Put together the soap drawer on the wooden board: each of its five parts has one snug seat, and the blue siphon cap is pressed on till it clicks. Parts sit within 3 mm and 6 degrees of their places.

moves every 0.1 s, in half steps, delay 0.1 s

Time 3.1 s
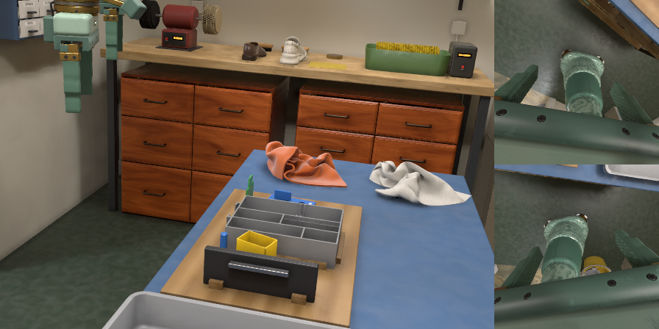C519 R438553466500600500512500401110e369496442 L434547548500600500512500401110e361495554

hold
R504506493 L500504508
R511514482 L501512519
R523526467 L503526538
R533540453 L505540561
R539546444 L506548576
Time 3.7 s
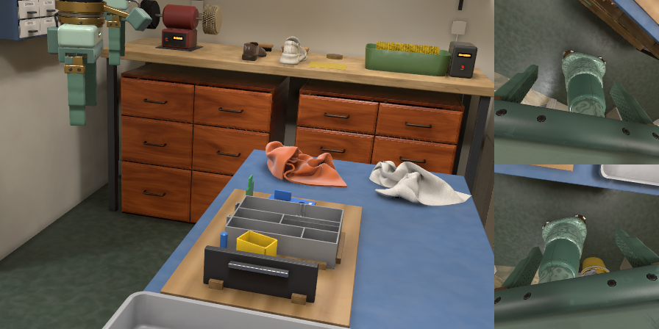C519 R441558460500600500512500401110e372496440 L434552554500600500512500401110e362495558

R542548440 L505550580
R542548439 L505552580
R540546438 L507554580
R534538447 L507552580
R524528463 L503550577
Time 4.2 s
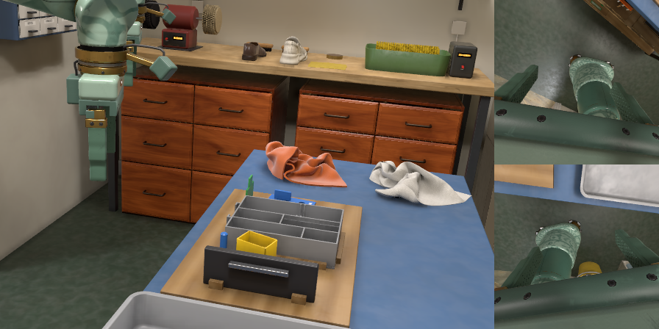C519 R451570445499600500512500401110e385491432 L436565574500600500512500401110e366493572

R514516479 L503540563
R504506491 L501528544
L500514523
hold
L500500500
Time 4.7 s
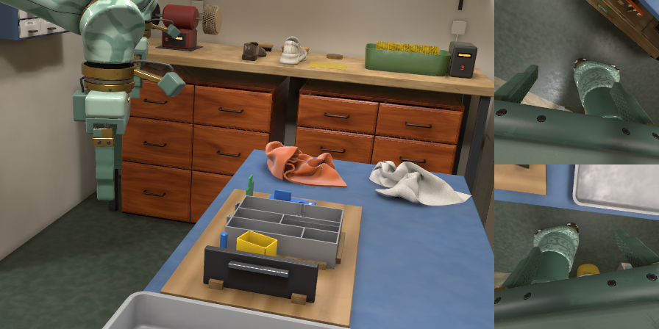C519 R455575440500600500512500401110e390488431 L437575588500600500512500401110e373489579

hold
hold
hold
L498498500
Re495512497 Le491514504
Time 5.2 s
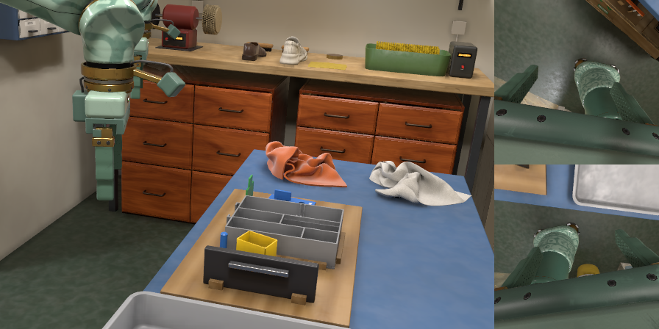C519 R455575440500600500512500401110e390488431 L438575588500600500512500401110e373488579

Re491522494 Le489522503
Re489526493 Le489526501
R500496500e491526494 L500498500e489528501
Re489532495 Le487532501
Re489536495 L500498500e487536501
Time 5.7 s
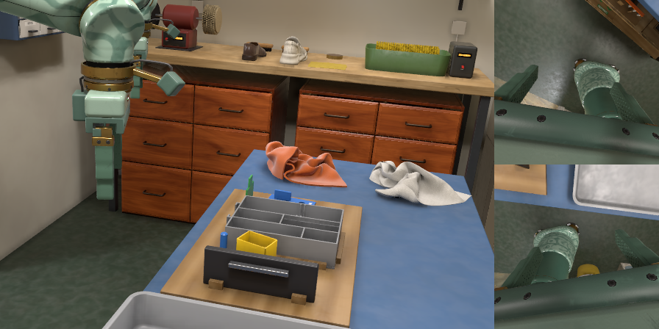C519 R455574440500600500513500401110e388494430 L437575588500600500512500401110e370494580

Re491538496 Le489538501
Re491540496 Le490540499
Re493542496 Le490542498
Re494542499 Le492544498
Re494542500 Le495544497
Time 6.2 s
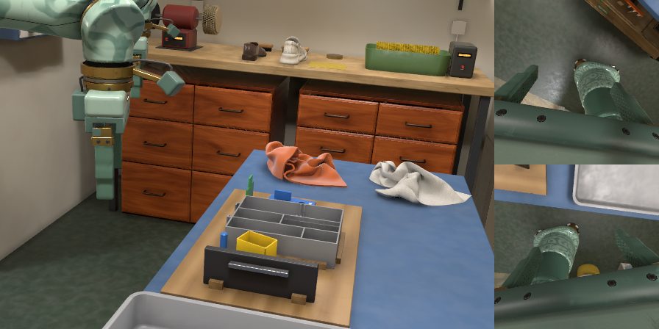C519 R455574440500600500512500401110e385505429 L437575588501600500512500401110e367505580

Re496542501 Le497542495
Re498542501 Le497542495
Re499542504 Le499542496
Re499542504 Le501542494
Re500542506 Le502542492
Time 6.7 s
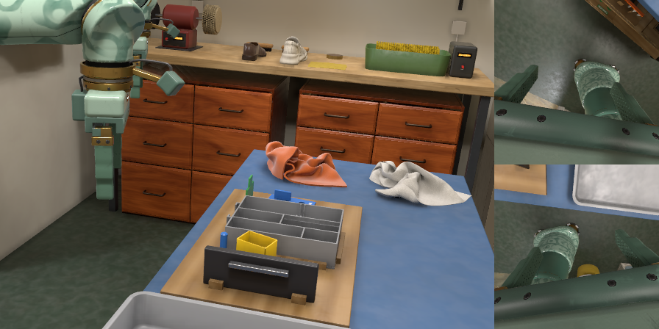C519 R455574439500600500512500401110e383516429 L437575588501600500512500401110e365517579

Re502542507 Le504542491
Re504542509 Le507542489
R500500500e503542511 Le507542487
Re505540512 Le510540486
Re505534512 Le509534488
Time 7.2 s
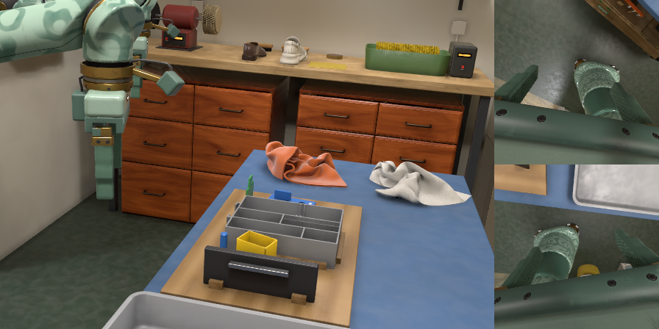C519 R455574440500600500512500401110e383528431 L437574588501600500512500401110e366529576

R500502500e505526512 Le509526490
Re504522509 L498502500e506520491
Re504518507 Le506518491
hold
hold
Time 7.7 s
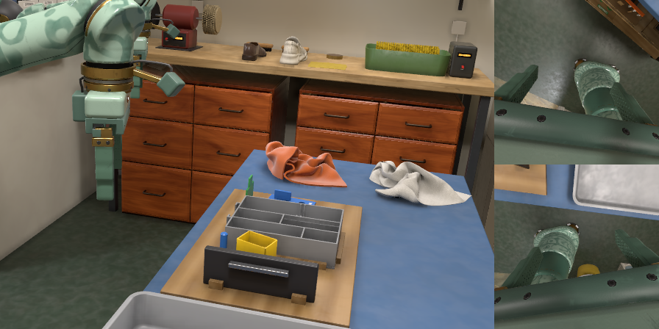C519 R455575440500600500512500401110e385536433 L437575588500600500512500401110e368536574

Re501504502 Le502504499
hold
hold
L500500500
hold
hold
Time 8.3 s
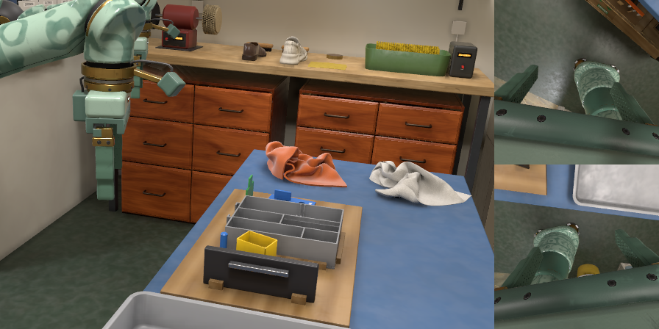C519 R455575440500600500512500401110e385536434 L437575588500600500512500401110e369537573

L500500500e493498527
Le487492561
Le485486577
Le488478580
Le492472580
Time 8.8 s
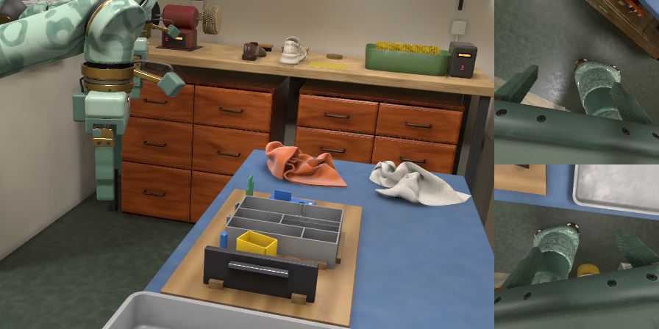C519 R455575440500600500512500401110e385537434 L438575588500600501512501401110e367535583

Le496464580
Le500460574
Le505454569
Le509452564
Le510450558
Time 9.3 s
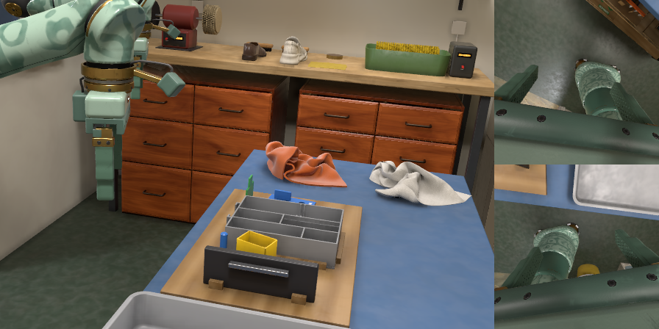C519 R455575440500600500512500401110e385537434 L438575588500600501512501401110e367525604

Le514448551
Re501496486 Le511456538
Re504490453
Re509484430
Re513476423
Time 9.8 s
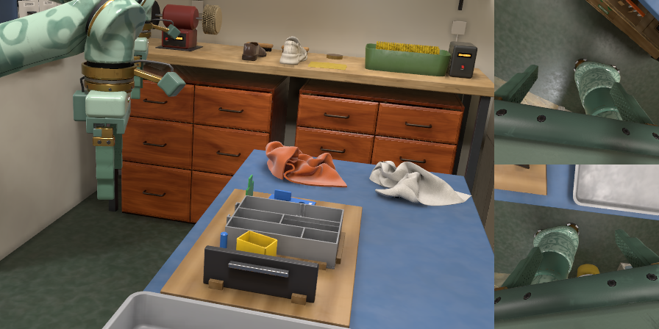C519 R455575440500600500512500401110e385536430 L438575588500600500512500401110e370515615

Re517468424
Re521462427
Re522458431
R500498500e524454438
R500498500e526450445
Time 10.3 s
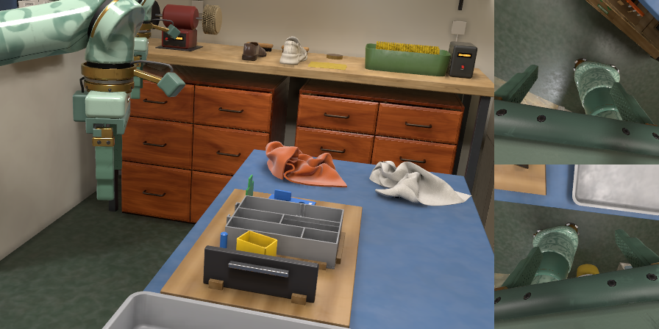C519 R455575440500600499512499401110e390527410 L438575588500600500512500401110e370515615

Re527450451
R498494500e524454461 L498496500
R498482500e515468473 L498482500
R498464500 L498462501
R500438500 L498438501
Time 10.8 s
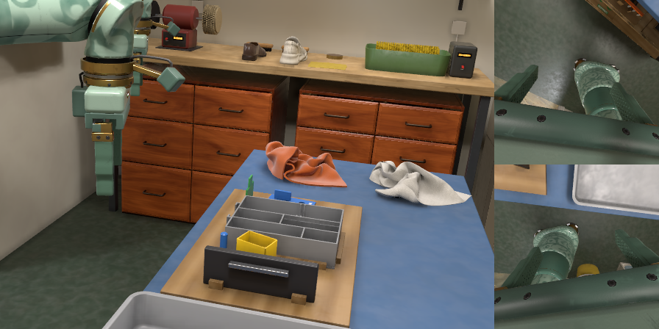C519 R455572440500600500512500401110e396515398 L437572588500600500512500401110e370514615

R500418498 L500416500
R500410500 L500408498
R500406500 L500406498
R500406500 L500406500
R500416500 L500416500
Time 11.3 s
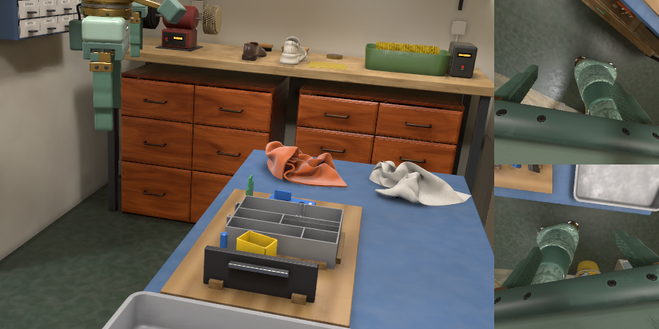C519 R455549439501600500512500401110e400505392 L437549588501600500512500401110e373504622

R500438500 L500438500
R500462500 L500464500
R500484500 L500484500
hold
hold
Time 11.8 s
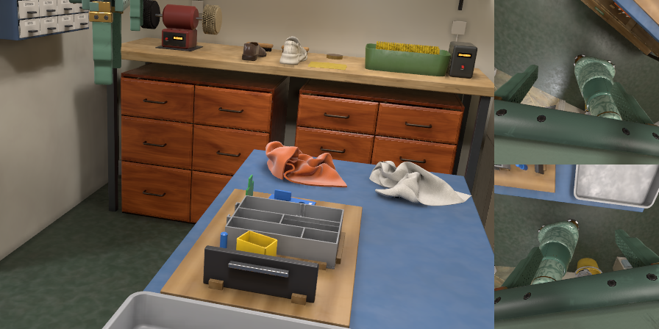C519 R455537439500600500512500401110e404496390 L437537588500600500512500401110e376495625

R498498500
R498502500 L500502500
R500510500e501498494 L500510500e500498506
R500522502e504500491 L498522500e501500511
R500532500e505508489 L500532500e501510511
R500540500e504518491 L500540502e502518509
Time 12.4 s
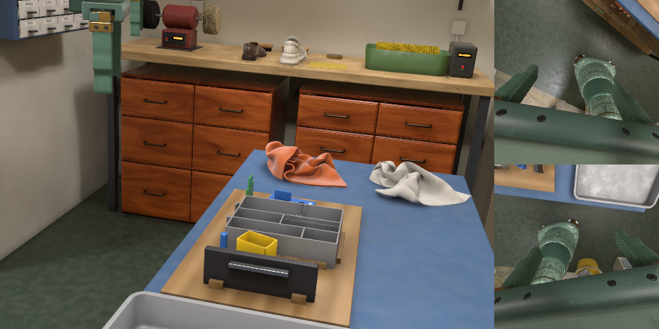C519 R455541440500600500512500401110e405496389 L437541588500600500512500401110e376495626

R500546500e504526493 L500546500e500526508
R498550500e503530495 L498552500e500532506
R498546500e503532495 L498546500e501532504
R500540500e503532497 L500540500e503532505
R500538500e503532497 L500538500e503532505
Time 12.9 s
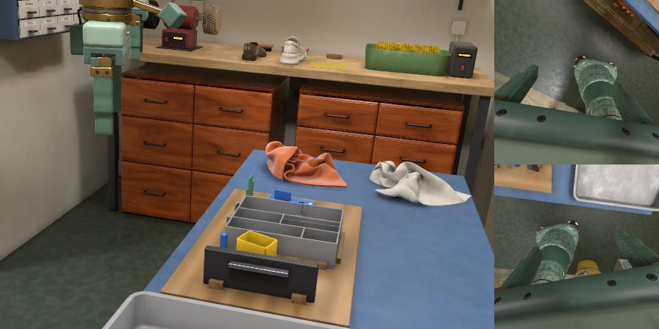C519 R455553440500600500512500401110e405503387 L437553588500600500512500401110e377503628

R500542500e503532497 L498542500e503534505
R500540500e503532497 L500538500e503534505
R498540500e503534497 L500538500e503534503
R498538500e503532497 L498538500e503534505
R498538500e505534497 L498540500e503534505
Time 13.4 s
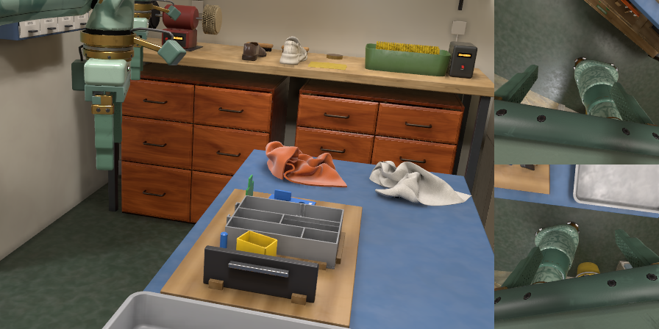C519 R455566440500600500512500401110e406513386 L438565588500600500512500401110e377512629

R500540500e505536497 L500542500e503536505
R500542500e505536497 L500542500e503538503
R500542500e505536497 L500540500e503536503
R500540500e505534497 L500538500e503534505
R498536500e505534497 L498538500e503534505
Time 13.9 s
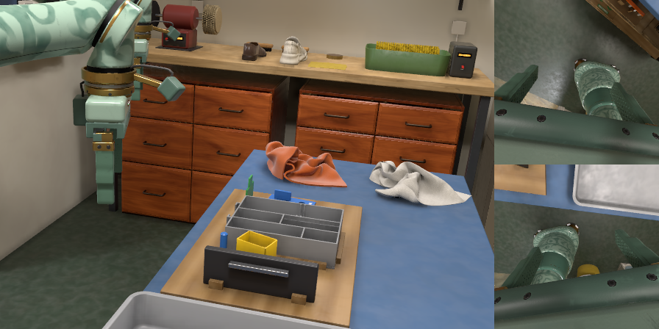C519 R455577440500600500512500401110e407522385 L438577588500600500512500401110e378522630

R498536500e505534497 L498538500e503534505
R498538500e505534497 L500536500e505534505
R500540500e505534497 L500538500e505534505
R500538500e505534497 L498540500e503534505
R500532500e505530495 L498534500e505530505
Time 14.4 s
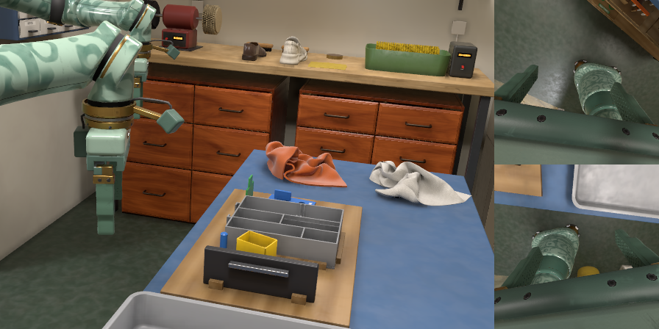C519 R455588440500600500512500401110e409532384 L438588588500600500512500401110e379532631

R498524500e508526494 L500522500e504526507
R498514500 L500512502
R500502500
hold
hold
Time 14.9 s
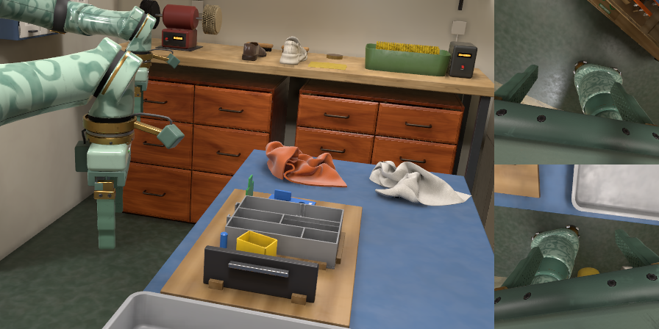C519 R455592440500600500512500401110e410537383 L438592588500600500512500401110e380537633

hold
hold
L498500500
B502503500
B505506501
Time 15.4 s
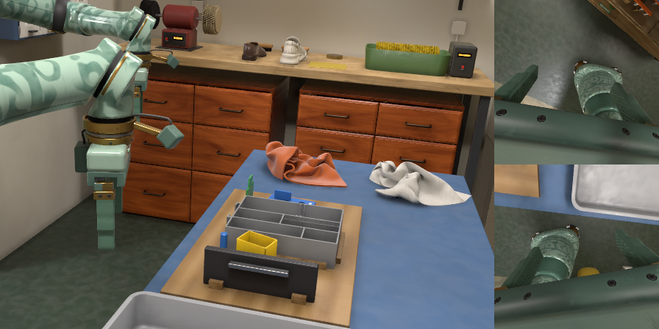C519 R455592440500600500512500401110e410537383 L438592588500600500512500401110e380537632

B509510501
B512514502
B515518502
B518521503
B520524503
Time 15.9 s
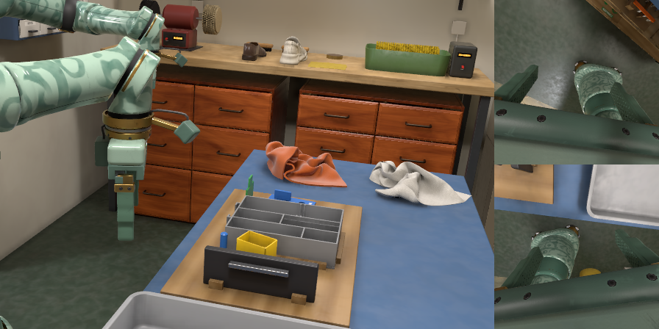C519 R461592448500600500513500401110e415537390 L442592597500600500512500401110e384537640

B522526503
B524529504
B526531504
B527532504
B528533504
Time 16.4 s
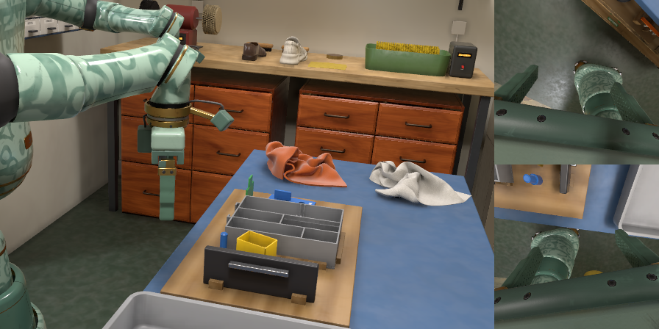C519 R473592467500600500514500401110e427537408 L452592616500600500514500401110e393537657

R498500500 B529534504
B528534504
B528533505
B527532504
B526531504
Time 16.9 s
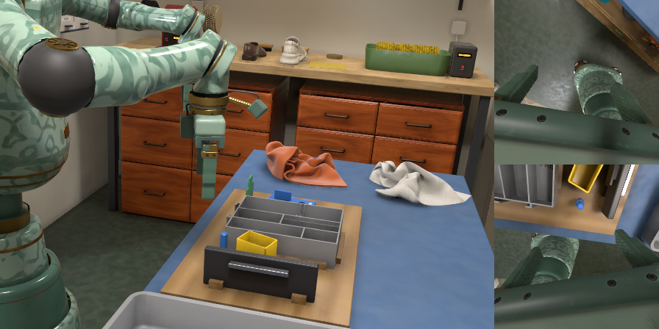C519 R486592490500600500516500401110e442537429 L463592638500600500515500401110e403537678

B524529504
B522527503
B520524503
B518521503
B515518502
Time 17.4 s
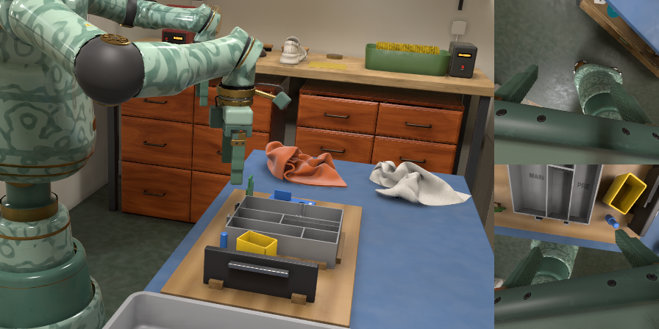C519 R497592508500600500517500402110e454537448 L472592656500600500517500401110e412537695

B512514502
B509510501
B506507501
hold
hold
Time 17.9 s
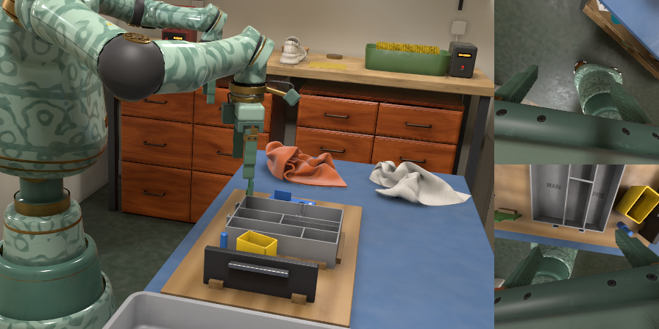C519 R501592515500600500518500402110e459537456 L476592663500600500517500402110e415537704

hold
hold
hold
R497502489500498500460
R495506472500496500460
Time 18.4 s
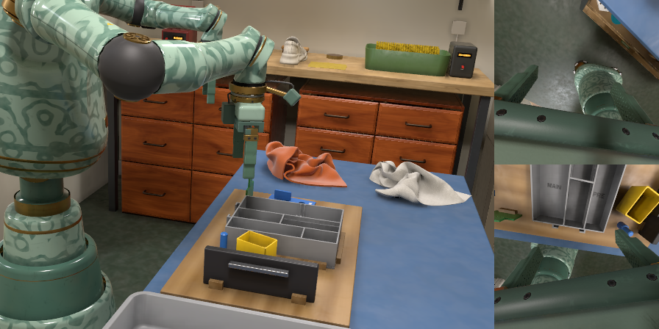C519 R501592515500600500518500402108e459537456 L476592663500600500517500402110e416537704

R490512448500496500460
R487520431500494500465
R483528421500492500500
R483534419500490500500
R486538424500490500500
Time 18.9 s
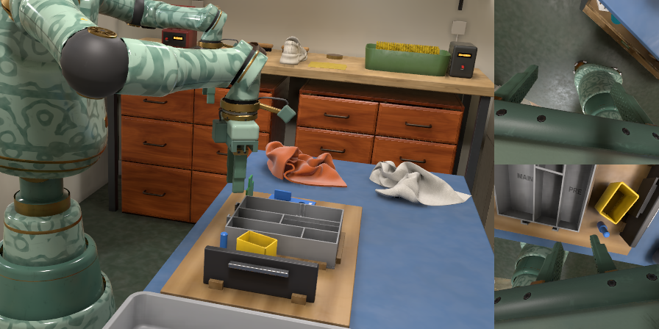C519 R497598498500600500524501403035e449535448 L475592663500600500517500401110e415537704

R488542435500494500500
R489534454500496500500
R493522471
R497510487
hold
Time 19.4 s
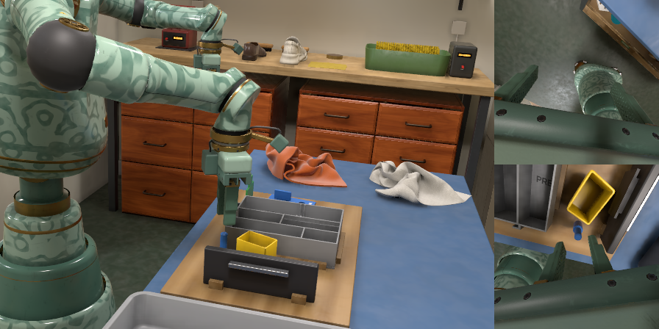C519 R495607485499600501529501404035e440532443 L475592663500600500517500402110e415537704

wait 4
R500500502
hold
hold
R498498500
hold
R498504500500498500500
R498516500
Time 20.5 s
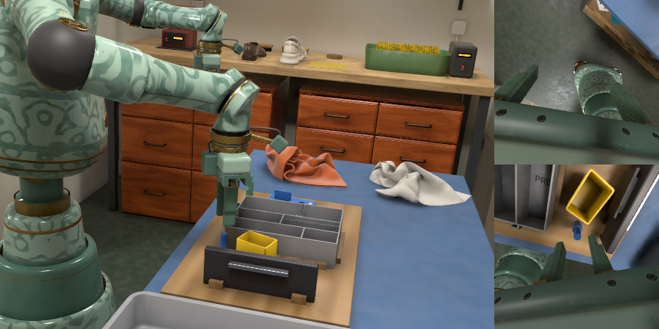C519 R495607485500600500529501404035e440532443 L475592663500600500517500402110e415537704

R499530498
R497540497499500498500
R496540499
R498528500
R500516500
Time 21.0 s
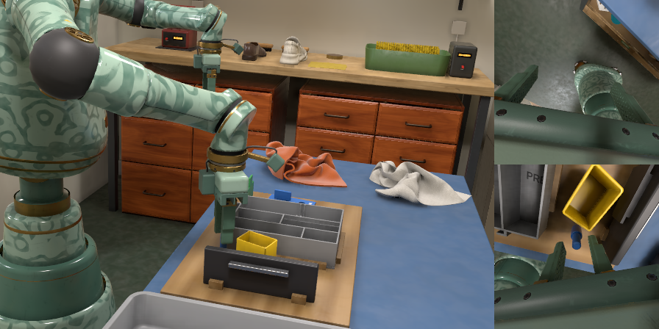C519 R494616485500600500530500404035e440535444 L475592663500600500517500401110e415537704

hold
hold
R498498500500500500465
hold
R500500500
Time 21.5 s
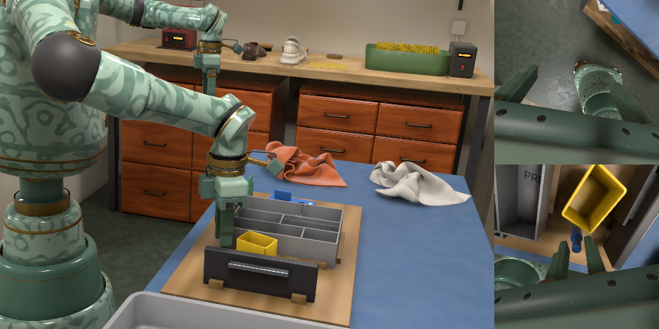C519 R494617485500600500530500404012e440536444 L475592663500600500517500402110e415537704

hold
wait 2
R500486500
R500466500
R500440500
R500422502
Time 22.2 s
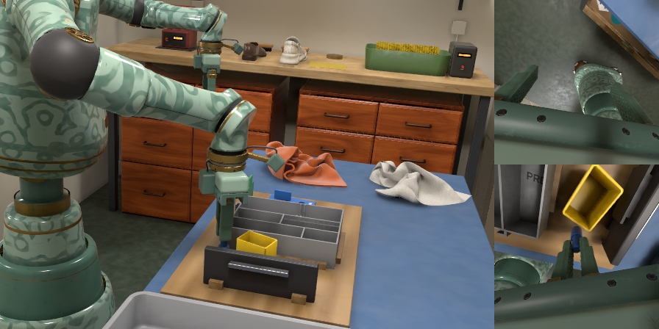C519 R494614485500600500530500404012e440535443 L476592663500600500517500402110e415537704

R507426504
R520442509
R548462522
R574480535
R586492542
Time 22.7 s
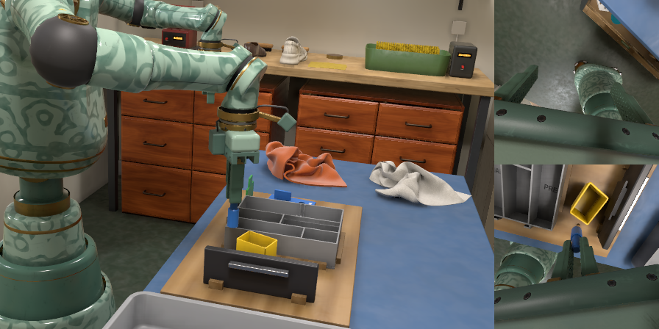C519 R498598486500600500529500404012e443532444 L475592663500600500517500402110e415537704

R589498547
R589500547
R590502545
R588510543
R585520540
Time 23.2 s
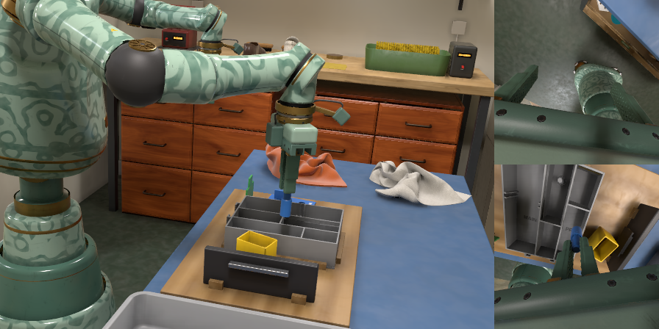C519 R524596499499600500530501404012e463540461 L475592663500600500517500402110e416537704

R572536535
R555548526
R530542514
R509530504
R500516498
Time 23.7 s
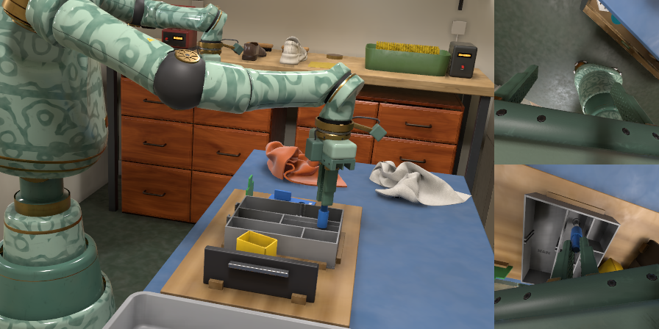C519 R541605507499600500530501404012e475545480 L476592663500600500517500402110e416537704

hold
hold
R500500500
hold
R500500500
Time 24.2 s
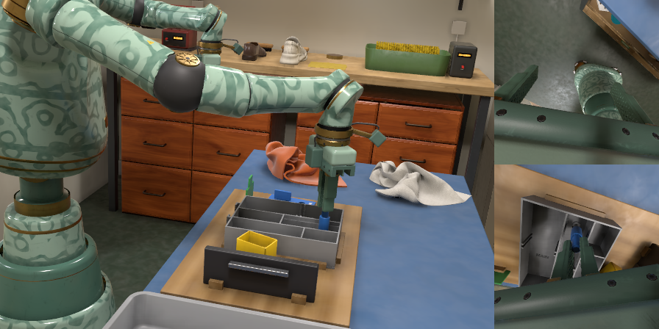C519 R542608507500600500530500404012e474546480 L475592663500600500517500402110e415537704

R498506500
R498512500
R498512501
R497506503
R500502502
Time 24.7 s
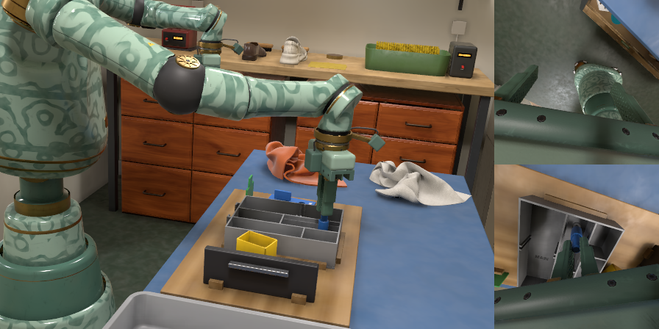C519 R541610507500600500530500404012e474547481 L475592663500600500517500402110e415537704

R502500500
R502502500502500500500
R498504500
hold
hold
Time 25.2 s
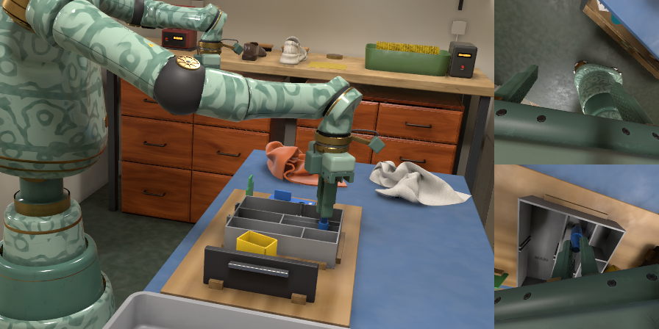C519 R541611507500600500530500404012e474547481 L475592663500600500517500401110e415537704

hold
R500504500
R500510498
R500514500
R498516500
R498516500
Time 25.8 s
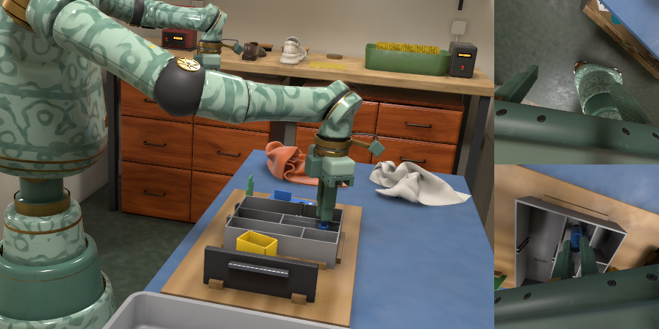C519 R542613507500600501530501404012e474548482 L475592663500600500517500402110e415537704

R500514500
R500512500
R500516500
R498516500
hold
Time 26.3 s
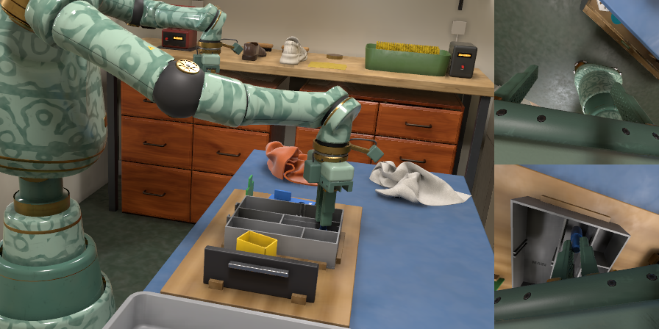C519 R541615507500600500530500404012e474549483 L475592663500600500517500401110e415537704

R498510500
R498506500
R498500500
R498496500
hold
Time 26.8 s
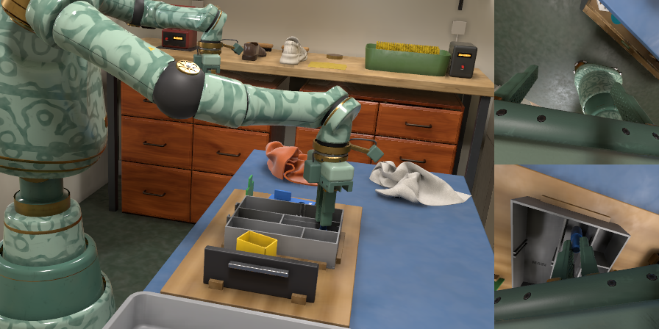C519 R541615507500600500530500404012e474549482 L475592663500600500517500402110e415537704

hold
R500496500500500500514
R500496500500500500513
hold
hold
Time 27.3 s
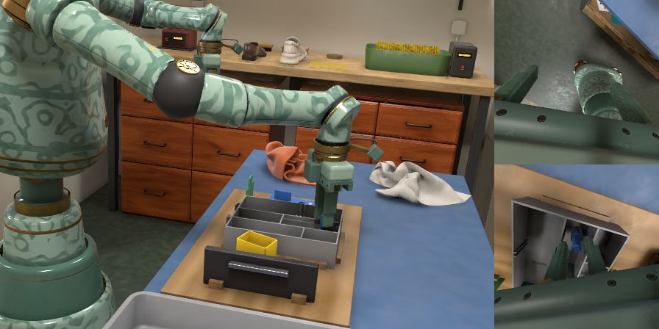C519 R541615507501600500529500404025e474549482 L475592663500600500517500402110e415537704

hold
hold
R500482500
R498466500500498500500
R491452494500496500500
R481448485500492502500
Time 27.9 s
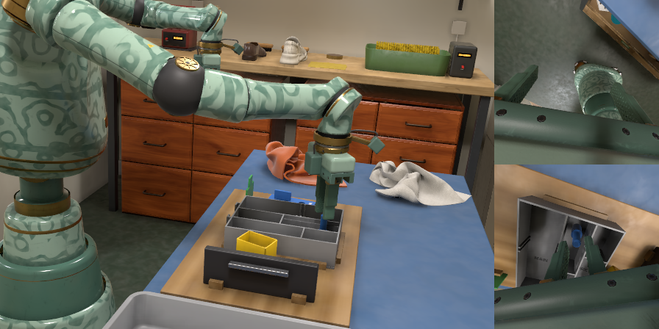C519 R541610507500600501531500405025e474548481 L476592663500600500517500402110e415537704

R455460464500474502500e471480437
R430476443500456500540e447480408
R411490428500442500540e430484402
R404498424500434502538
R409506429501438502500
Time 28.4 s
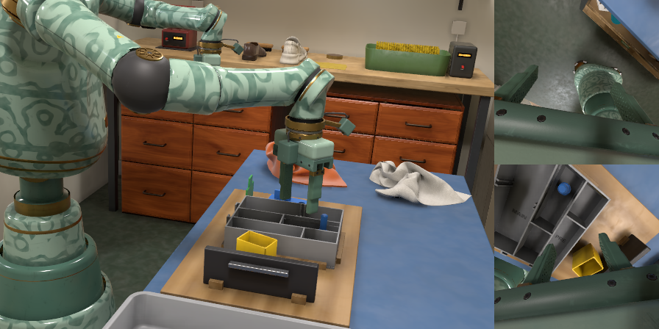C519 R524602494501600500563499422076e463543462 L475592663500600500517500401110e415537704

R419514436501448502500
R443520455500466502500
R469522476500484502500
R488516491500494502500
hold
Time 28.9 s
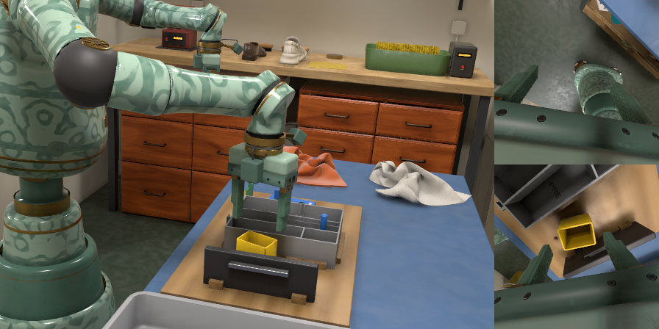C519 R509607482500600500585500448077e447538448 L475592663500600500517500402110e415537704

hold
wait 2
R499510498
R499522498
R499534498
R500538498
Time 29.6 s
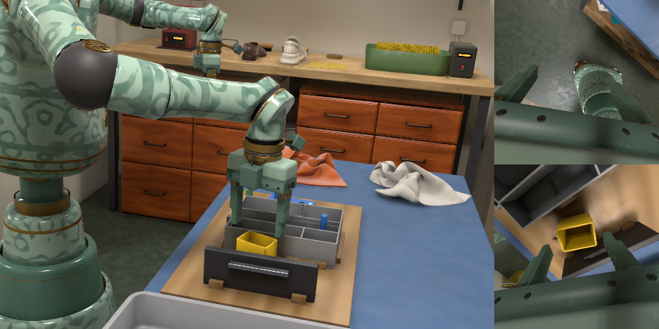C519 R509609482500600500585500448077e446539448 L475592663500600500517500401110e415537704

R500532500
R500520500500500500500
R500508500
hold
hold
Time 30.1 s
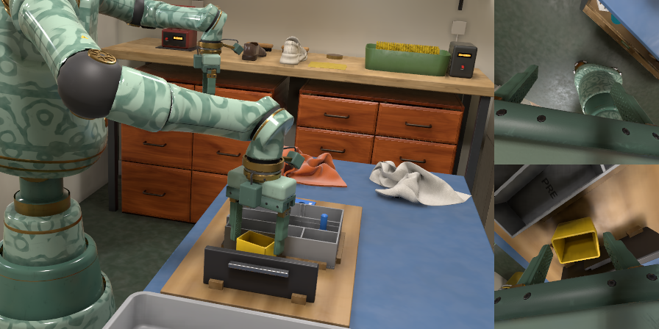C519 R509617481499600500585501448077e447543449 L475592663500600500517500401110e415537704

R498500500500500500460
R498500500500500500460
R500500500500500500460
R500498500500500500490
R500498500500500500490
R500500500500500500490
hold
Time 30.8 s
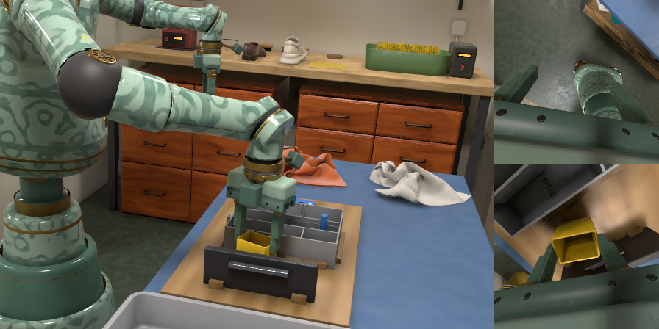C519 R509617481499600500585501448060e447543449 L475592663500600500517500402110e415537704

hold
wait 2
R498482500
R500464500
R501442502
R509430504500498498500
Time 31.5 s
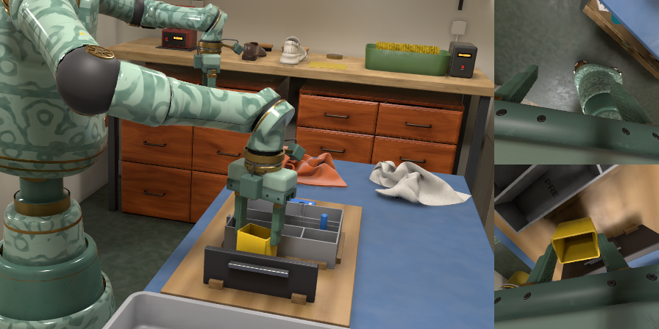C519 R509612482500600500585501448060e447541449 L475592663500600500517500402110e415537704

R535440517501488496500
R562458530503480497500
R579476537503474495500
R585490540504470491500
R582498541504472491500
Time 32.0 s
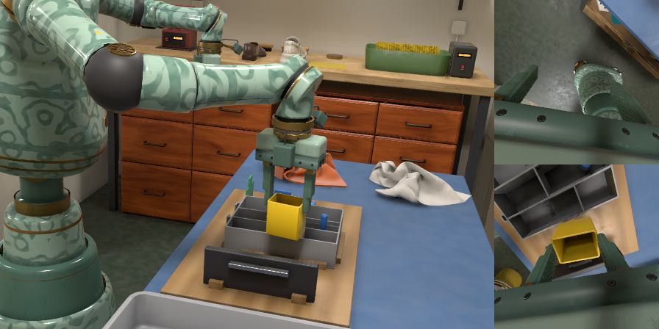C519 R524599488503600503593499463060e455541454 L476592663500600500517500402110e415537704

R575502538504476493500
R551510525501484494500
R526516513
R509512504501498496500
hold
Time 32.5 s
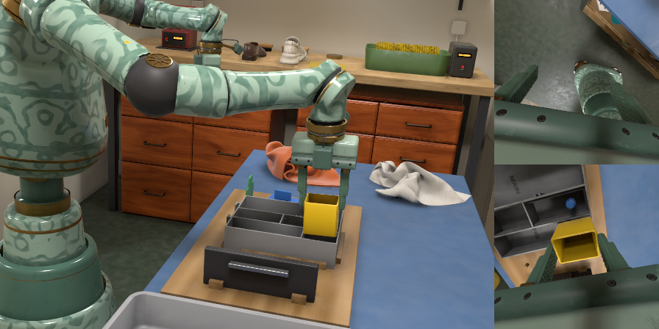C519 R538602495506600506597495477060e466545467 L476592663500600500517500401110e416537704

R499500498500500500500
hold
hold
R500506500
R498510500
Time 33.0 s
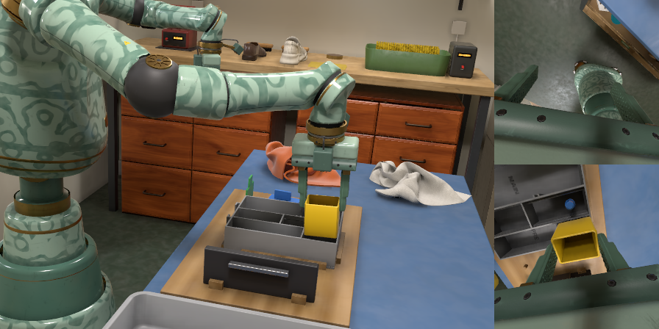C519 R538602495507600507597495478060e466545467 L475592663500600500517500402110e415537704

R495508497498500501500
R491502496
R496502499494500507500
R501506502491500512500
R503508503491500510500
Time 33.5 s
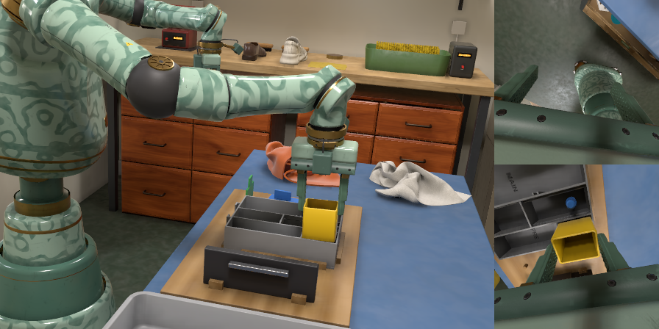C519 R538604495503600504597497478060e467546468 L475592663500600500517500402110e415537704

R503506503494500507500
R501502502
hold
R500500500
hold
R500500500
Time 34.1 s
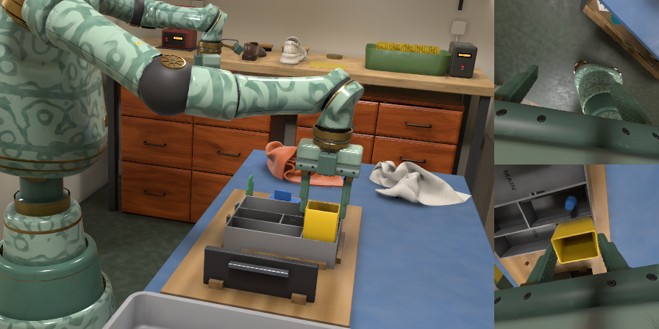C519 R539605495499600500597501478060e470546473 L476592663500600500517500401110e415537704

R500512502
R498526501
R498538500
R498542500500500498500
R498532500
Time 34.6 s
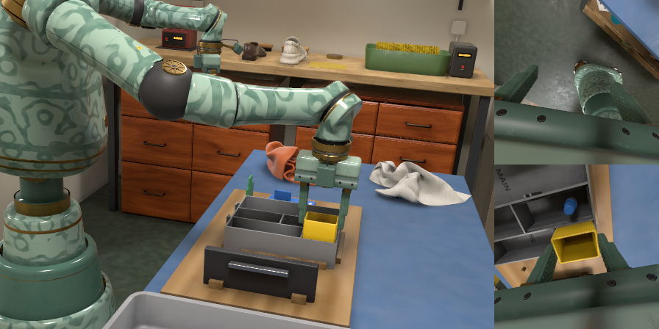C519 R539612495499600500597501478060e470548474 L475592663500600500517500402110e415537704

R498520500
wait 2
R500502500
hold
R500502500500500500514
hold
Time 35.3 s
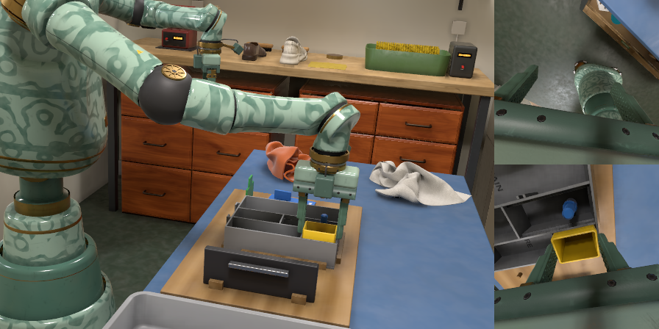C519 R538616495500600500598500478060e470550476 L475592663500600500517500402110e415537704

hold
hold
hold
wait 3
R498480500
R499464504500498500500
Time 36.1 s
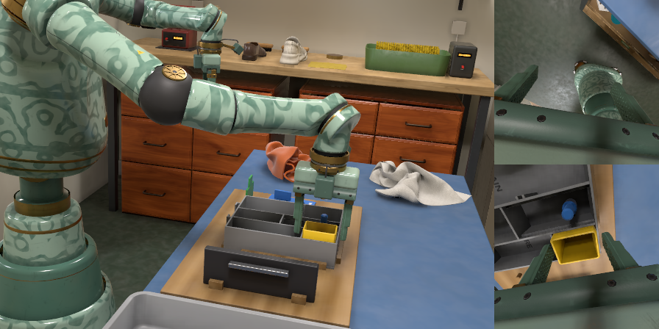C519 R539616495499600500598501478074e470550476 L475592663500600500517500402110e415537704

R496462526500490500500
R490468555500478500500
R484478589500458500500
R480488612500440500460
R478494618500428500460
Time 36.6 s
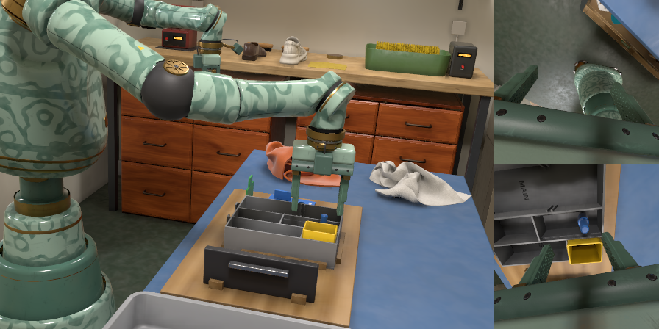C519 R537608507500600500600500496074e471549477 L475592663500600500517500402110e415537704

R479498614500422500462
R480500612500422500500
R480500611500424500500
R478502612500424500500
R477506616502426500500
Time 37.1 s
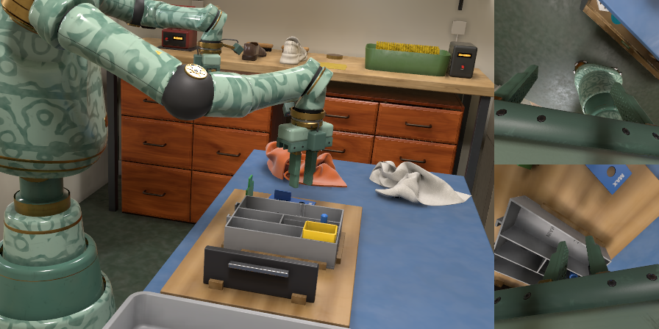C519 R532607536500600499582500557028e477552492 L475592663500600500517500402110e416537704

R480518611502436500500
R482530596500450500500
R488538563500468500500
R495536528500486498500
R498520508502496499500
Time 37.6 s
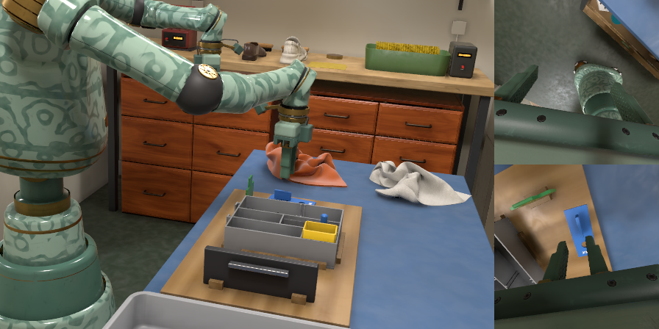C519 R528614565499600499534501594028e478555513 L475592663500600500517500402110e416537704

R498506500
hold
R500500498
hold
R500510500
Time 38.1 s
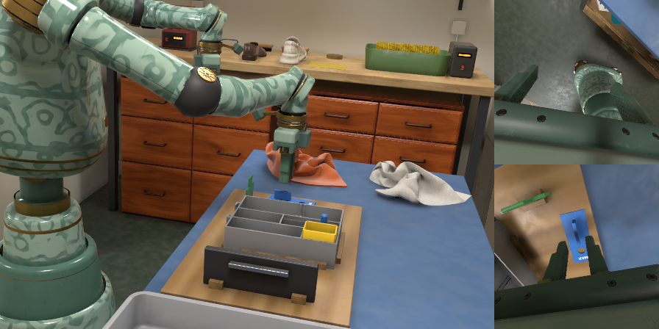C519 R528617566500600500532500595028e478557514 L475592663500600500517500402110e415537704

R500522500
R500536500
R502542500
R500534500
R498522500
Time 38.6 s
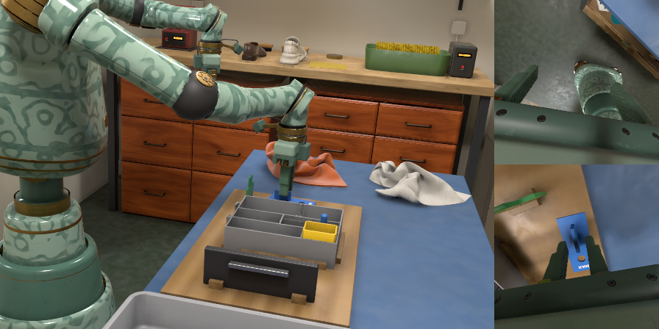C519 R528625566499600500532500595028e476559517 L475592663500600500517500402110e415537704

hold
hold
hold
R500500500498500500473
hold
hold
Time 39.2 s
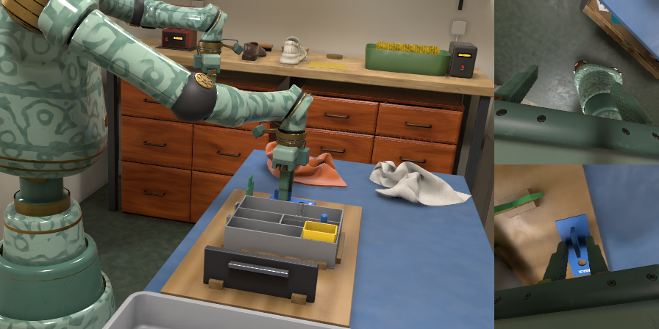C519 R528627566500600499532501595016e476560518 L475592663500600500517500402110e415537704

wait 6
R499498498
hold
hold
hold
R500482500
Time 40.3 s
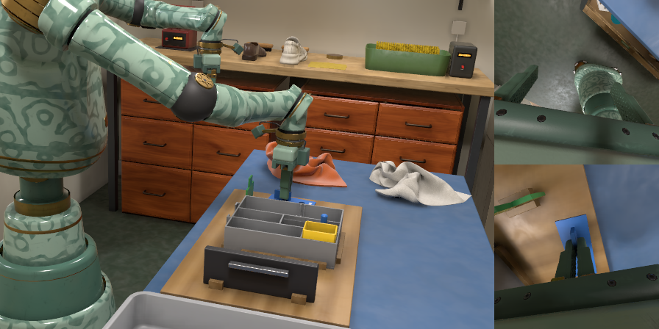C519 R528627566500600499532501595005e476560518 L475592663500600500517500402110e415537704

R500462500
R500436494
R501418482
R505422456502498500500
R507440430500496502500e509472430
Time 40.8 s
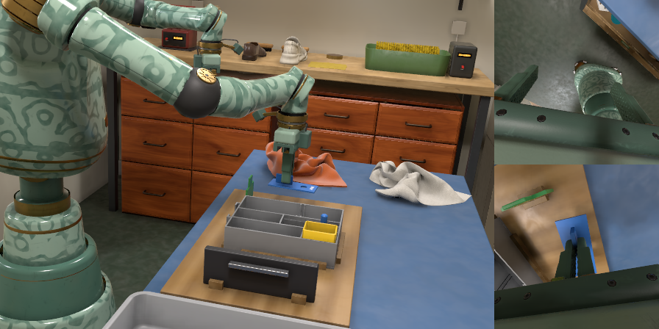C519 R528614565500600499532500595005e478556512 L475592663500600500517500401110e415537704

R507462407500494502500
R508476397500494502500
R509488393500494502500
R509494393500494502500
R509498393500494500500
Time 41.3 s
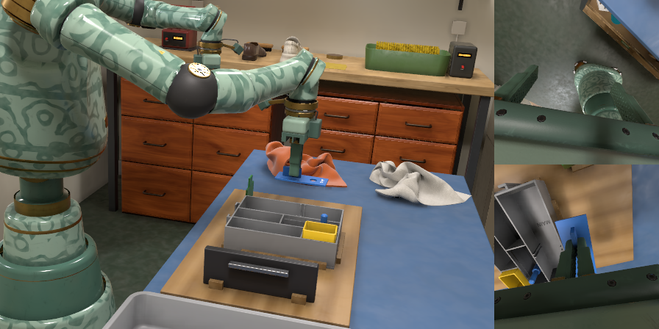C519 R530604540500600500527500596005e477552491 L475592663500600500517500402110e415537704

R509500393500494500500
R507502399
R506506411500496500500
R503512441
R501514471
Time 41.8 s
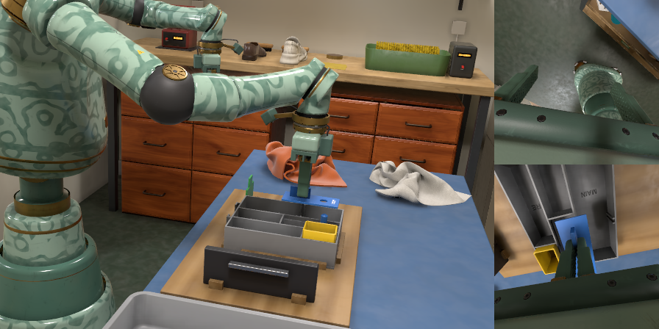C519 R532605512500600500522500597005e470550475 L475592663500600500517500402110e415537704

R501510490
hold
hold
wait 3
R500498502
hold
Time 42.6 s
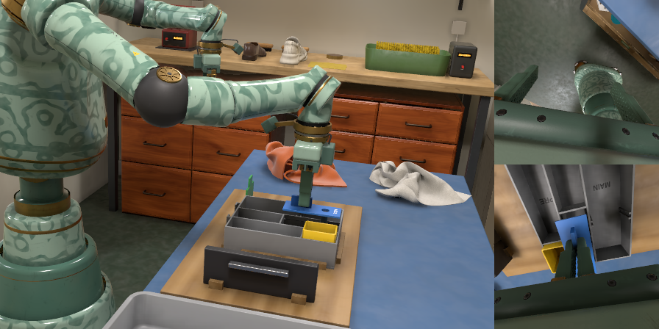C519 R532607509500600500522500598005e468551474 L475592663500600500517500402110e415537704

hold
hold
R500502502
R499506504
R497512503502500499500
R498516501505500497500
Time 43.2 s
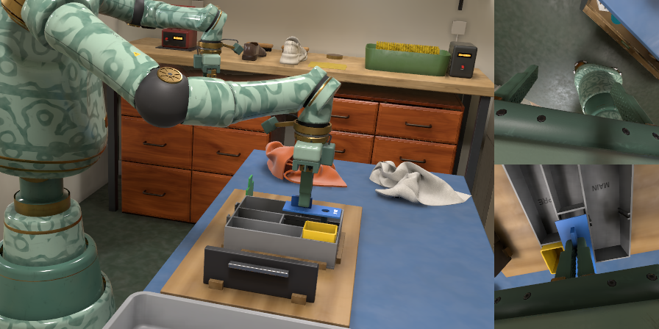C519 R532608509500600500522500598005e468551474 L475592663500600500517500401110e415537704

R500520500507500496500
R502524500510500494500
R502520500508500494500
R500512500
R496506499
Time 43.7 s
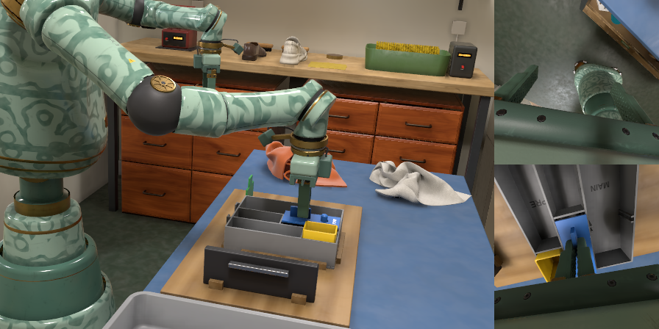C519 R532613509504600506522493597005e466554472 L475592663500600500517500401110e415537704

R491502496498500501500
R493502496493500504500
R496506499490500508500
R500510502492500508500
R501512502495500505500
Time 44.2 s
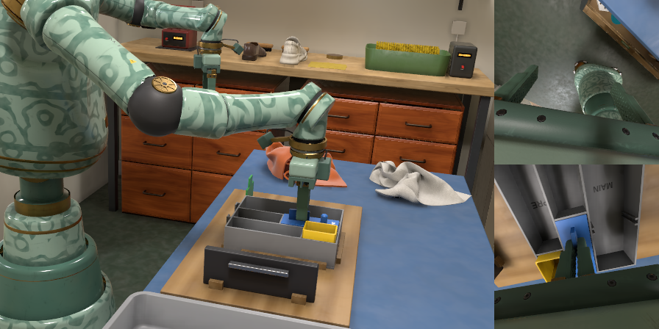C519 R531614509503600503522496597005e466554474 L476592663500600500517500402110e415537704

hold
hold
hold
hold
R500500500500500500515
R500500500500500500513
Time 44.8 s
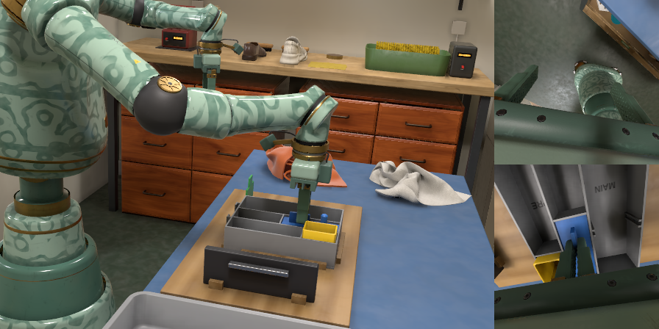C519 R532616509500600500523500597005e468555476 L475592663500600500517500401110e415537704

hold
hold
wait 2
R498484500
R499468498
R495454488
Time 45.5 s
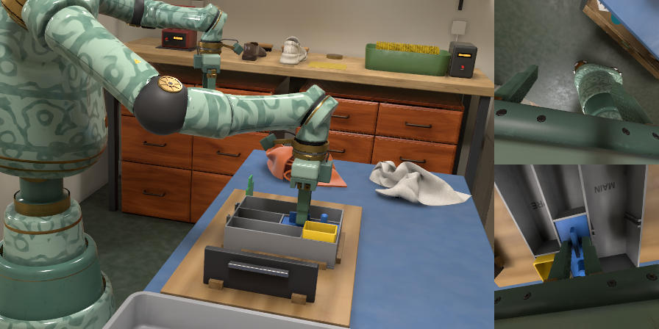C519 R532615509500600500522500597018e468554476 L476592663500600500517500402110e415537704

R486448474
R474458446
R464474423500500502518
R459488409
R458496405
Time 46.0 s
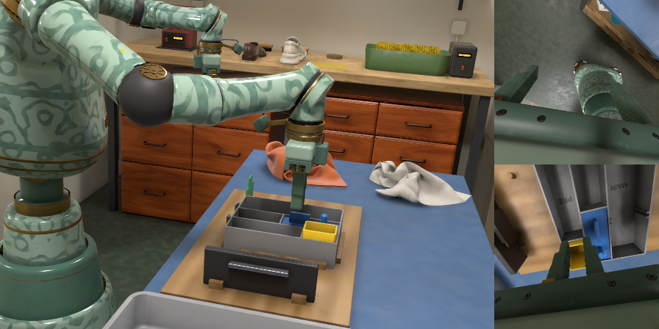C519 R527604499500600500523500597035e462549465 L475592663500600500517500401110e415537704

R458498407
R458498407
R459502409
R463506416500498500500
R472512439
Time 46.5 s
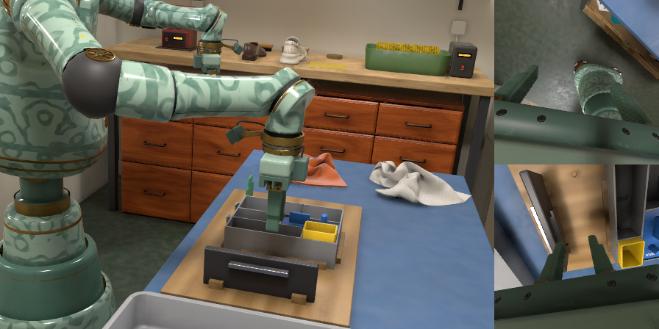C519 R516604476500600500522501597036e447541449 L475592663500600500517500402110e415537704

R484514467500500500500
R493510486
R497504495
hold
hold
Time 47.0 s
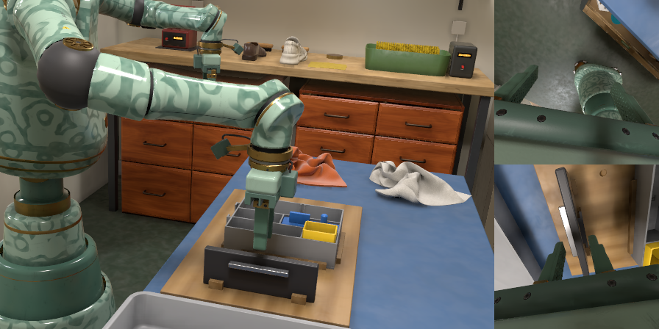C519 R511607464500600500522500598036e442539445 L475592663500600500517500402110e415537704

R500508500
R500520502
R498530501
R498534500
R500530500
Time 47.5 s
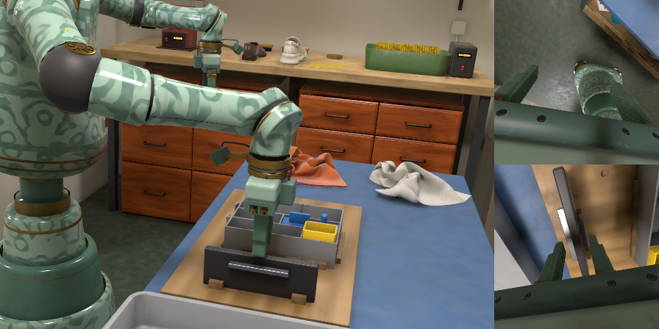C519 R510611464500600500522500598036e442540446 L475592663500600500517500401110e415537704

R500520500
hold
hold
hold
R500500500500500500464
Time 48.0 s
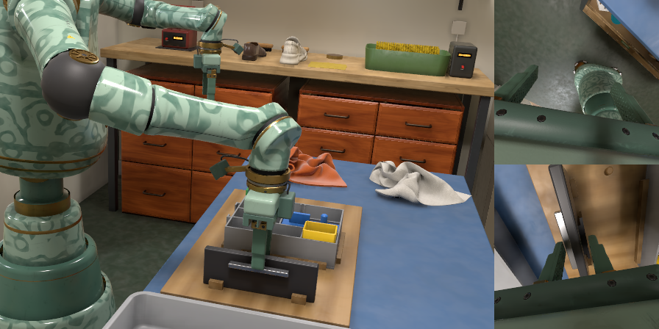C519 R510615464500600500522500598036e442543447 L475592663500600500517500401110e415537704

hold
hold
hold
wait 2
R498484500
R498466500
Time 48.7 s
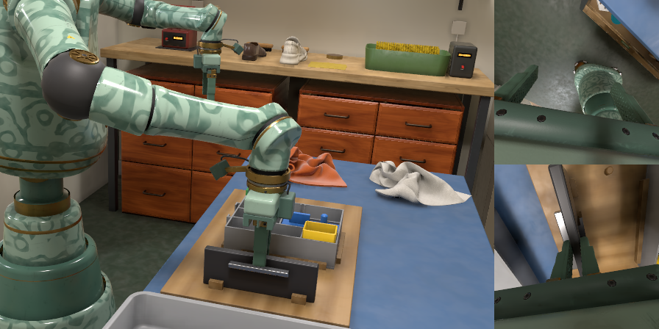C519 R510615464500600500522500598014e443543447 L475592663500600500517500402110e415537704

R500438502500502500500
R498416508500508500500
R491418529500520500500
R482436553501536502500
R476458572501554502500
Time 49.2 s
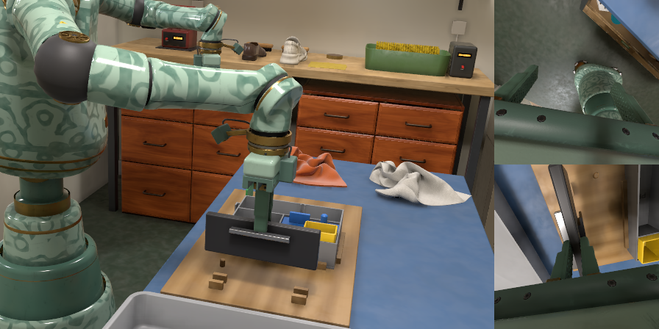C519 R510599467500600500529500596014e441536444 L475592663500600500517500402110e415537704

R475476584501566502500
R475488584503570503500
R475496580503572503500
R476498579503572503500
R475498576503572503500
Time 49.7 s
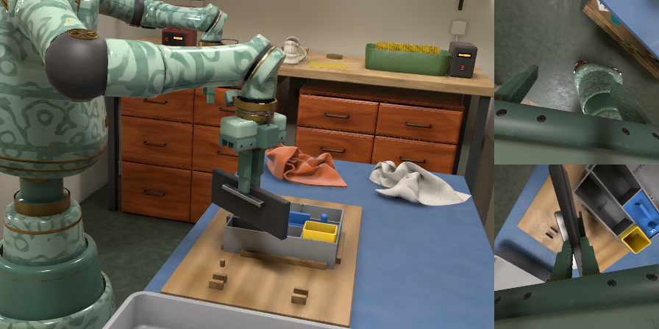C519 R504593489499600501579500562014e445536446 L475592663500600500517500402110e416537704

R474500578504572501500
R474500580502572500500
R474504586504568501500
R475514589504562501500
R479530565502544500500
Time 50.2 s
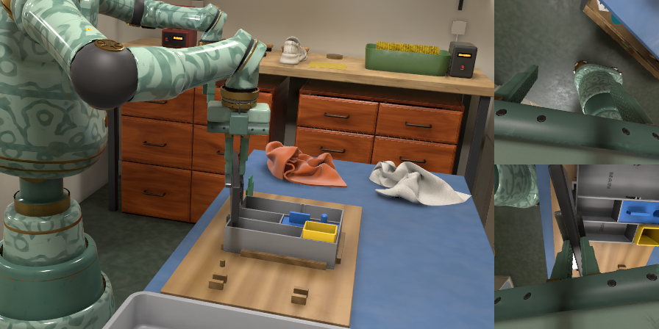C519 R498593508500600504600500505014e452540452 L475592663500600500517500402110e416537704

R487540534502522500500
R495538513502508500500
R499528504
R500514500
hold
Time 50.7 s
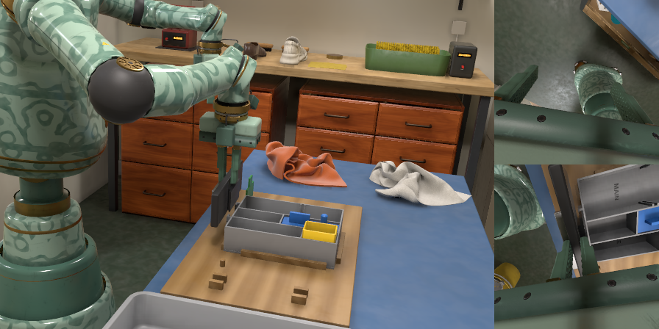C519 R495602521501600505598501478013e456546457 L475592663500600500517500401110e416537704

hold
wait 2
R500506500
R500512498
R503508497
R505508495500500500500
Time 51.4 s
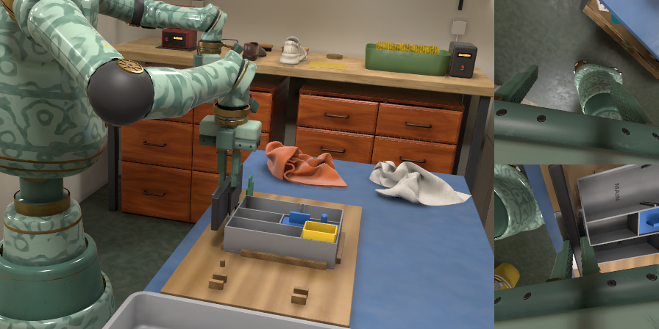C519 R495604521501600505598500478014e455547457 L475592663500600500517500402110e415537704

R503506495
R499500496496500499500
R496500499492500498500
R496502501492500500500
R498504501493500502500
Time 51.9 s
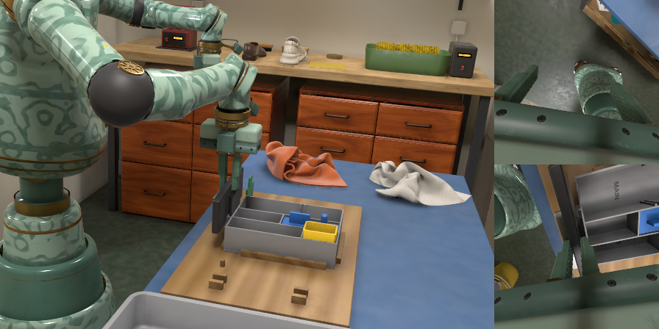C519 R495605520501600503598499478014e456547457 L475592663500600500517500402110e415537704

R501504502
hold
R500500502
hold
hold
R498512500
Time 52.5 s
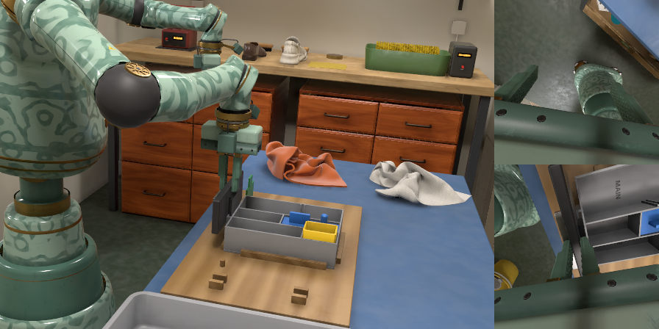C519 R495606521500600500597500478013e457548459 L475592663500600500517500401110e416537704

R498524500
R500532500
R500536500
R500528498
R498516500
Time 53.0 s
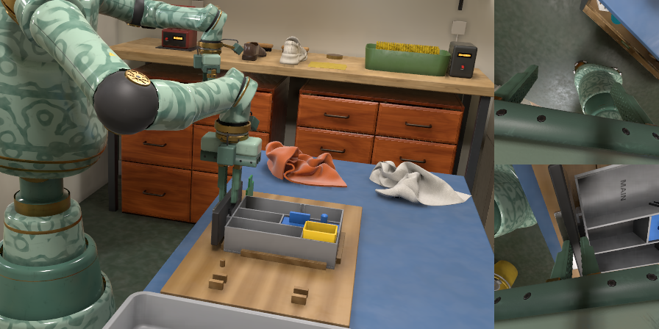C519 R495613521500600500598500478013e456551460 L475592663500600500517500402110e415537704

R500506500
hold
hold
R498502500500500500515
R498502500500500500513
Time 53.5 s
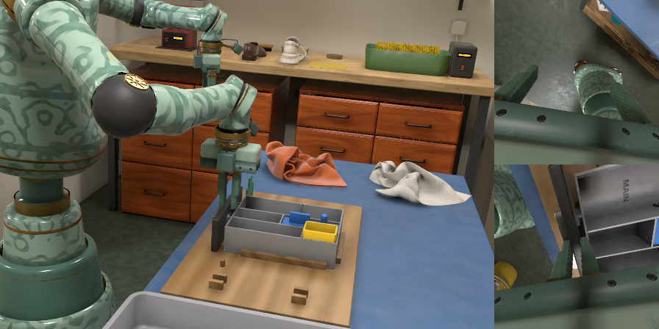C519 R495615520500600500598500478013e456552460 L475592663500600500517500402110e415537704

hold
hold
hold
hold
R500482506
R504466517
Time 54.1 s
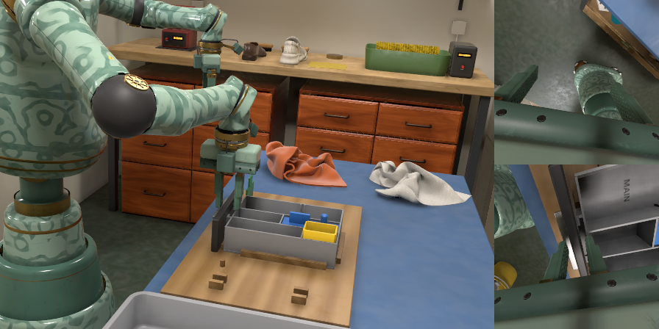C519 R495615521500600500598500478026e456552460 L475592663500600500517500402110e415537704

R515462547
R524466578
R527476596
R527488604
R527496604
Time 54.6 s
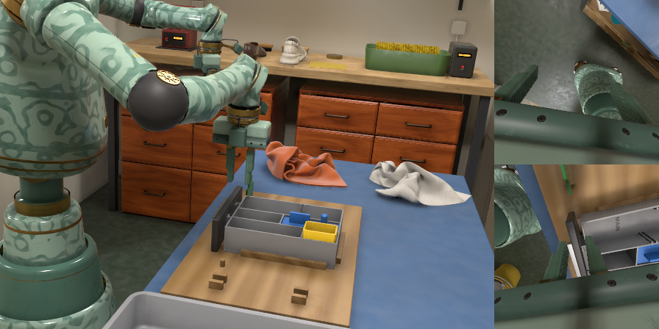C519 R501607539500600500598500478026e466552472 L476592663500600500517500402110e415537704

R527498598500500500500
R520498575
R512500549
R505500522
hold
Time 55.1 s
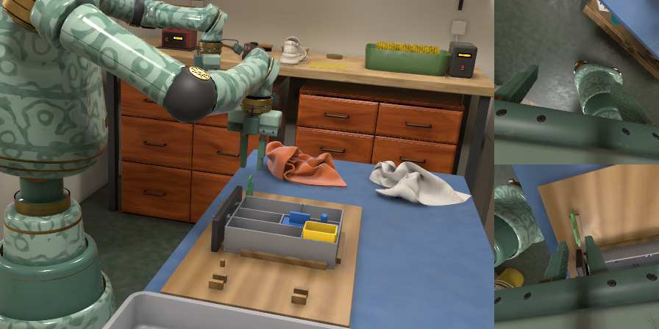C519 R507607559499600500598501478026e476554493 L476592663500600500517500401110e416537704

hold
hold
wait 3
R499500498
hold
hold
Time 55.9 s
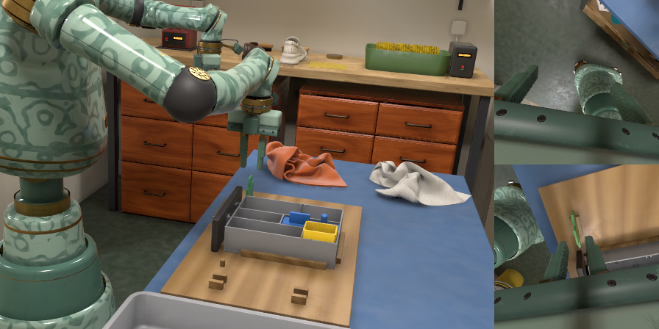C519 R507607559500600500598500478026e476554493 L475592663500600500517500402110e415537704

hold
R498512501
R498526501
R500538502
R500544502
R498538500
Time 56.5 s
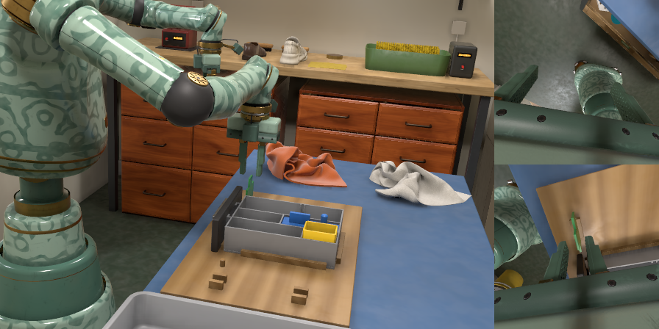C519 R507612559499600500598501478026e475556494 L475592663500600500517500402110e415537704

R499524498
R498512500
hold
hold
R500498500500500500474
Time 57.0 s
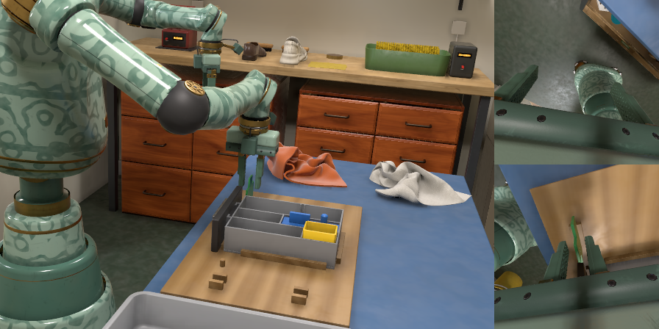C519 R506619559499600500598501478026e473560495 L475592663500600500517500402110e415537704

Re496506501
hold
R498500500
hold
hold
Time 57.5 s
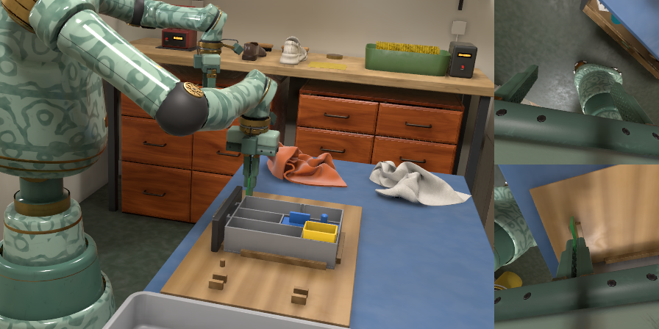C519 R507619559500600500598500478003e473560495 L475592663500600500517500402110e415537704

R498484500
R500466500
R501444496
R507432487
R525440465500500500500
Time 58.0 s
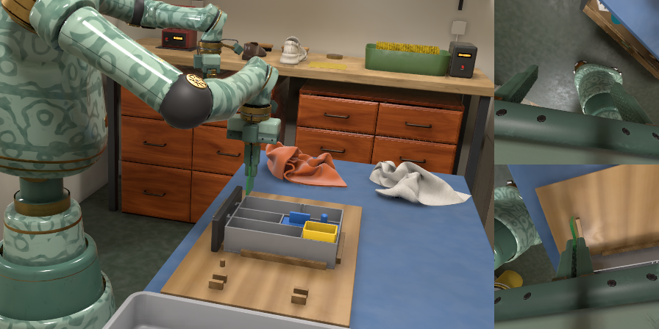C519 R507610559500600500598500478003e475557494 L475592663500600500517500401110e415537704

R544458441502500500500
R556476425504500499500
R561488423
R561496421502502499500
R561498421504502499500
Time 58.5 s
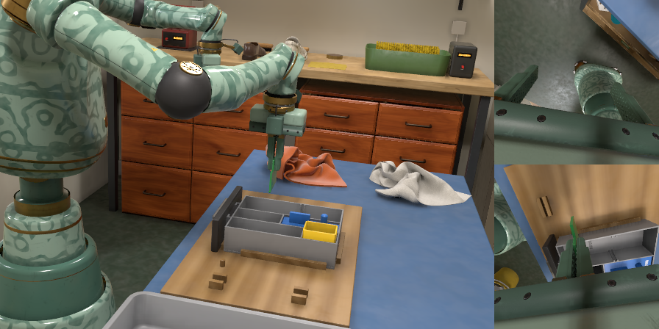C519 R520602541500600503598501478003e475550484 L475592663500600500517500402110e415537704

R558502424
R550506434503500497500
R534510457
R516514479
R504510493
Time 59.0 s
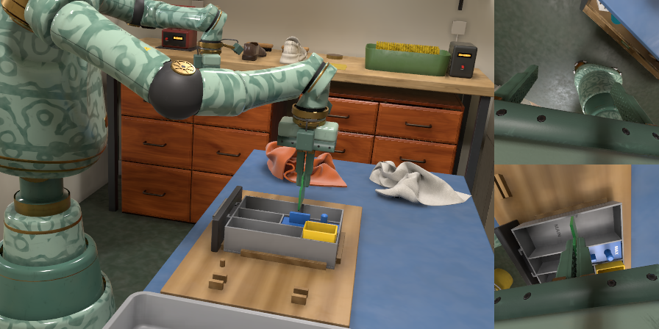C519 R532603524501600506597500477003e473549479 L475592663500600500517500402110e415537704

R500504500
hold
hold
R498504501
R498510501
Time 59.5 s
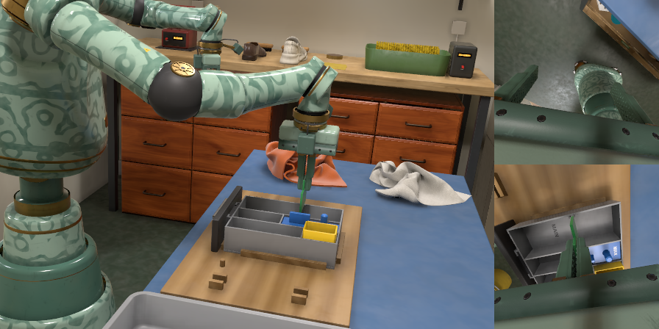C519 R533605524501600505597500477003e472550480 L475592663500600500517500402110e415537704

R496508501
R494502499
R495500497
R497500495498500501500
R500502498493500502500
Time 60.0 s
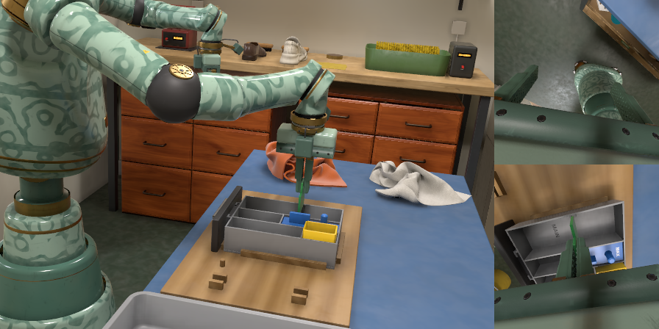C519 R532606524502600505597500478003e472550479 L476592663500600500517500402110e415537704

R504504499491500504500
R502506500493500502500
R499506504
R497504503498500500500
hold
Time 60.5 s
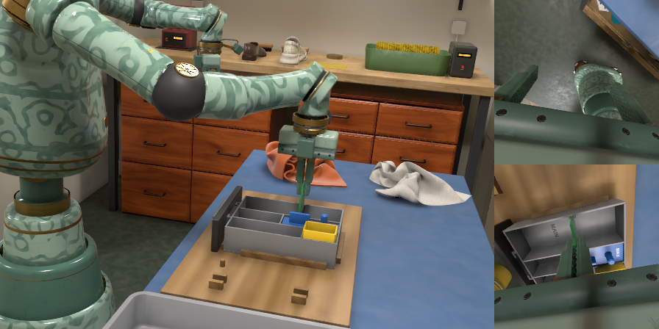C519 R532607524499600500597501478003e473550482 L476592663500600500517500401110e415537704

hold
hold
R500512500
R500526500
R500538498
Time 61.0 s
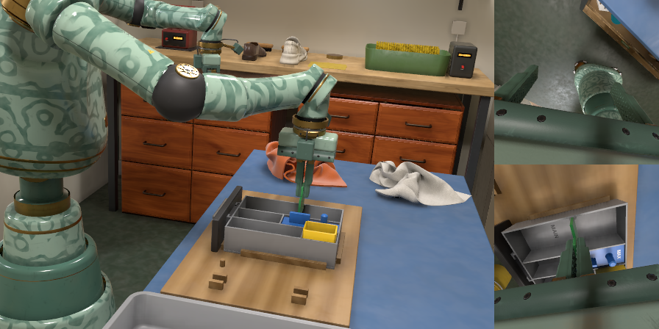C519 R532609524499600500597501478003e474551483 L475592663500600500517500401110e415537704

R500542498
R498532500
R498518501
R498508500
hold
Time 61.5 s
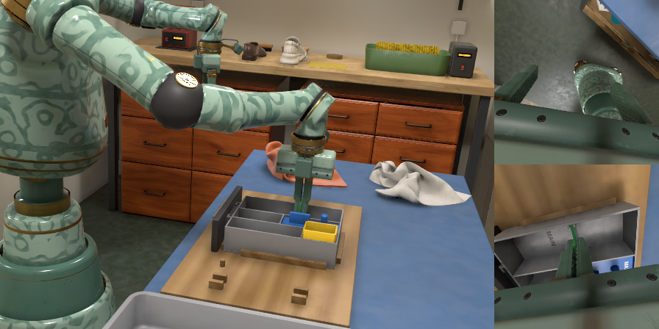C519 R532618524499600500597501478003e472555485 L475592663500600500517500401110e415537704

hold
R500502500500500500515
R500502500500500500513
hold
hold
R498498500
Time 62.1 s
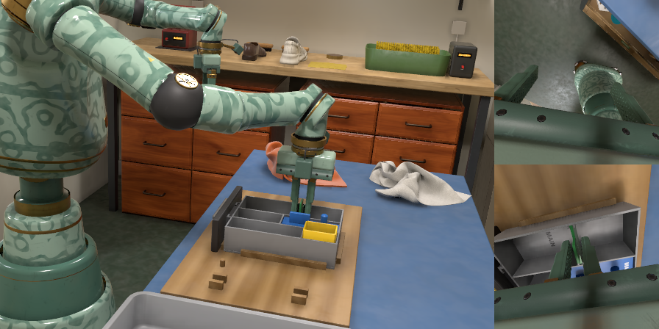C519 R532618524499600500597501478016e472555485 L476592663500600500517500402110e415537704

hold
hold
R500484500
R500464500
R498436500
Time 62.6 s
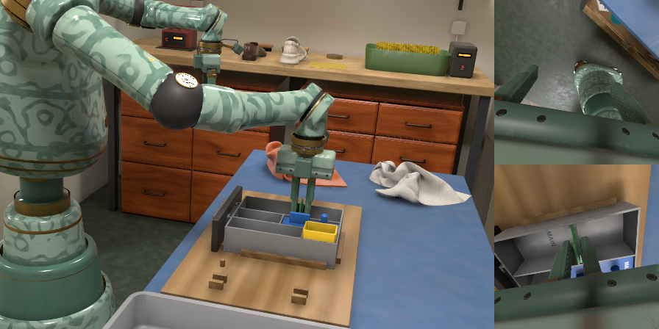C519 R532618524499600500597501478016e473554485 L475592663500600500517500402110e415537704

R496414499500500500540
R485408502500500500540
R474412506500500500540
R472436505500500502540
R476462504500500502539
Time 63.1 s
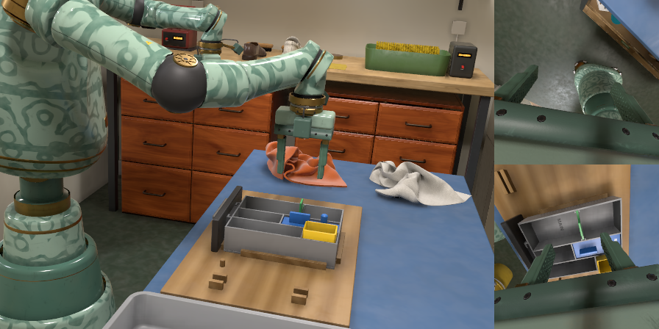C519 R529596525501600500597499478071e474545478 L475592663500600500517500402110e415537704

R485482502
R494494500
hold
hold
hold
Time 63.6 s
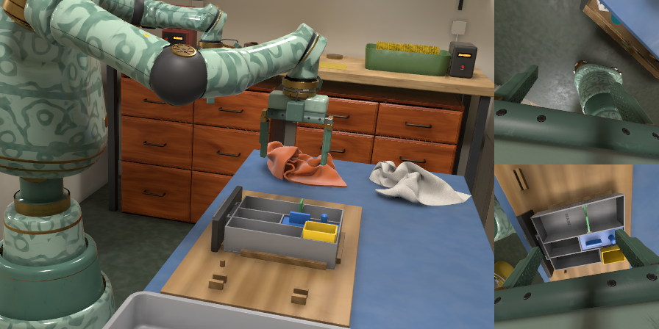C519 R526590526500600500597500478110e474542476 L475592663500600500517500402110e415537704

hold
hold
hold
hold
hold
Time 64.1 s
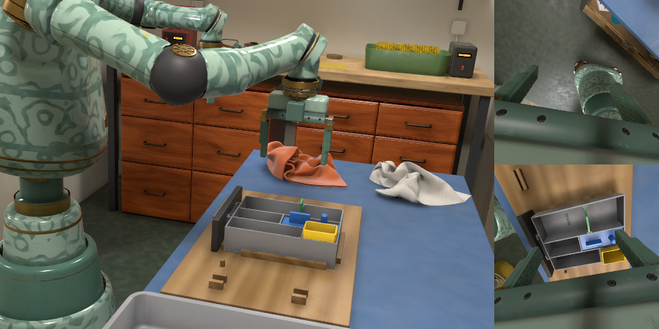C519 R526590526500600500597500478110e474542477 L475592663500600500517500401110e415537704

done
